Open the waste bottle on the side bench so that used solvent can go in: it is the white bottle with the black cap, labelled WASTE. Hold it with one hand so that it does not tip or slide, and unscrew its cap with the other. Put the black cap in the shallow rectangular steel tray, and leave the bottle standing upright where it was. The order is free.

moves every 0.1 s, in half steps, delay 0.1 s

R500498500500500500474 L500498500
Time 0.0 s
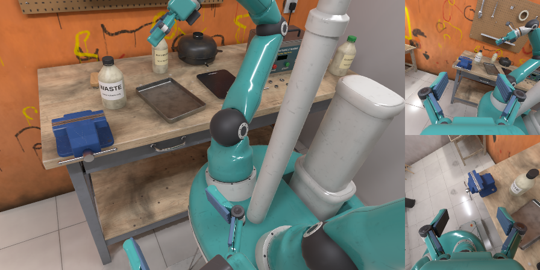C540 R475567418435573480492519598096e561569459 L495570296448507585582477552096e581540284

hold
R499498502497504498500e525486475
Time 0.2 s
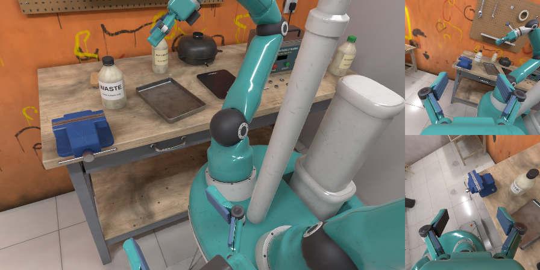C540 R475567418435573480492519598093e561568459 L495570296448507585582477552096e581540284

R499500502493508496500e554468436
R498498503490512494500e568452398
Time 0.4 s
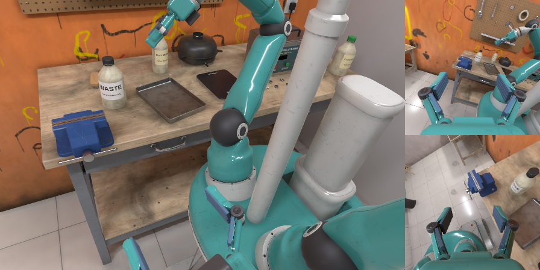C540 R474567419435574481496522597071e566565453 L495570296448507585582477552096e581540284

R495498504488514493500e558448379
R494500506487516495500e537452383
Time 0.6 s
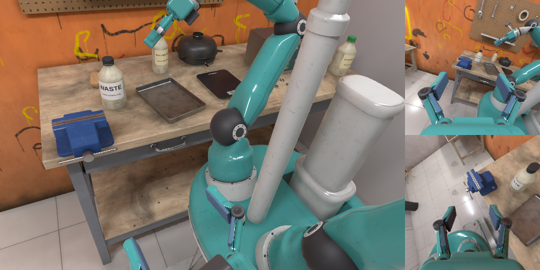C540 R474567419436574481502526596070e573559440 L495570296448507585582477552096e581540284

R492500507483520493500e519456392
R489502512475532488500e498452389
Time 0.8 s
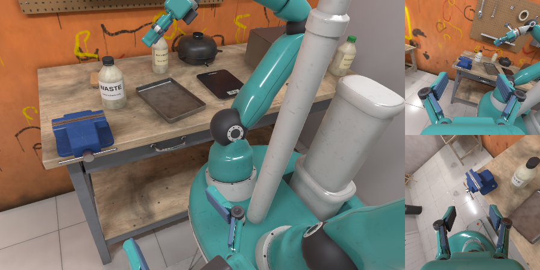C540 R473568420437575481509532594070e575555428 L495570296448507585582477552096e581540284

R486506517468542484500
R483506518462550481500
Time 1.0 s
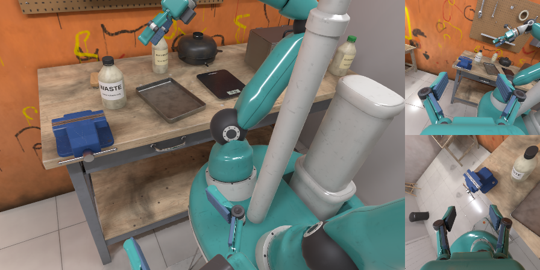C540 R472568422438576482526541587070e573549416 L495570296448507585582477552096e581540284

R478508522454562477500
R477512529448574474500
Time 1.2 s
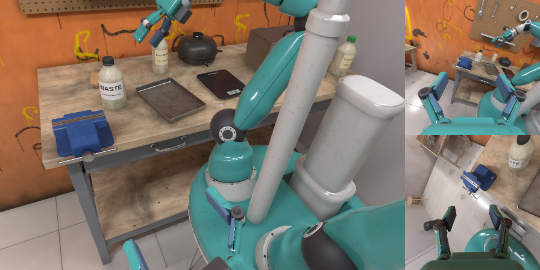C540 R470569424441579482547552571070e568546411 L495570296448507585582477552096e581540284

R476512530447580473500
R475512529447580473500
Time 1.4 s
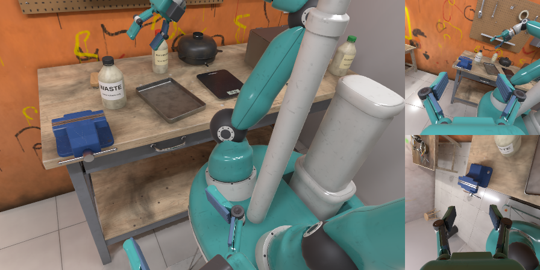C540 R467571427444581483570557542070e563543409 L495570296448507585582477552096e581540284

R475512529448582474500
R476514530451584473500
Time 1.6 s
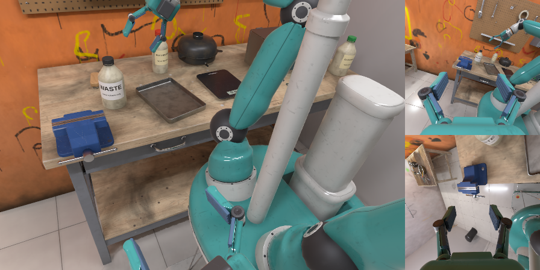C540 R464573431447583484584554507070e557540409 L495570296448507585582477552096e581540284

R476512530455586475500
R476512530457586474500
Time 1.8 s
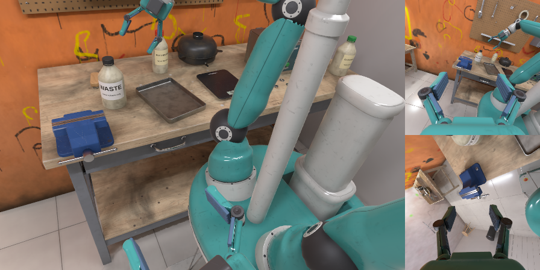C540 R462574434451586485585544471070e553539411 L495570296448507585582477552096e581540284

R475512529457588474500
R475512529458590477500
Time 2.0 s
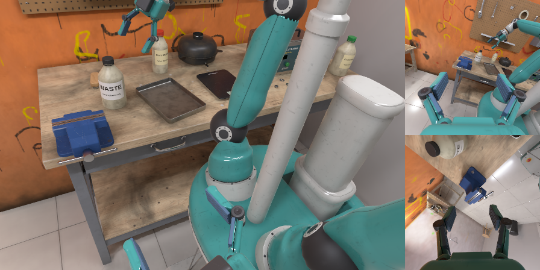C540 R459576437455588487574528439070e548538413 L495570296448507585582477552096e581540284

R476512528460590478500
R477510529463590477500
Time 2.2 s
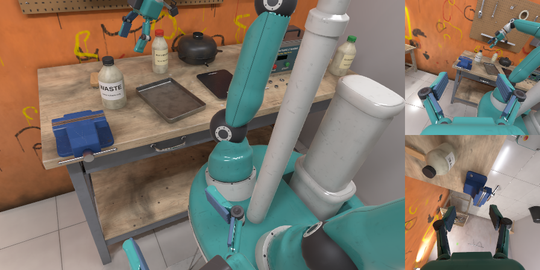C540 R456578440458590487551512415070e543537415 L495570296448507585582477552096e581540284

R475512529465592476500
R475512529466592479500
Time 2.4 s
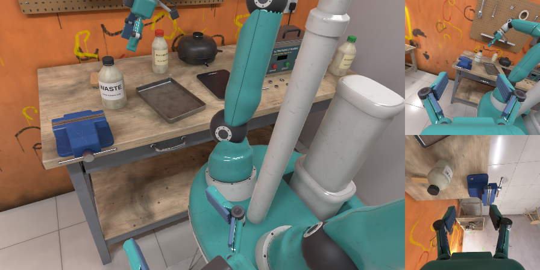C540 R453579443463592489519496402070e538537417 L495570296448507585582477552096e581540284

R475512529468594480500
R476512530470594479500
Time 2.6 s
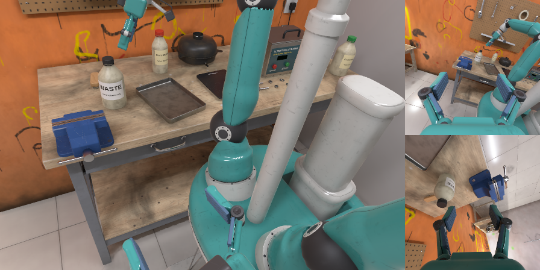C540 R451581446466594490484484403070e533537419 L495570296448507585582477552096e581540284

R475512529472594480500
R475512529474596481500
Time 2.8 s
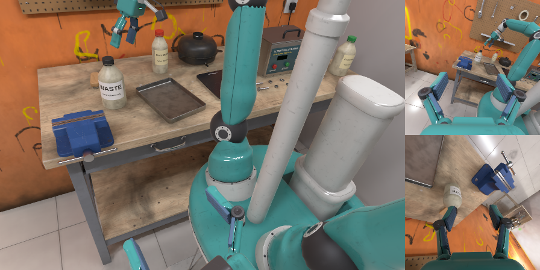C540 R448582450470595491450477416070e528538422 L495570296448507585582477552096e581540284

R476512528477598480500
R476510528478598481500
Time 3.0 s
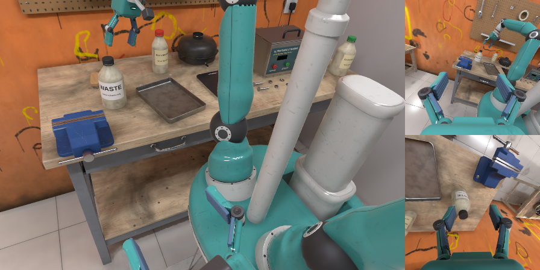C540 R445584453475596493422475442070e523539424 L495570296448507585582477552096e581540284

R475510529480598482500
R476512530482598483500
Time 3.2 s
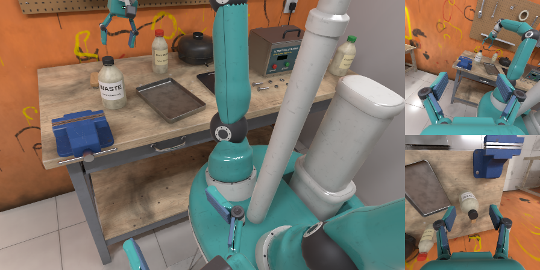C540 R442585456479598494406478476070e517540426 L495570296448507585582477552096e581540284

R476512530485598485500
R476512530487598486500
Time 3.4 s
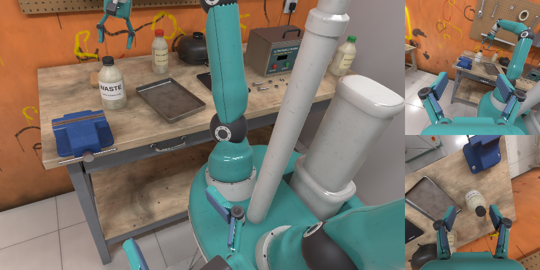C540 R440587459483598495402484513070e512542428 L495570296448507585582477552096e581540284

R475512529488600484500
R475512529490600485500
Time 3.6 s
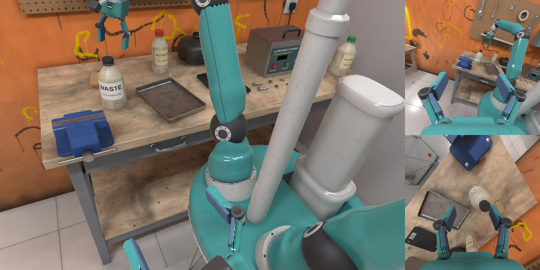C540 R437589462487599496413491548070e506544431 L495570296448507585582477552096e581540284

R476512528493600487500
R477510529496600486500
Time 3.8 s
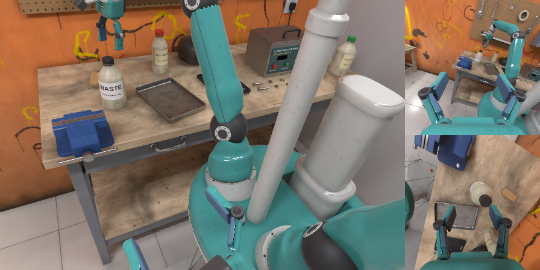C540 R434590465491600497436496577070e501547433 L495570296448507585582477552096e581540284

R477510529498598487500
R477512526500590488500
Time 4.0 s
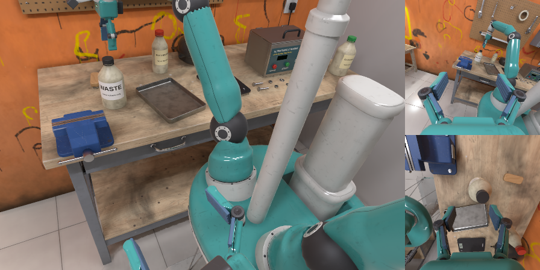C540 R432591469495600499468500595070e495550435 L495570296448507585582477552096e581540284

R481508522500574491500
R487504516501554494500
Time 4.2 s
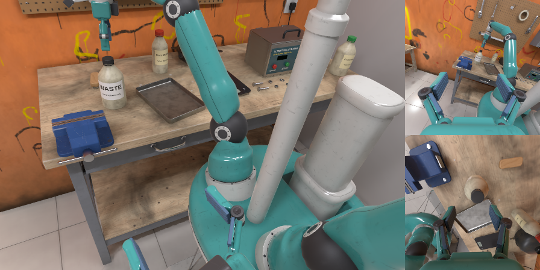C540 R429593471499600499496501600070e490554436 L495570296448507585582477552096e581540284

R495502509501532498500
R498500503500514500500
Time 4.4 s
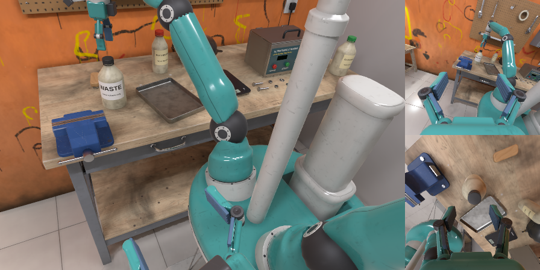C540 R429594472500600500510500600070e488556437 L495570296448507585582477552096e581540284

hold
hold
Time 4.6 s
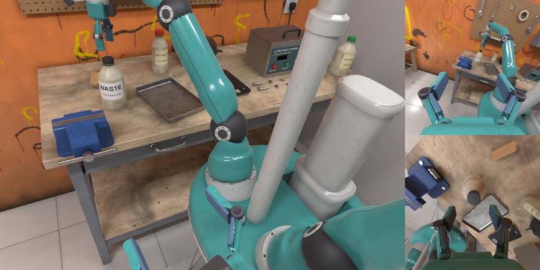C540 R429594472500600500512500599070e488556437 L495570296448507585582477552096e581540284

hold
hold
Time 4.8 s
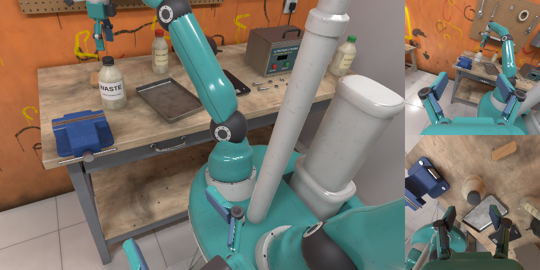C540 R428594472500600500511500599070e488556437 L495570296448507585582477552096e581540284

hold
R502492501
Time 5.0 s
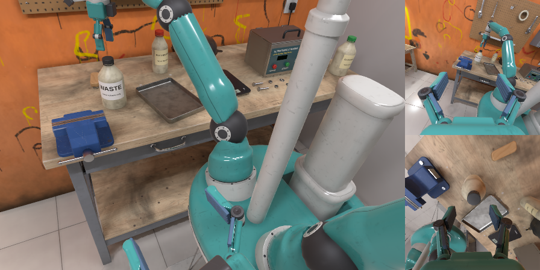C540 R429594472500600500511500599070e488556437 L495570296448507585582477552096e581540284

hold
hold
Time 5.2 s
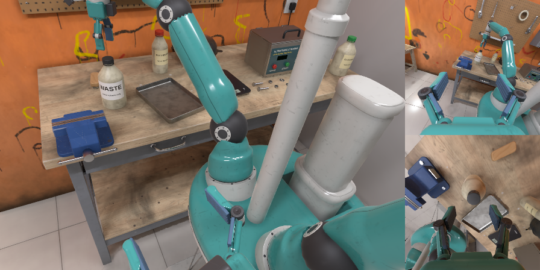C540 R429593472500600500511500599070e488556437 L495570296448507585582477552096e581540284

R500498500
hold
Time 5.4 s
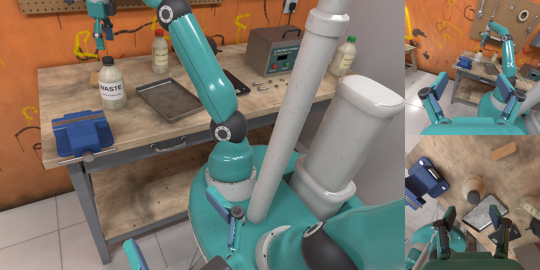C540 R429593472500600500511500599070e488556437 L495570296448507585582477552096e581540284

R500498500500500500492
R500500500
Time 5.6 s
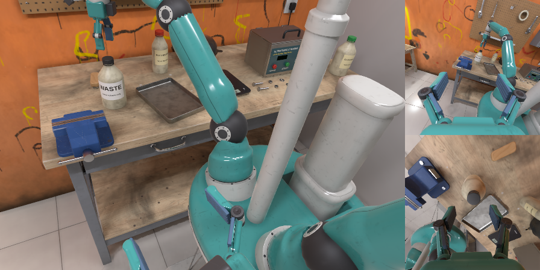C540 R428593472500600500511500599070e488556437 L495570296448507585582477552096e581540284

R500506500
R501520503
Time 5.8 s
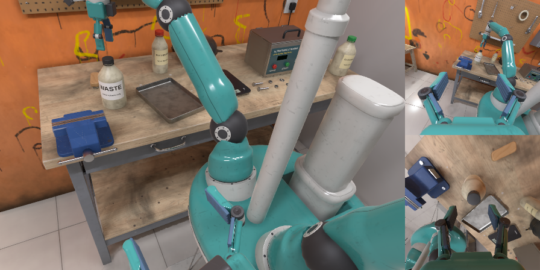C540 R428594472500600500511500599062e488556437 L495570296448507585582477552096e581540284

R500534504500500500494
R498546503
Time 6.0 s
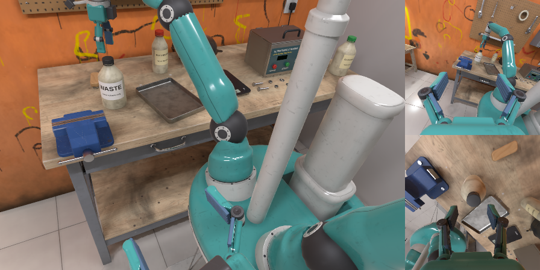C540 R428598473500600500511500599057e489555437 L495570296448507585582477552096e581540284

R496548503
R499540502
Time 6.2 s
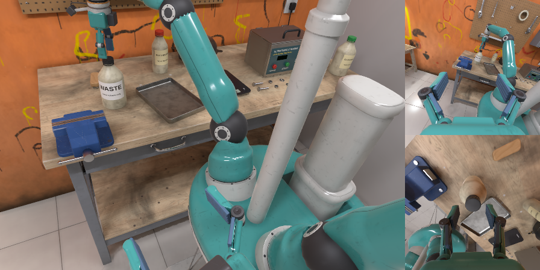C540 R428604473500600500511500599056e490555437 L495570296448507585582477552096e581540284

R499530502
R502516501
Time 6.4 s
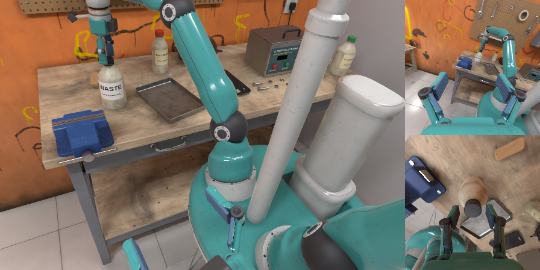C540 R428607473500600500511500599056e490555438 L495570296448507585582477552096e581540284

R502504501
hold
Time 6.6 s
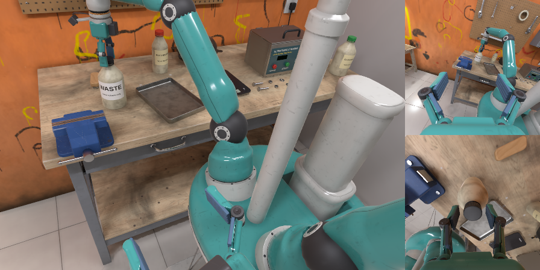C540 R428608473500600500511500599056e490555438 L495570296448507585582477552096e581540284

R500496500
R500498500500500500460
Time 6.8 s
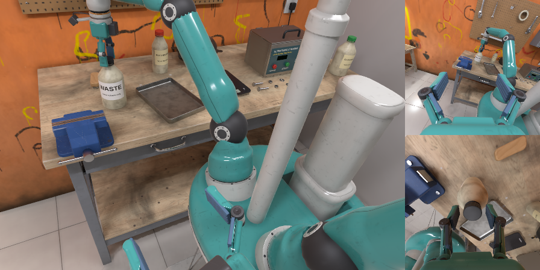C540 R428608473500600500511500599056e490555438 L495570296448507585582477552096e581540284

R500498500500500500460
R500498500500500500460
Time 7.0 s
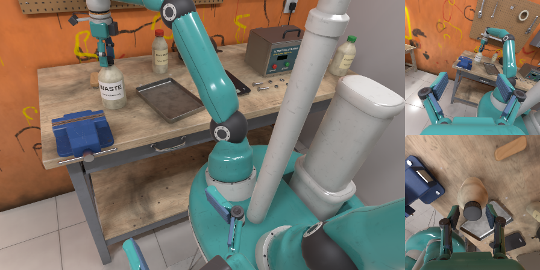C540 R428608473500600500511500599056e490555438 L495570296448507585582477552096e581540284

hold
R500496500500500500460
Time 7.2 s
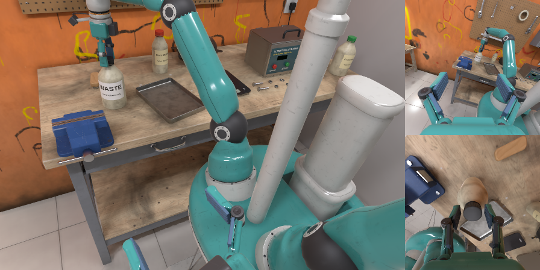C540 R428609473500600500511500599039e490555438 L495570296448507585582477552096e581540284

R502496501500500500461
hold
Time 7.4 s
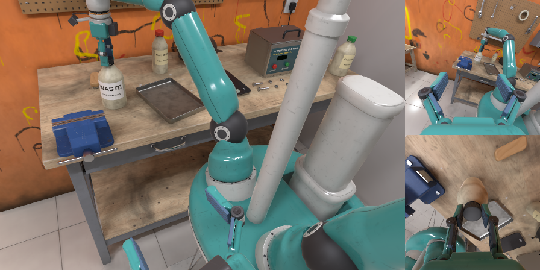C540 R428609473500600500511500599037e490555438 L495570296448507585582477552096e581540284

hold
hold
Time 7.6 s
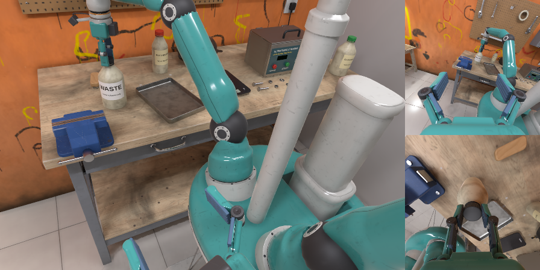C540 R428609473500600500511500599036e490555438 L495570296448507585582477552096e581540284

hold
hold
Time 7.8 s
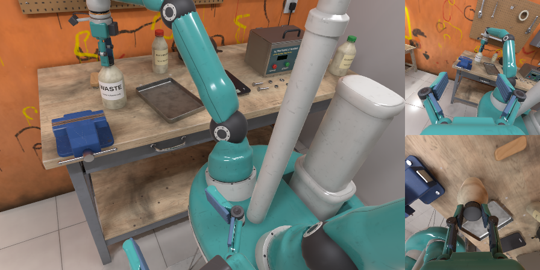C540 R428609473500600500511500599036e490555438 L495570296448507585582477552096e581540284

hold
hold
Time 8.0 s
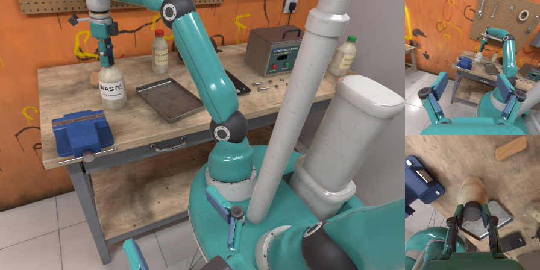C540 R428609473500600500511500599036e490555438 L495570296448507585582477552096e581540284

hold
R500496500 L501498503
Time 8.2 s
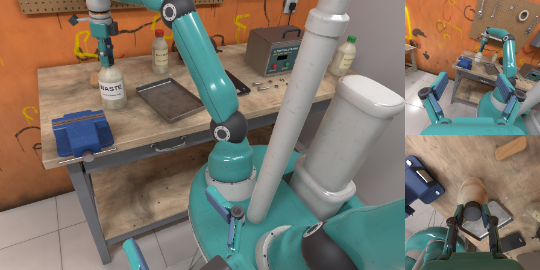C540 R428609473500600500511500599036e490555438 L495570296448507585582477552096e581540284

R501490498 L498502508500502500500
R502478497 L491512520499504502500
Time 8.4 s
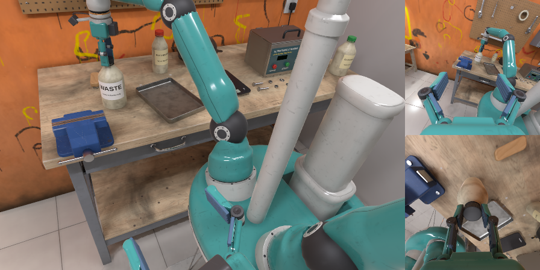C540 R428608473500600500511500599036e490555438 L495571297448507585582477552096e581540284

R503462495 L484522537498508503500
R508450486500496500500 L475534557495512504500
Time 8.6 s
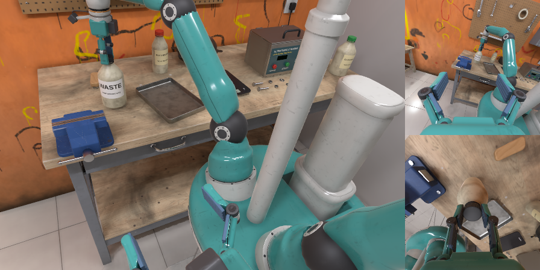C540 R428605472500600500511500599036e490554437 L493573300451507587584478550096e580540282

R516446475500492500500 L467546571495516504500
R533456457500484500500 L465552579494518506500
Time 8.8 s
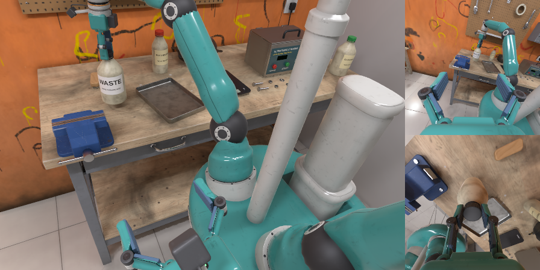C540 R430599470500600500508500600036e492552436 L490578308456508589587480545096e575541280

R546470441500474500500 L464556581494518506500
R558482429500468500500 L464556581496518507500
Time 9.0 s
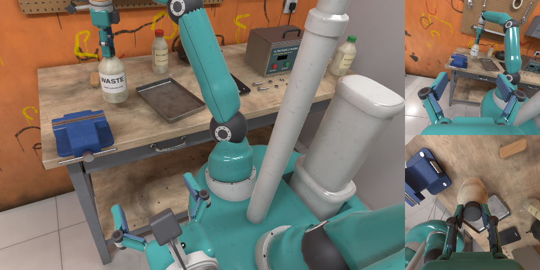C540 R434596464500600500499500600036e499547432 L485585317462509592591483539096e567542278

R564492421498464499500 L463554583496518507500
R567496416498462499500 L462554584496518507500
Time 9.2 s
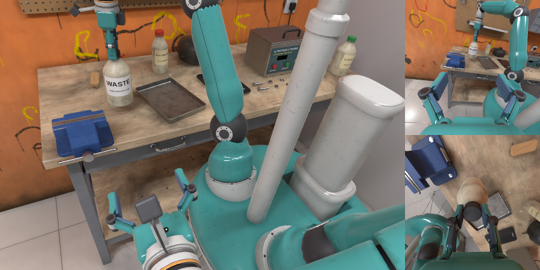C540 R441595455499600501486499599036e508543429 L481591326468509594593486533096e558543276

R567494416498460499500 L462556584496518507500
R567494416498460499500 L463556583496518507500
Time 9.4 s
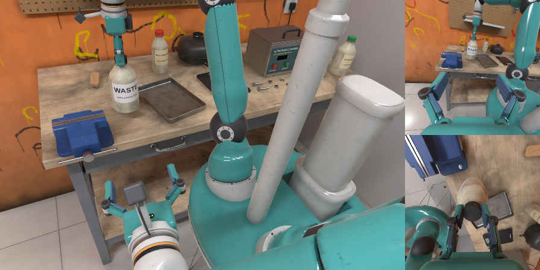C540 R449595446499600501471499596036e518540426 L477597335475510596596489526096e547545277

R559496414498462499500 L462554582496518507500
R546496409498462499500 L462554582496518507500
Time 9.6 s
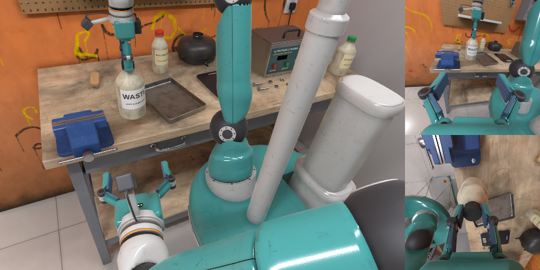C540 R455595437499600501458499591036e527539425 L473603344482510598598492519096e536549279

R533496404497462496500 L462556582498516508500
R521496400497462496500 L462554582498516508500
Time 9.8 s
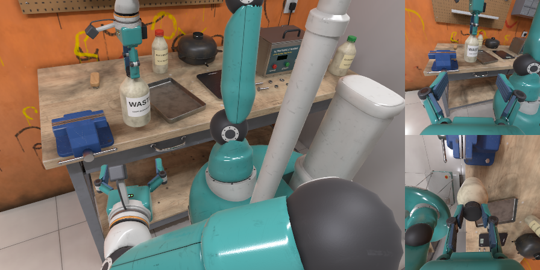C540 R459595426500600501445499584036e531539427 L469610353488511599599495512096e526553283

R513494395498460499500 L464550576498516508500
R507494392497460501500 L472540562499514506500
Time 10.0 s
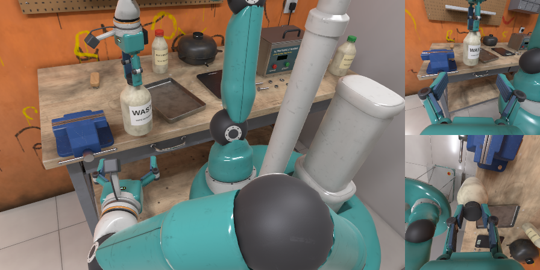C540 R460595415500600501433499575036e531540429 L465616361494511599600497506096e517558288

R506496391497462498500 L479530546499510506500
R506496394497464498500 L486516524
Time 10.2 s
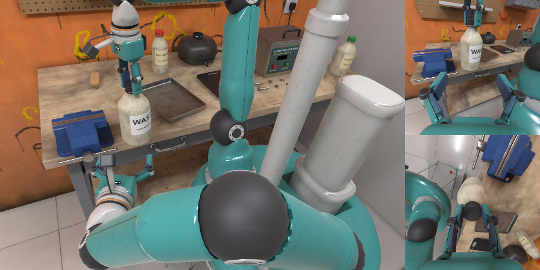C540 R461595404500600501423499564036e528541431 L463619367499512599600500501096e512561292

R505496400498464499500 L494504510
R504496418498470499500 L498498503500500500500
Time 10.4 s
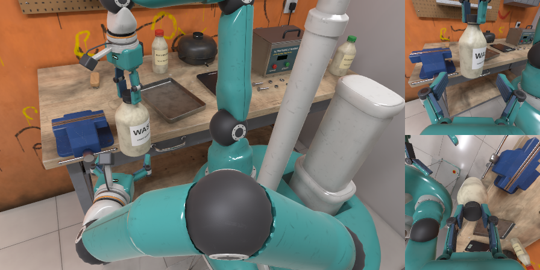C540 R462595393500600501415499553036e523541430 L462620368499512599600500501096e511562293

R503494437498478499500
R500496463497488501500
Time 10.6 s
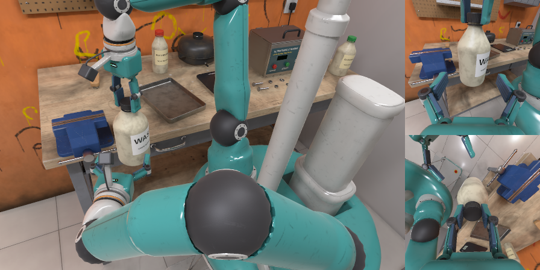C540 R462595386500600501411500545036e520540428 L462620368499512599600500501096e510562293

R501496482
hold
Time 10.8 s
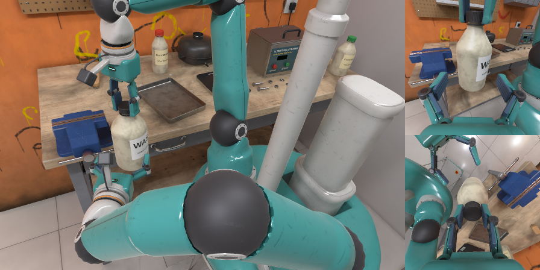C540 R462595384500600500410500544036e519540428 L462621368499512599600500501096e510562293

hold
hold
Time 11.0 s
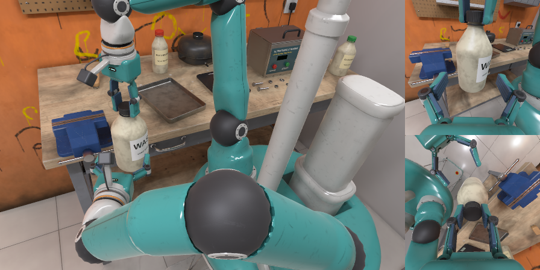C540 R462595384500600500410500544036e519540428 L462620368499512599600500501096e510562293

hold
L503496499
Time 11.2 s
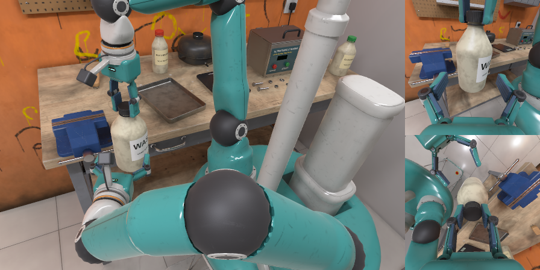C540 R462595384500600500410500544036e519540428 L462620368499512599600500501096e510562293

L503494499
L502494501
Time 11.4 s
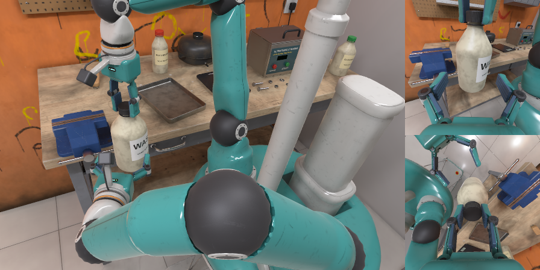C540 R462595384500600500410500544036e519540428 L462620368499512599600500501096e511562293

L502494501
hold
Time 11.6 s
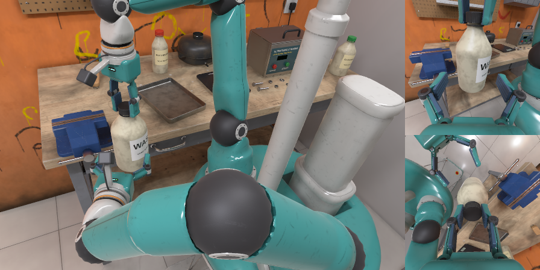C540 R462595384500600500410500544036e519540428 L462620368499512599600500501096e511562293

hold
L501498503
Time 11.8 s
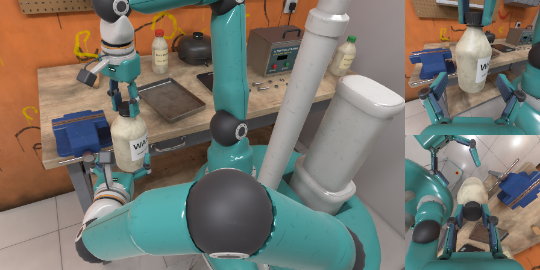C540 R462595384500600500410500544036e519540428 L462620368499512599600500501096e511562293

L501498510
L501500523
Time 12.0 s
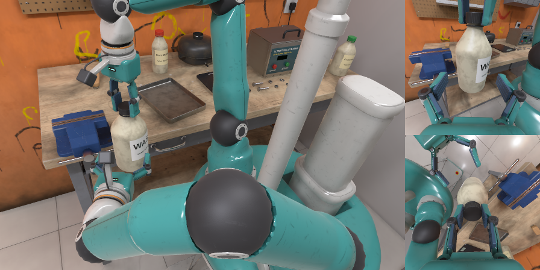C540 R462595384500600500410500544036e519540428 L462620369499512599600500501096e511562293

L502502538
L502504547
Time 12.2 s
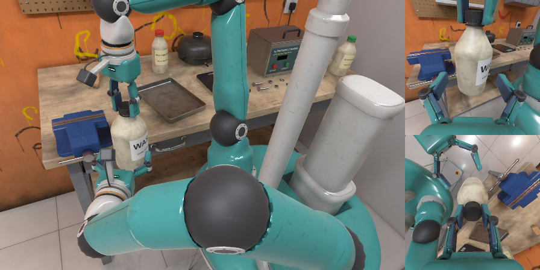C540 R462595384500600500410500544036e519540428 L462621373499512599600500501096e510562296

L501504551
L500504550
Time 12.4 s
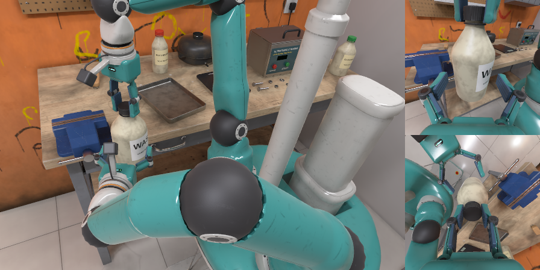C540 R462595384500600500410500544036e519540428 L462621378499512599600500501096e508563299

L501502548
L500502537
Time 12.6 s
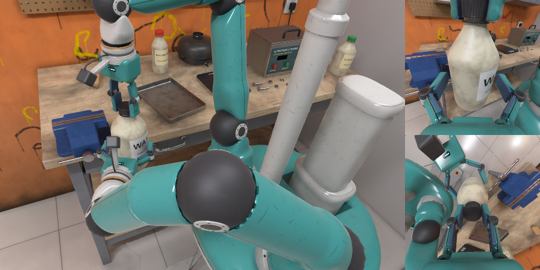C540 R462595384500600500410500544036e519540428 L462622384499512599600500501096e507563303

L500500525
L500498512
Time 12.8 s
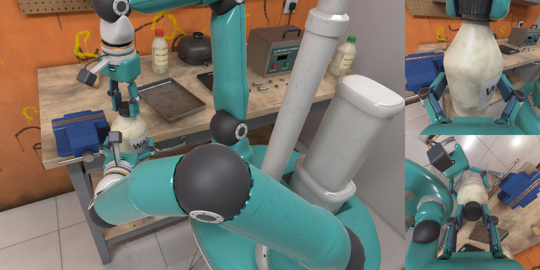C540 R462595384500600500410500544036e519540428 L462622386499512599600500501096e507564305

hold
hold
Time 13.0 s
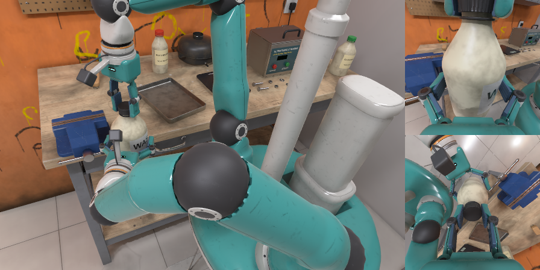C540 R462595384500600500410500544036e519540428 L462623387499512599600500501096e507564305

L502496501500500500460
L502496501500500500460
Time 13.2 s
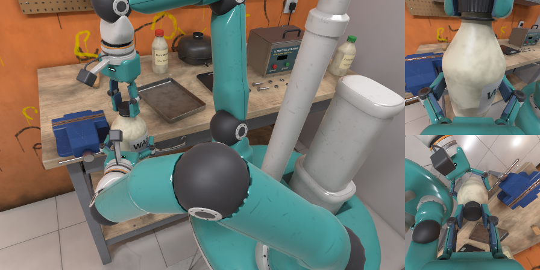C540 R462595384500600500410500544036e519540428 L462622387499512599600500501096e507564305

L502496501500500500460
L500498500500500500460
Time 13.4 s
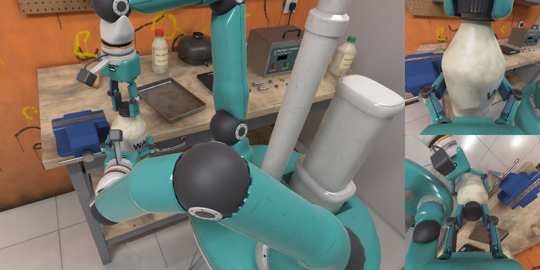C540 R462595384500600500410500544036e519540428 L462622387499512599600500501086e507564305

R500498500500498500500 L500498500500500500490
L500498500500500500490
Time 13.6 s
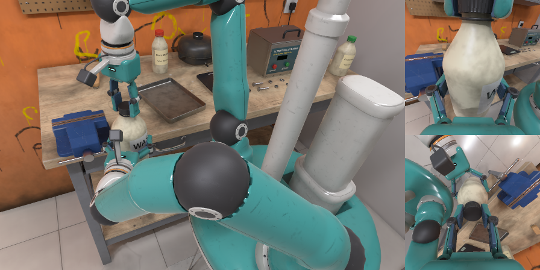C540 R462595384500600500410500544036e519540428 L462623387499512599600500501083e507564305

L502496501500500500490
L502496501500500500490
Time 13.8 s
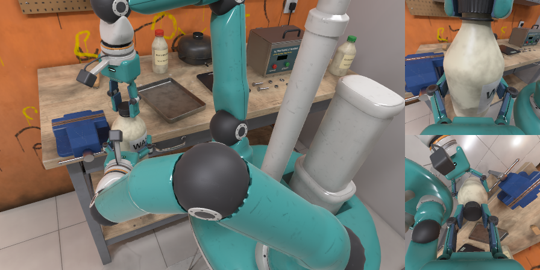C540 R462595384500600500410500544036e519540428 L462623387499512599600500501082e507564305

L502496501500500500490
hold
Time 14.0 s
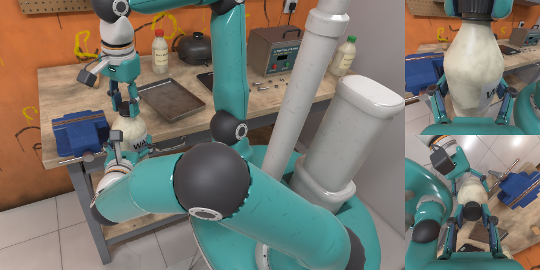C540 R462595384500600500410500543036e519540428 L462623387498512599600500502082e507564305

hold
hold
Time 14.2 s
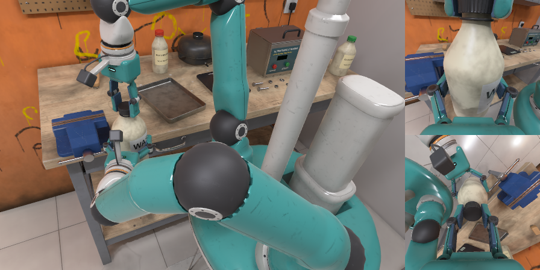C540 R462595384500600500410500543036e519540428 L462623387498512599600500502082e507564305

R500496500498478499500
R500496500498452499500
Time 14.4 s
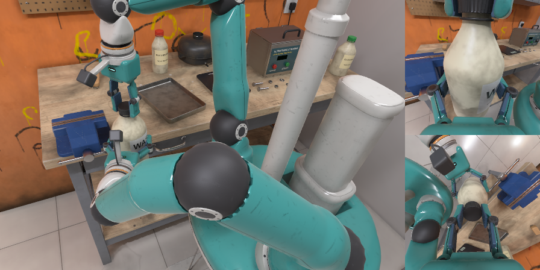C540 R462595384500600500408500539036e519540428 L462623387498512599600500502082e507563305

R501496498500420500500
R501496498499398502500
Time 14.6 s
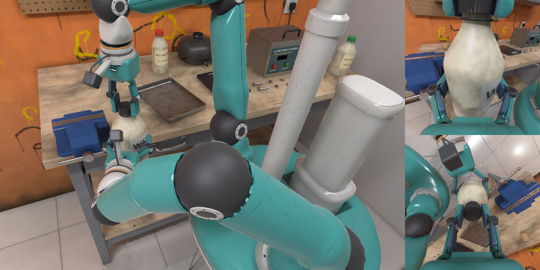C540 R462595384500600501401500512036e519540428 L462622387497512599600499503082e507563305

R500496500497392501500
R500496500497392501500
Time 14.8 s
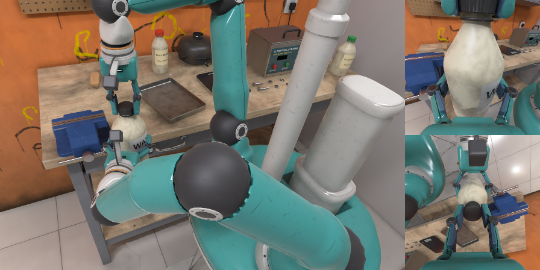C540 R462595384500600500404501472036e519540428 L462623387498512599600499502082e507563305

R500494500497392501500
R500494500497390501500
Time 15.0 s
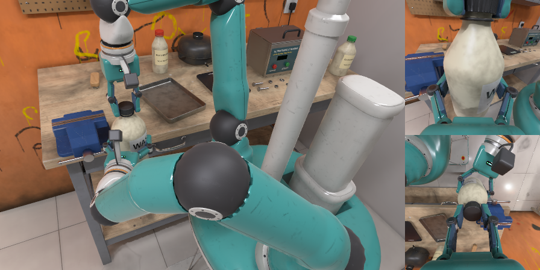C540 R462595384500600500422501437036e519540428 L462622387498512599600499502082e507563305

R498496499497390501500
R498496499497392501500
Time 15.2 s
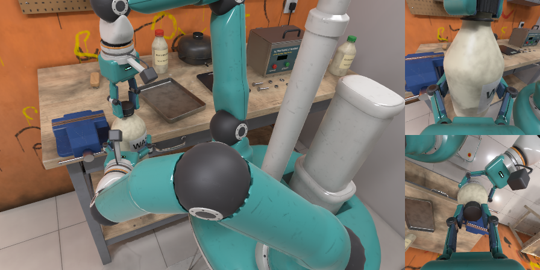C540 R462594384501600501454501411036e519540428 L462622387498512599600499502082e507563305

R499496497497392501500
R499494497497392501500
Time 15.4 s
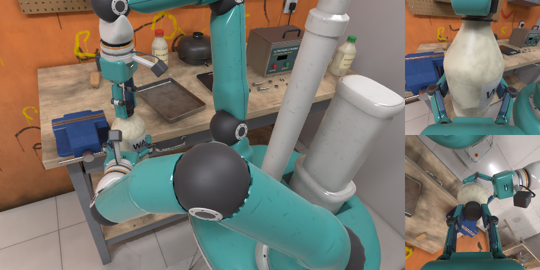C540 R462594384501600501492501400036e519540428 L462622387498512599600499502082e507564305

R499496497497392501500
R499496497497390501500
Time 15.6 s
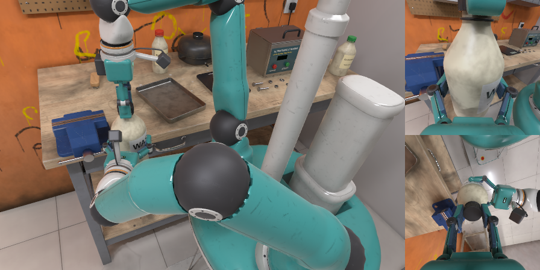C540 R462594384500600501532501405036e519540428 L462622386498512599600499502082e507564305

R499496497497390501500
R501494498496392500500
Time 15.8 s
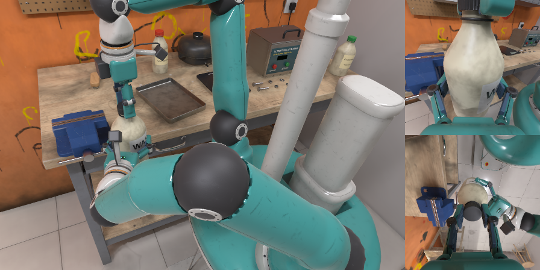C540 R462594384500600501567501426036e519540428 L462623386498511599600499502082e507564305

R501494498496392500500
R499494497496392500500
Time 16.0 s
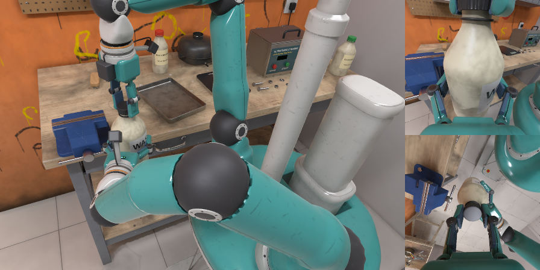C540 R462594384500600501591500458036e519540428 L462622386498511599600499502082e507564305

R499496497498390499500
R499496497498390499500
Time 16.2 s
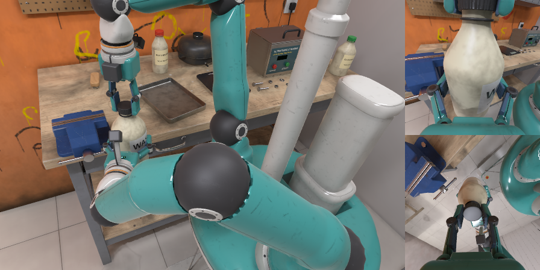C540 R462594384500600501600500498036e519540428 L462622386499511599600499502082e507564305

R501496498496392500500
R501494498496392500500
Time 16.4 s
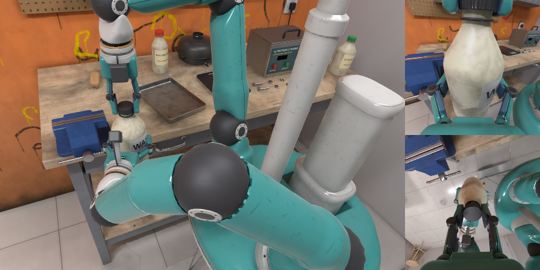C540 R462594384500600501593500537036e519540428 L462623386499511599600499502082e507564305

R502494497498392499500
R502496497498392499500
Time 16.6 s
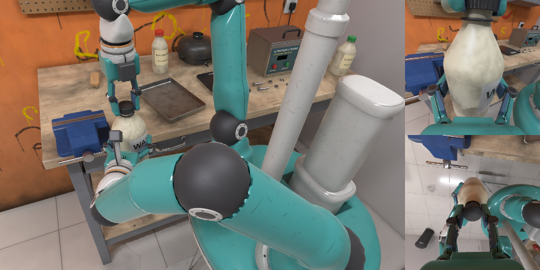C540 R462594384500600501571500571036e519540428 L462622387499511599600499501082e507564305

R501496498498392499500
R501494498498398499500
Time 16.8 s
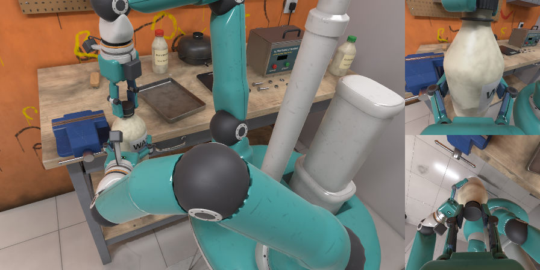C540 R462594384500600501538499593036e519540428 L462623387499511599600500501082e507564305

R503486499498436499500
R501480498498476499500
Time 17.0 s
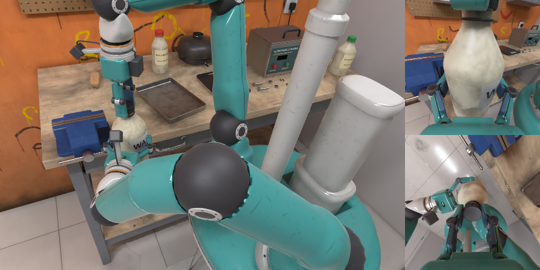C540 R462593384500600500511500599036e519540428 L462623387499511599600500501082e507564305

R502484501
hold
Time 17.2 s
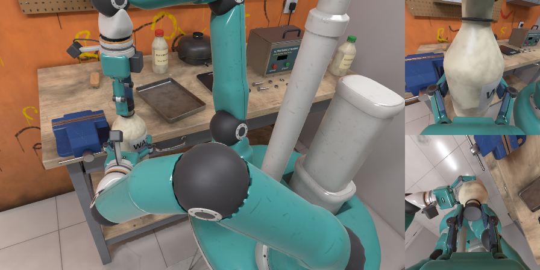C540 R462592384500600500509500600036e519540428 L462623387499511599600500501082e507564305

hold
hold
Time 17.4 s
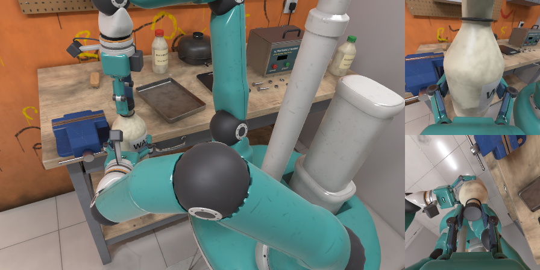C540 R462591384500600500509500600036e519540428 L462623387499512599600500501082e507564305

R500494500
R500490500500502500500
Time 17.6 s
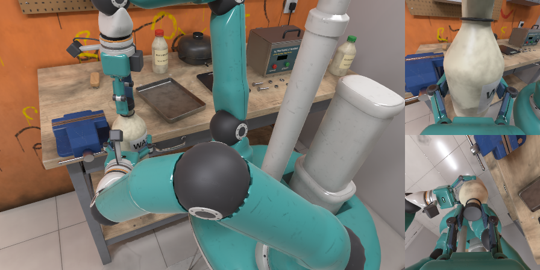C540 R462591384500600500509500600036e519540428 L462623387499512599600500501082e507564305

R502480505500504500500
R504472514500510500500
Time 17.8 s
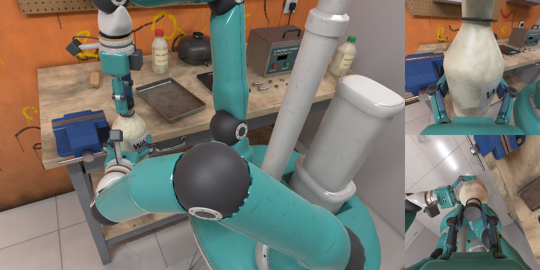C540 R462590384500600500511500599036e519540428 L462623387499512599600500501082e507564305

R508474539502530501500
R514482565502550501500
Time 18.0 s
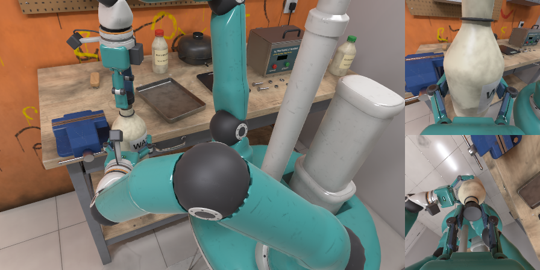C540 R463587388500600500520500598036e521541429 L462623387499512599600500501082e507564305

R518496583500560500500
R520510591500564500500
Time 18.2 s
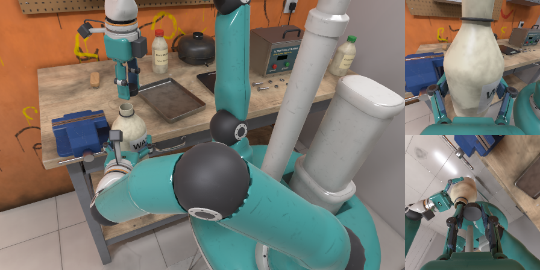C540 R465587397500600499542500591036e526541432 L462623387499512599600500501082e507564305

R519526593500558500500
R518540590503548499500
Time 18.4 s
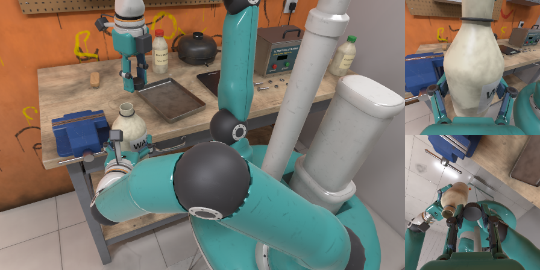C540 R467590407500600499561501579036e533542433 L462623387499512599600500501082e507564305

R519550589503542499500
R518554588502540501500
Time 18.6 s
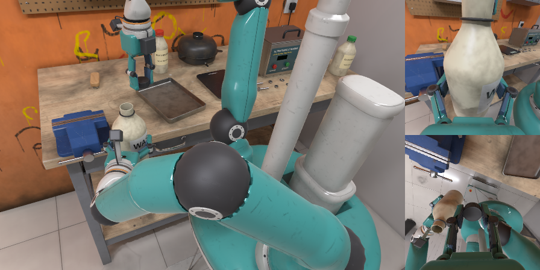C540 R469595416500600499573500569036e539541431 L462623387499512599600500501082e507564305

R518556588502538501500
R518556588503538499500
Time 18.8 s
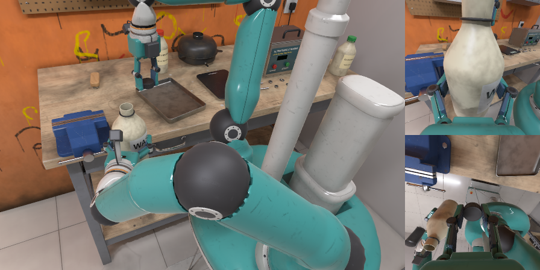C540 R470602426500600499582501557036e542540426 L462622387499512599600500501082e507564305

R518556588503538499500
R517556589503538499500
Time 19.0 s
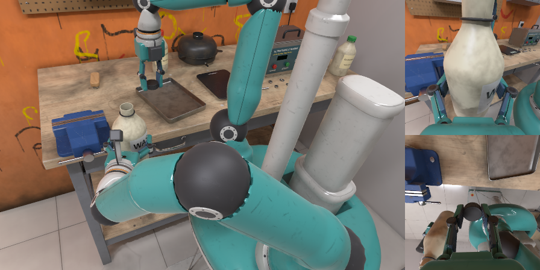C540 R472608435500600499590500545036e541538420 L462623387499512599600500501082e507564305

R517556589502538501500
R518556588502538501500
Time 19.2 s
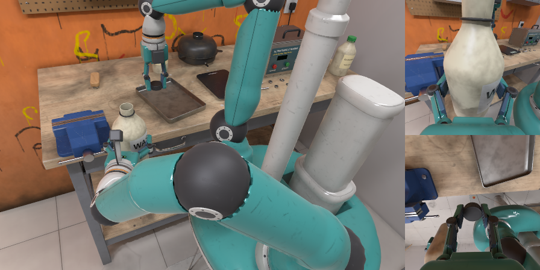C540 R474614444500600498595500531036e537537416 L462622387499512599600500501082e507564305

R518556588504538500500
R518556590503538499500
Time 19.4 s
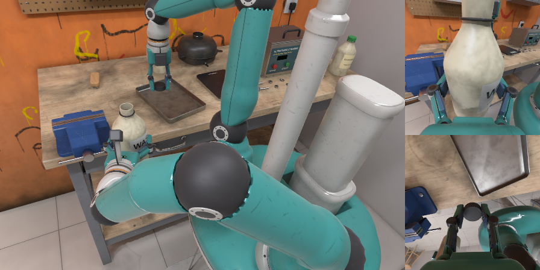C540 R476620454500600499599500517036e531536416 L462623387499512599600500501082e507564305

R518556590503538499500
R517556589503538499500
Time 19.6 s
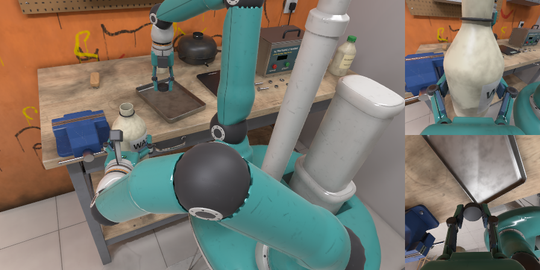C540 R478627463500600499600500502036e525537419 L462623387499512599600500501082e507563305

R515558584503536499500
R515560577502534501500
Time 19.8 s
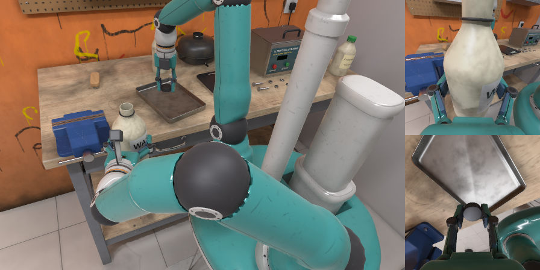C540 R480633472500600499599500489036e519539424 L462623387499512599600500501082e507563305

R512562557502524501500
R508562534503514499500
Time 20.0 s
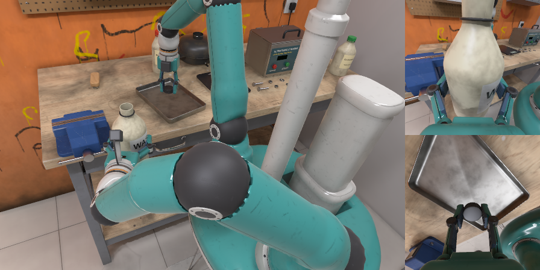C540 R481640479500600499598500479036e515542430 L462623387499512599600500501082e507564305

R503556515
R500544504500502500500
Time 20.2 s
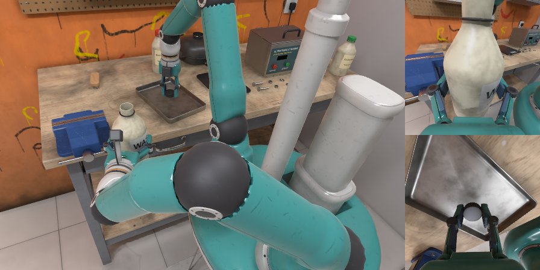C540 R482646481500600500597500476036e512544433 L462623387499512599600500501082e507564305

R500528500
R500514500
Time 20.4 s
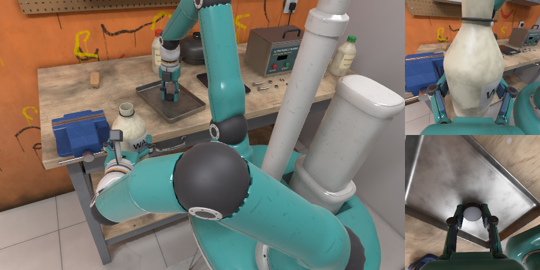C540 R481650481500600500597500476036e511545435 L462623387499512599600500501082e507564305

R500504500
R500500500500500500520
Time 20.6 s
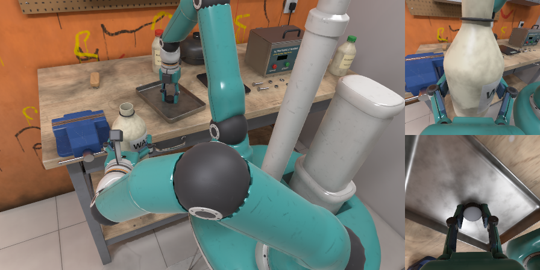C540 R481651481500600500597500476036e511545436 L462622387499512599600500501082e507564305

hold
hold
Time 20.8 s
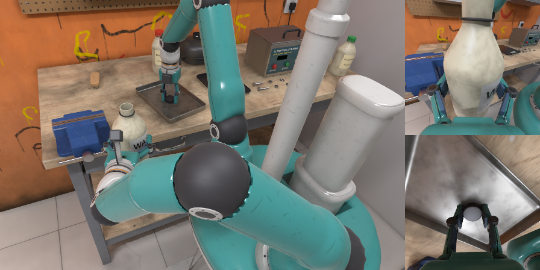C540 R481651481500600500597500476036e511545436 L462622387499512599600500501082e507564305

hold
hold
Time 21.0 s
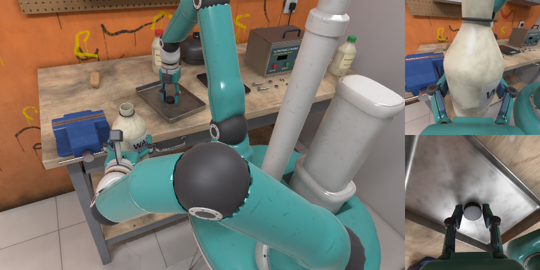C540 R481651481500600500597500476054e511545436 L462623387499512599600500501082e507564305

hold
hold
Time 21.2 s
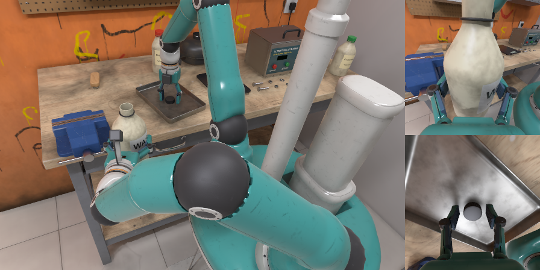C540 R481651481500600500597500476056e511545436 L462623387499512599600500501082e507564305

hold
R500492500
R500482500500500500504
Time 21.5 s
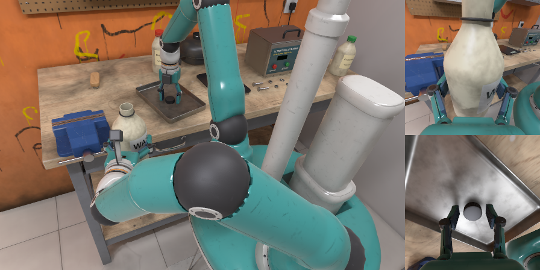C540 R481651481500600500597500476056e511545436 L462623387499512599600500501082e507564305

R499460497502498501500
R496440491501496503500
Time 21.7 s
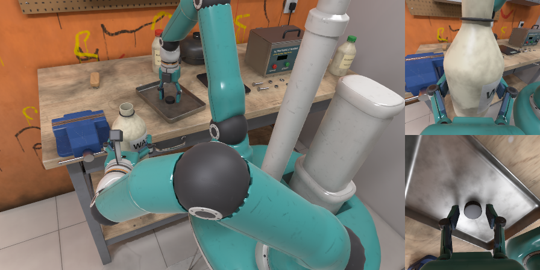C540 R481647481500600500597500476058e512544434 L462623387499512599600500501082e507564305

R485424478501488507500
R473416462501480510500
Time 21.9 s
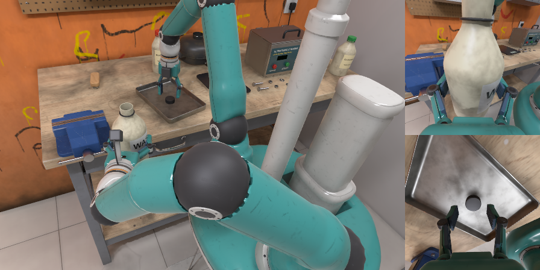C540 R480640479498600501598502480060e515541429 L462623387499512599600500501082e507564305

R464412450502476513500
R460412444504472514500
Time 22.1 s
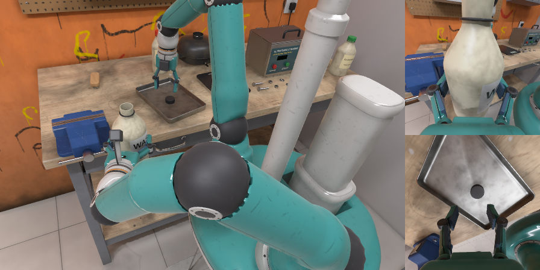C540 R476630473493600501599507489060e520539423 L462623387499512599600500501082e507564305

R458412440505470516500
R456412439505470516500
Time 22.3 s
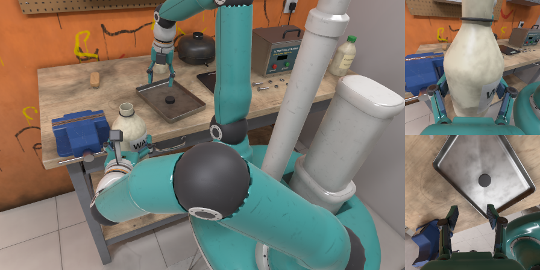C540 R471621467487599503599513500060e525537417 L462623387499512599600500501082e507564305

R455412441506470515500
R457414442507470516500
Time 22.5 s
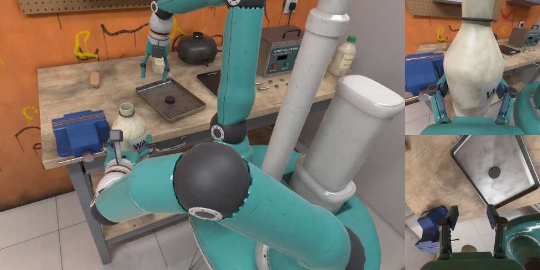C540 R467612460482598504598518511060e531536415 L462623387499512599600500501082e507564305

R457414442507470516500
R458412440507470516500
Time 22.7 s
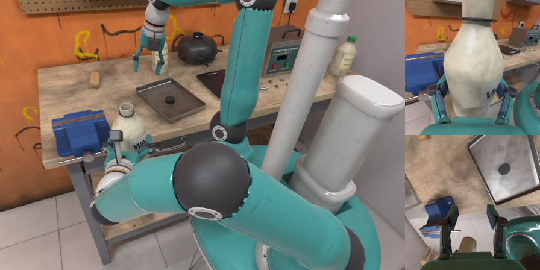C540 R462603454476597505595523523060e537537414 L462623387499512599600500501082e507564305

R456412439509470517500
R455412441510470515500
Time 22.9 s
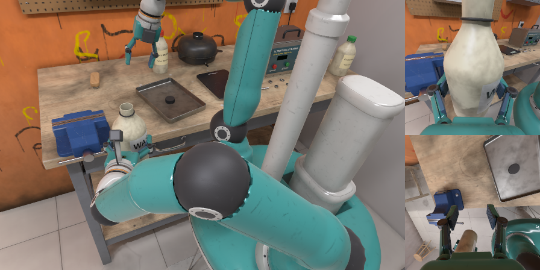C540 R457593447470595505590527534060e541538417 L462623387499512599600500501082e507564305

R456412439512470516500
R460418436512470516500
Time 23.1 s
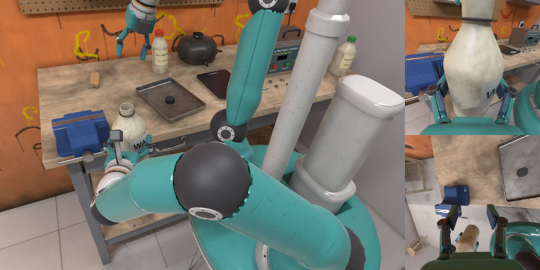C540 R453584441464593506584529545060e543539422 L462623387499512599600500501082e507564305

R479438431514468517500
R498464426518466517500
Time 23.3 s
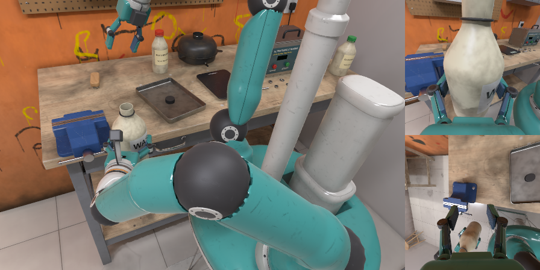C540 R450577434458591507577531556060e544541427 L462623387499512599600500501082e507564305

R521490418522466519500
R535508412522464519500
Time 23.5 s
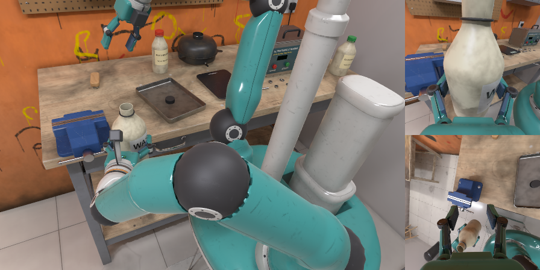C540 R452576425451587508567531568060e548545435 L462623387499512599600500501082e507564305

R541516413523464517500
R542518416525466516500
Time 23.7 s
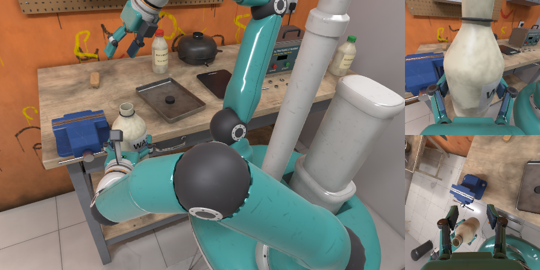C540 R457578416444583509555528579060e548550445 L462622387499512599600500501082e507564305

R543518414525468516500
R544518412527468517500
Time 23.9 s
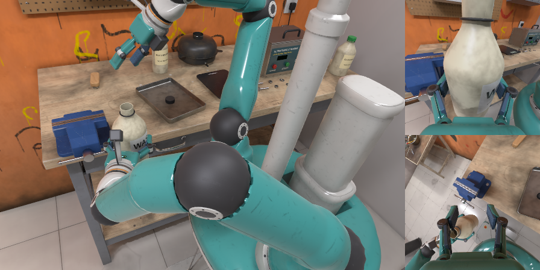C540 R461580406438578510543523587060e541555453 L462623387499512599600500501082e507564305

R544520412530468517500
R543520410532470516500
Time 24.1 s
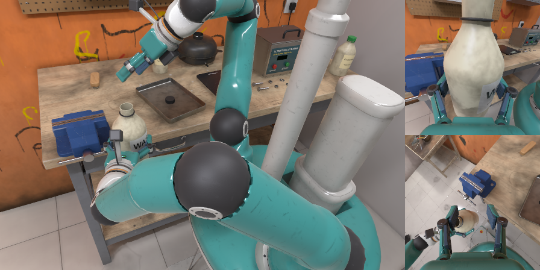C540 R466582397431572510531516594060e531557456 L462623387499512599600500501082e507563305

R538522416531474515492
R521524438524480511500
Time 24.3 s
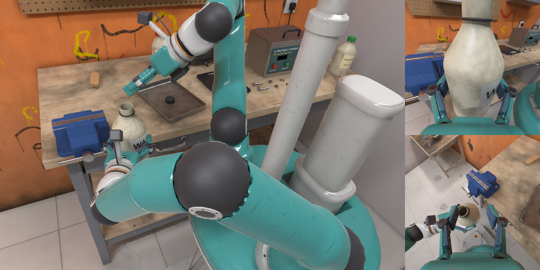C540 R470585388426566511521506598060e522553452 L462623387499512599600500501082e507564305

R499526465515488506500
R479528488506494501500
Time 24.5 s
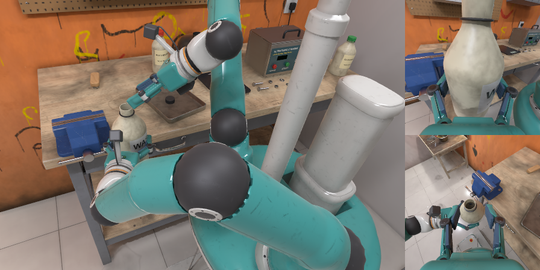C540 R470587384423563512516501599052e521551448 L462622387499512599600500501082e507564305

R470528501
R469524506
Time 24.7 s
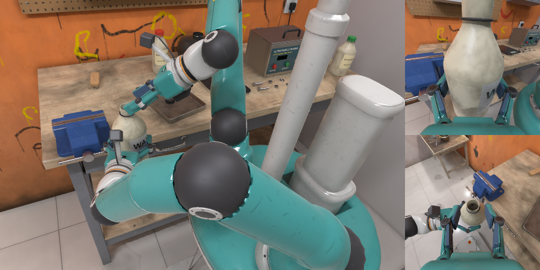C540 R467591383423563512515500599052e523550448 L462623387499512599600500501082e507564305

R475520504
R485510503
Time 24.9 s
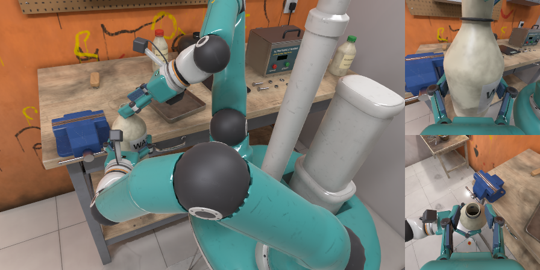C540 R464593384423563511515500599052e525549447 L462623387499512599600500501082e507564305

R495504502500500500460
R497498501500500500460
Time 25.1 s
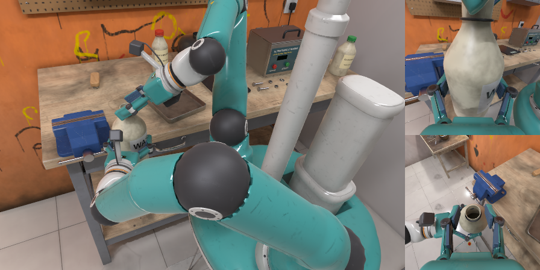C540 R463594384423563511515500599052e525549447 L462623387499512599600500501082e507564305

R500498500500500500460
R500498500500500500460
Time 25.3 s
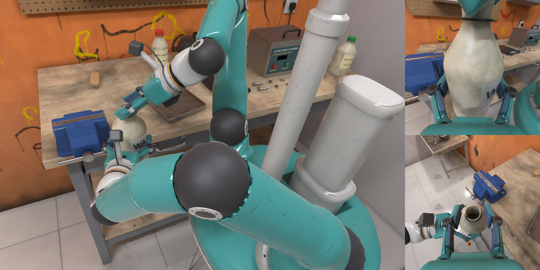C540 R463594384423563511515500599037e525549447 L462623387499512599600500501082e507564305

R500498500500500500463
R500496500
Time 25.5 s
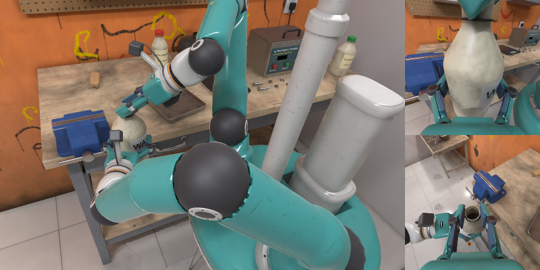C540 R463594384423563512515500599031e525549447 L462623387499512599600500501082e507564305

hold
hold
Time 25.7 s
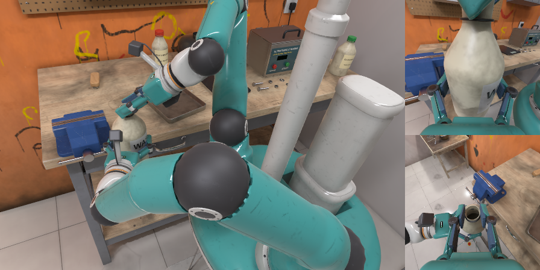C540 R463594384423563512515500599031e525549447 L462623387499512599600500501082e507564305

hold
hold
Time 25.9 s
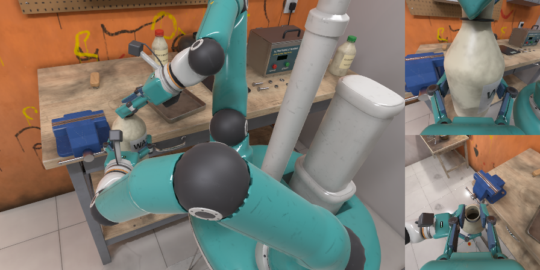C540 R463594384423563512515500599030e525549447 L462622387499512599600500501082e507564305

hold
hold
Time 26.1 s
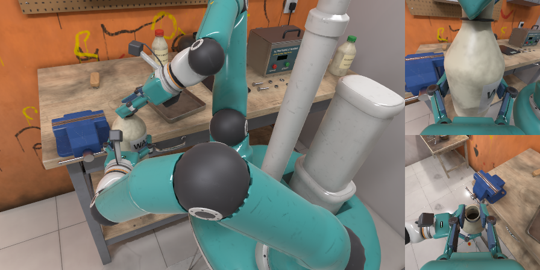C540 R463594384423563512515500599030e525549447 L462622387499512599600500501082e507564305

L502496501499500502514
hold
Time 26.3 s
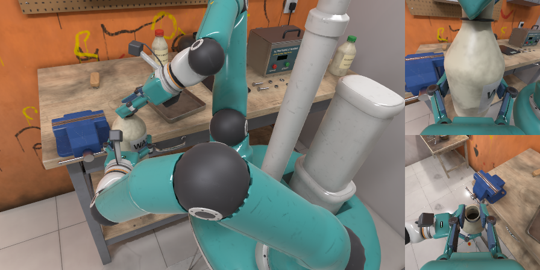C540 R463594384423563511515500599030e525549447 L462622387499512599600500501082e507564305

hold
hold
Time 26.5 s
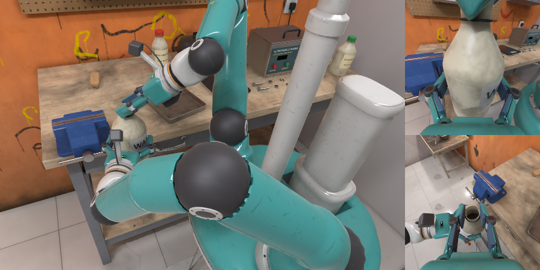C540 R463594384423563511515500599030e525549447 L462622387499512599600500501096e507563305

hold
hold
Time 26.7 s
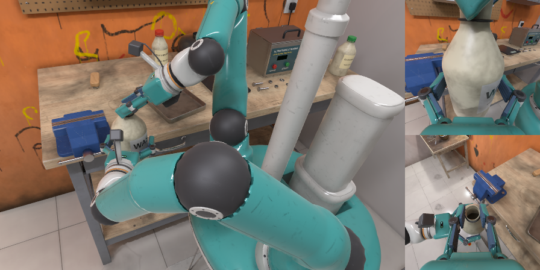C540 R462594384423563511515500599030e525549447 L462622387499512599600500501096e507563305

hold
L499498497
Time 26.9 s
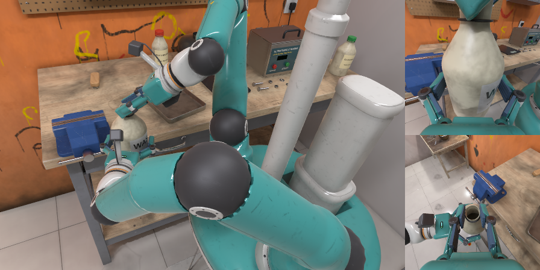C540 R462594384423563511515500599030e525549447 L462622387499512599600500501096e507563305

L500496488
R502496501 L501494473
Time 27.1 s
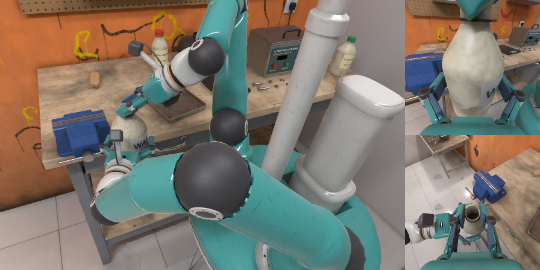C540 R462594384423563511515500599030e525549447 L462622386499512599600500501096e507563305

R501496507500502500500 L502490455
R499498522500508500500 L502486435
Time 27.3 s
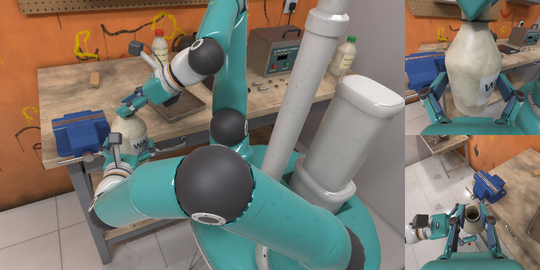C540 R463594385424563512515500599030e525549447 L462622381498512599600500502096e508563301

R498498545502516501500 L502480423
R495496571502526501500 L502474423
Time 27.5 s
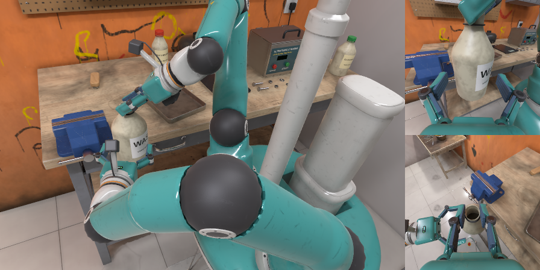C540 R462594389424563516521500598030e527550448 L462620373498512599600500502096e510562296

R495496591500532500500 L502470430
R496498603500536500500 L501470445
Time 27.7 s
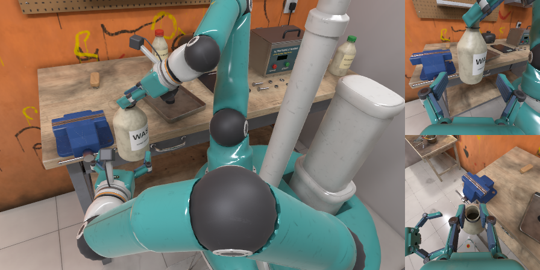C540 R461594399427563525532500595030e531552451 L463617365498512599600500502096e513560291

R494498609500540500500 L500476463
R493496611502542501500 L501484482
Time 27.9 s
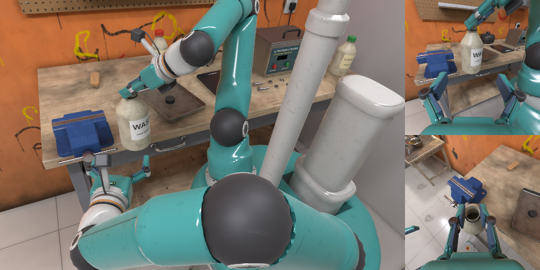C540 R461595410431563535545500589030e538553452 L463615361498512599600500502096e515559288

R490496609502540501500 L499492493
R485496606500540500500 L501496498
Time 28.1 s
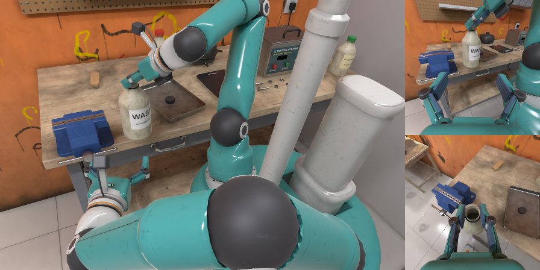C540 R459595422437563545558500582030e545552449 L462614360498512599600500501096e515559288

R476496601500540500500
R460496592502540501500 L500496500
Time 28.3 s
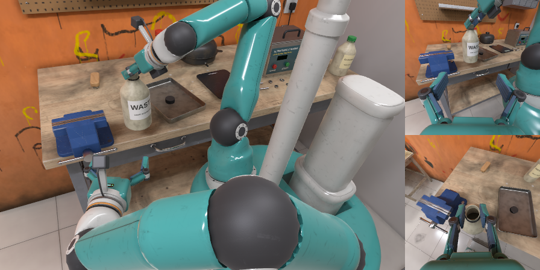C540 R457595433445564553569500572030e549549442 L463614360499512599600500501096e515559288

R446498589502540501500
R436498586502540501500
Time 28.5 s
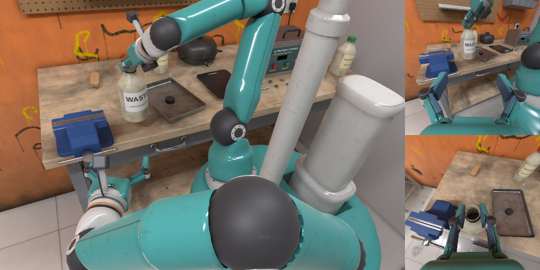C540 R451595443453564561579500561030e544543434 L463614360498512599600500501096e515559288

R433498584502540501500
R432498581502540501500
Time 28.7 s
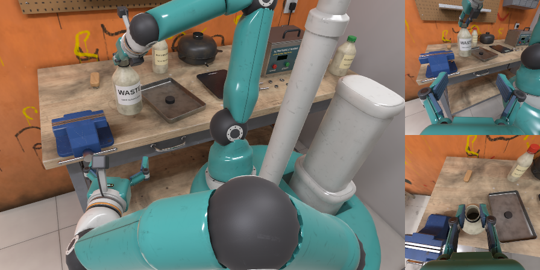C540 R444595452463564568588499548030e534540429 L462614360498512599600500502096e515559288

R433500579502538501500
R438504575502534501500
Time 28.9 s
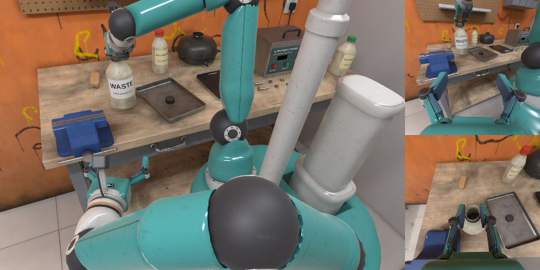C540 R437595461473564572594499535030e522540427 L462614360498512599600500502096e515559288

R448514565501530503500
R462530548501520503500
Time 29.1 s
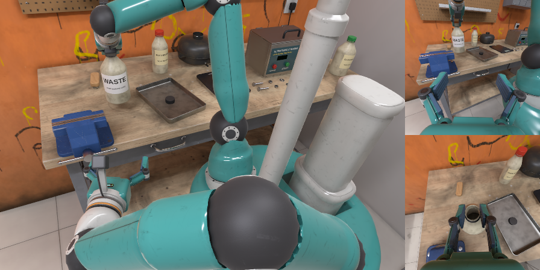C540 R431597468482564575597500524030e512541426 L462614360498512599600500502096e515559288

R475540532502512501500
R489542517
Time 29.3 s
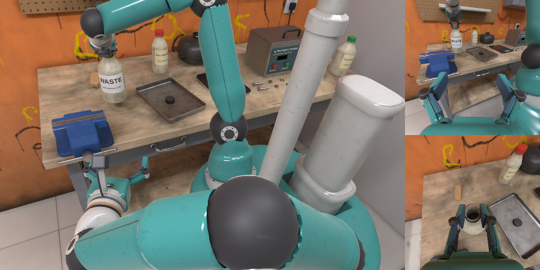C540 R429602472485563576598500519030e506543427 L462614360498512599600500502096e515559288

R496536507
R499524502
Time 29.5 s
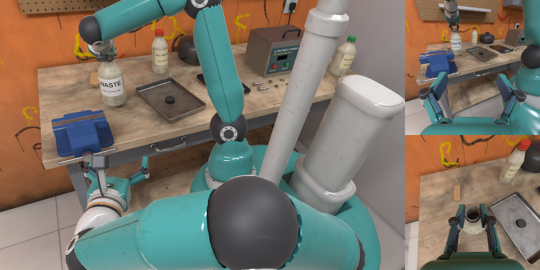C540 R428606473486563576598500519030e504544427 L462614360499512599600500501096e515559288

R500512500
hold
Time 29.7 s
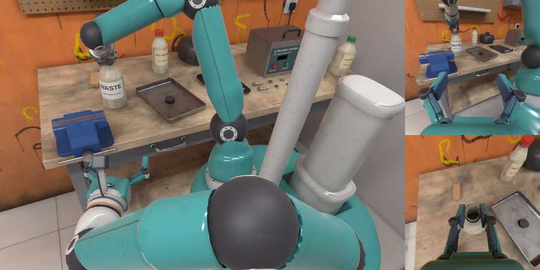C540 R428608473486563576598500519030e503544427 L462614360499512599600500501096e515559288

R502500501
hold
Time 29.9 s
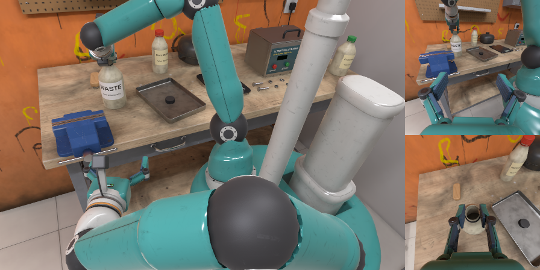C540 R428608473485563576598500519030e503544427 L462614360499512599600500501096e515559288

hold
R500498500
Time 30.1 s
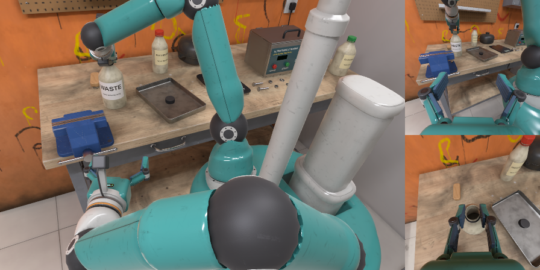C540 R428608473485563576598500519030e503544427 L463614360499512599600500501096e515559288

hold
R500498500500500500518
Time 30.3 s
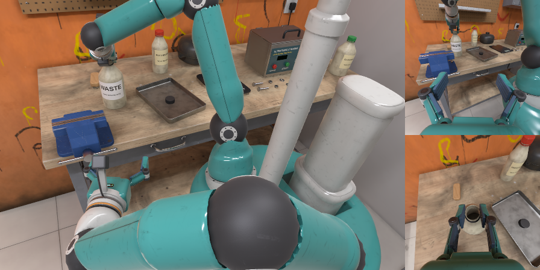C540 R428608473485563576598500519030e503544427 L462614360499512599600500501096e515559288

hold
hold
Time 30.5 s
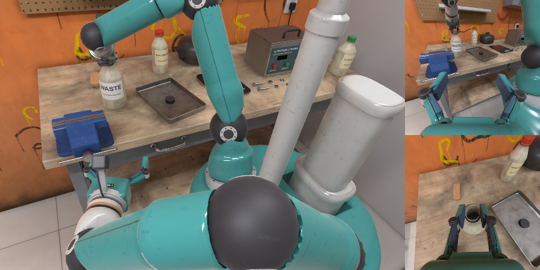C540 R428608473485563576598500519037e503544427 L462614360499512599600500501096e515559288

hold
hold
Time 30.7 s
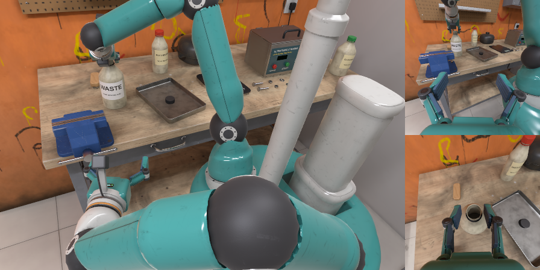C540 R428608473485563576598500519048e503544427 L462614360499512599600500501096e515559288

hold
R501496498500500500460
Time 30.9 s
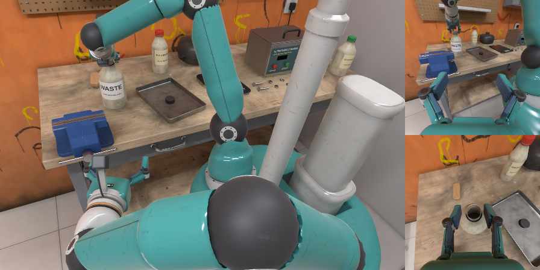C540 R428608473485563576598500519048e503544427 L462614360499512599600500501096e515559288

R502492497500500500460
R504480489500500500522
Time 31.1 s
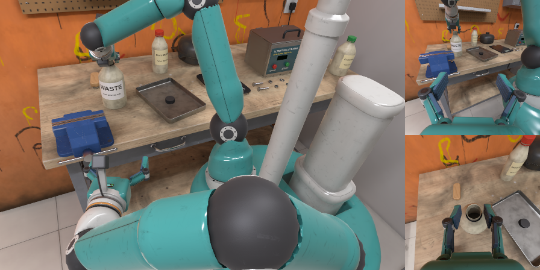C540 R428608472485563576598500519042e503544427 L462614360499512599600500501096e515559288

R506460476
R508442461
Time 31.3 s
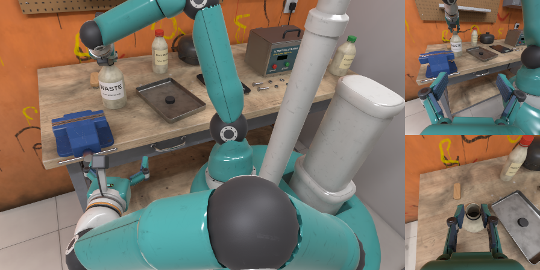C540 R428604470485563576598500519044e505543427 L462614360499512599600500501096e515559288

R510432453
R511430451
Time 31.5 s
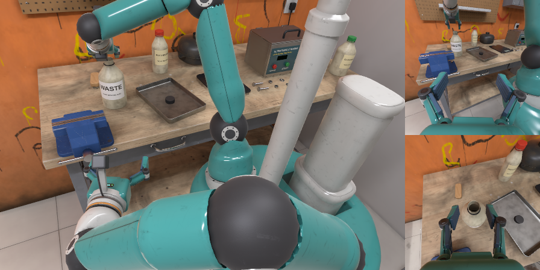C540 R429597465485563576598500519069e507542426 L462614360499512599600500501096e515559288

R509436455
R508446465
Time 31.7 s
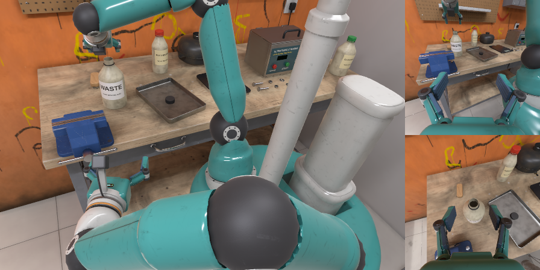C540 R430590459485563576598500519070e509541425 L462614360499512599600500501096e515559288

R504466480
R503484490
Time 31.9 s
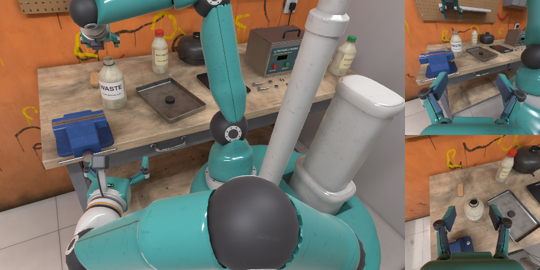C540 R431586457485563576598500519070e510541425 L462614360499512599600500501096e515559288

hold
hold
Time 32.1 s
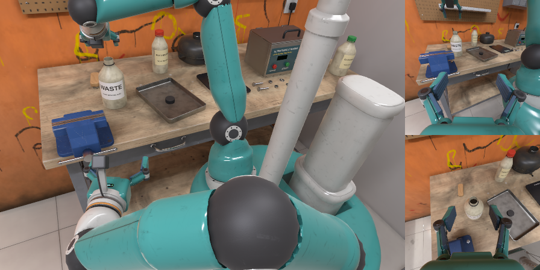C540 R431586456485563576598500519070e510541425 L462614360499512599600500501096e515559288

hold
hold
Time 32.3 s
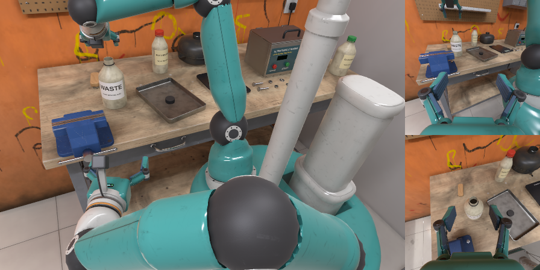C540 R431586456485563576598500519070e510541425 L462614360499512599600500501096e515559288

hold
hold
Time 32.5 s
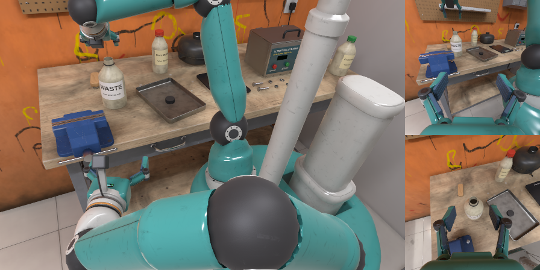C540 R431586456485563576598500519070e510541425 L462614360499512599600500501096e515559288

hold
hold
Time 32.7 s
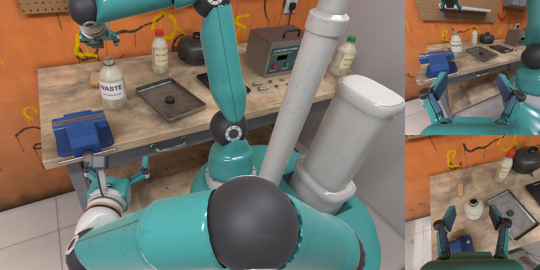C540 R431586456485563576598500519070e510541425 L462614360499512599600500501096e515559288

hold
hold
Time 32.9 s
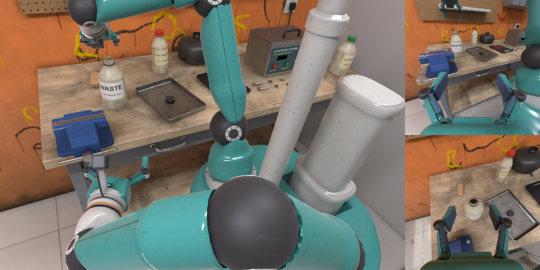C540 R431586456485563576598500519070e510541425 L462614360499512599600500501096e515559288

hold
hold
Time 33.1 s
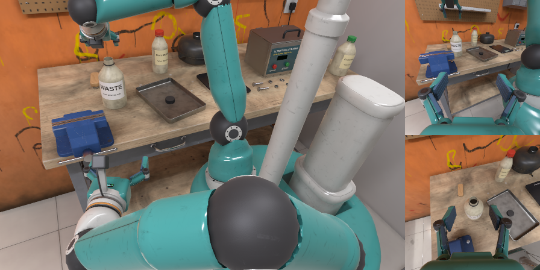C540 R431586456485563576598500519070e510541425 L462614360499512599600500501096e515559288

hold
hold
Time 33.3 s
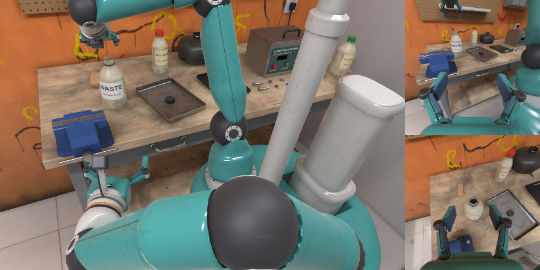C540 R431586456485563576598500519070e510541425 L462614360499512599600500501096e515559288

hold
hold
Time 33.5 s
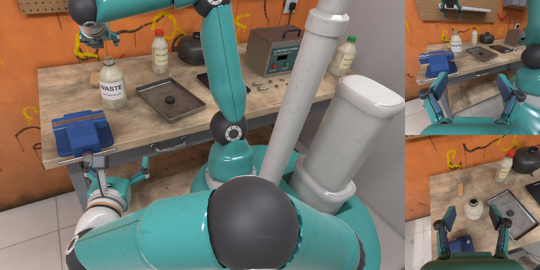C540 R431586456485563576598500519070e510541425 L462614360499512599600500501096e515559288

hold
hold
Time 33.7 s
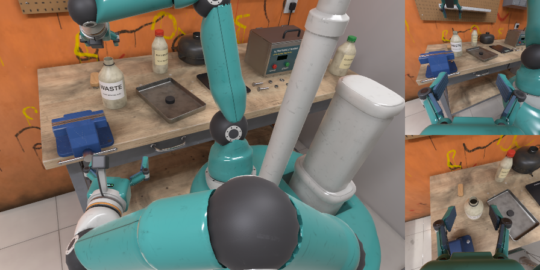C540 R431586456485563576598500519070e510541425 L462614360499512599600500501096e515559288

hold
hold
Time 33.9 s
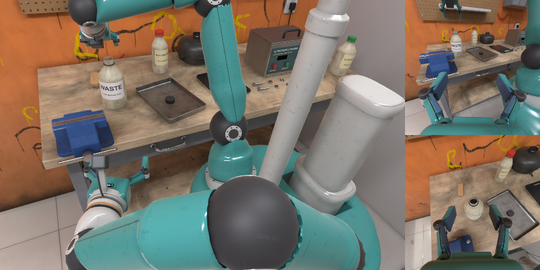C540 R431586456485563576598500519070e510541425 L462614360499512599600500501096e515559288

done
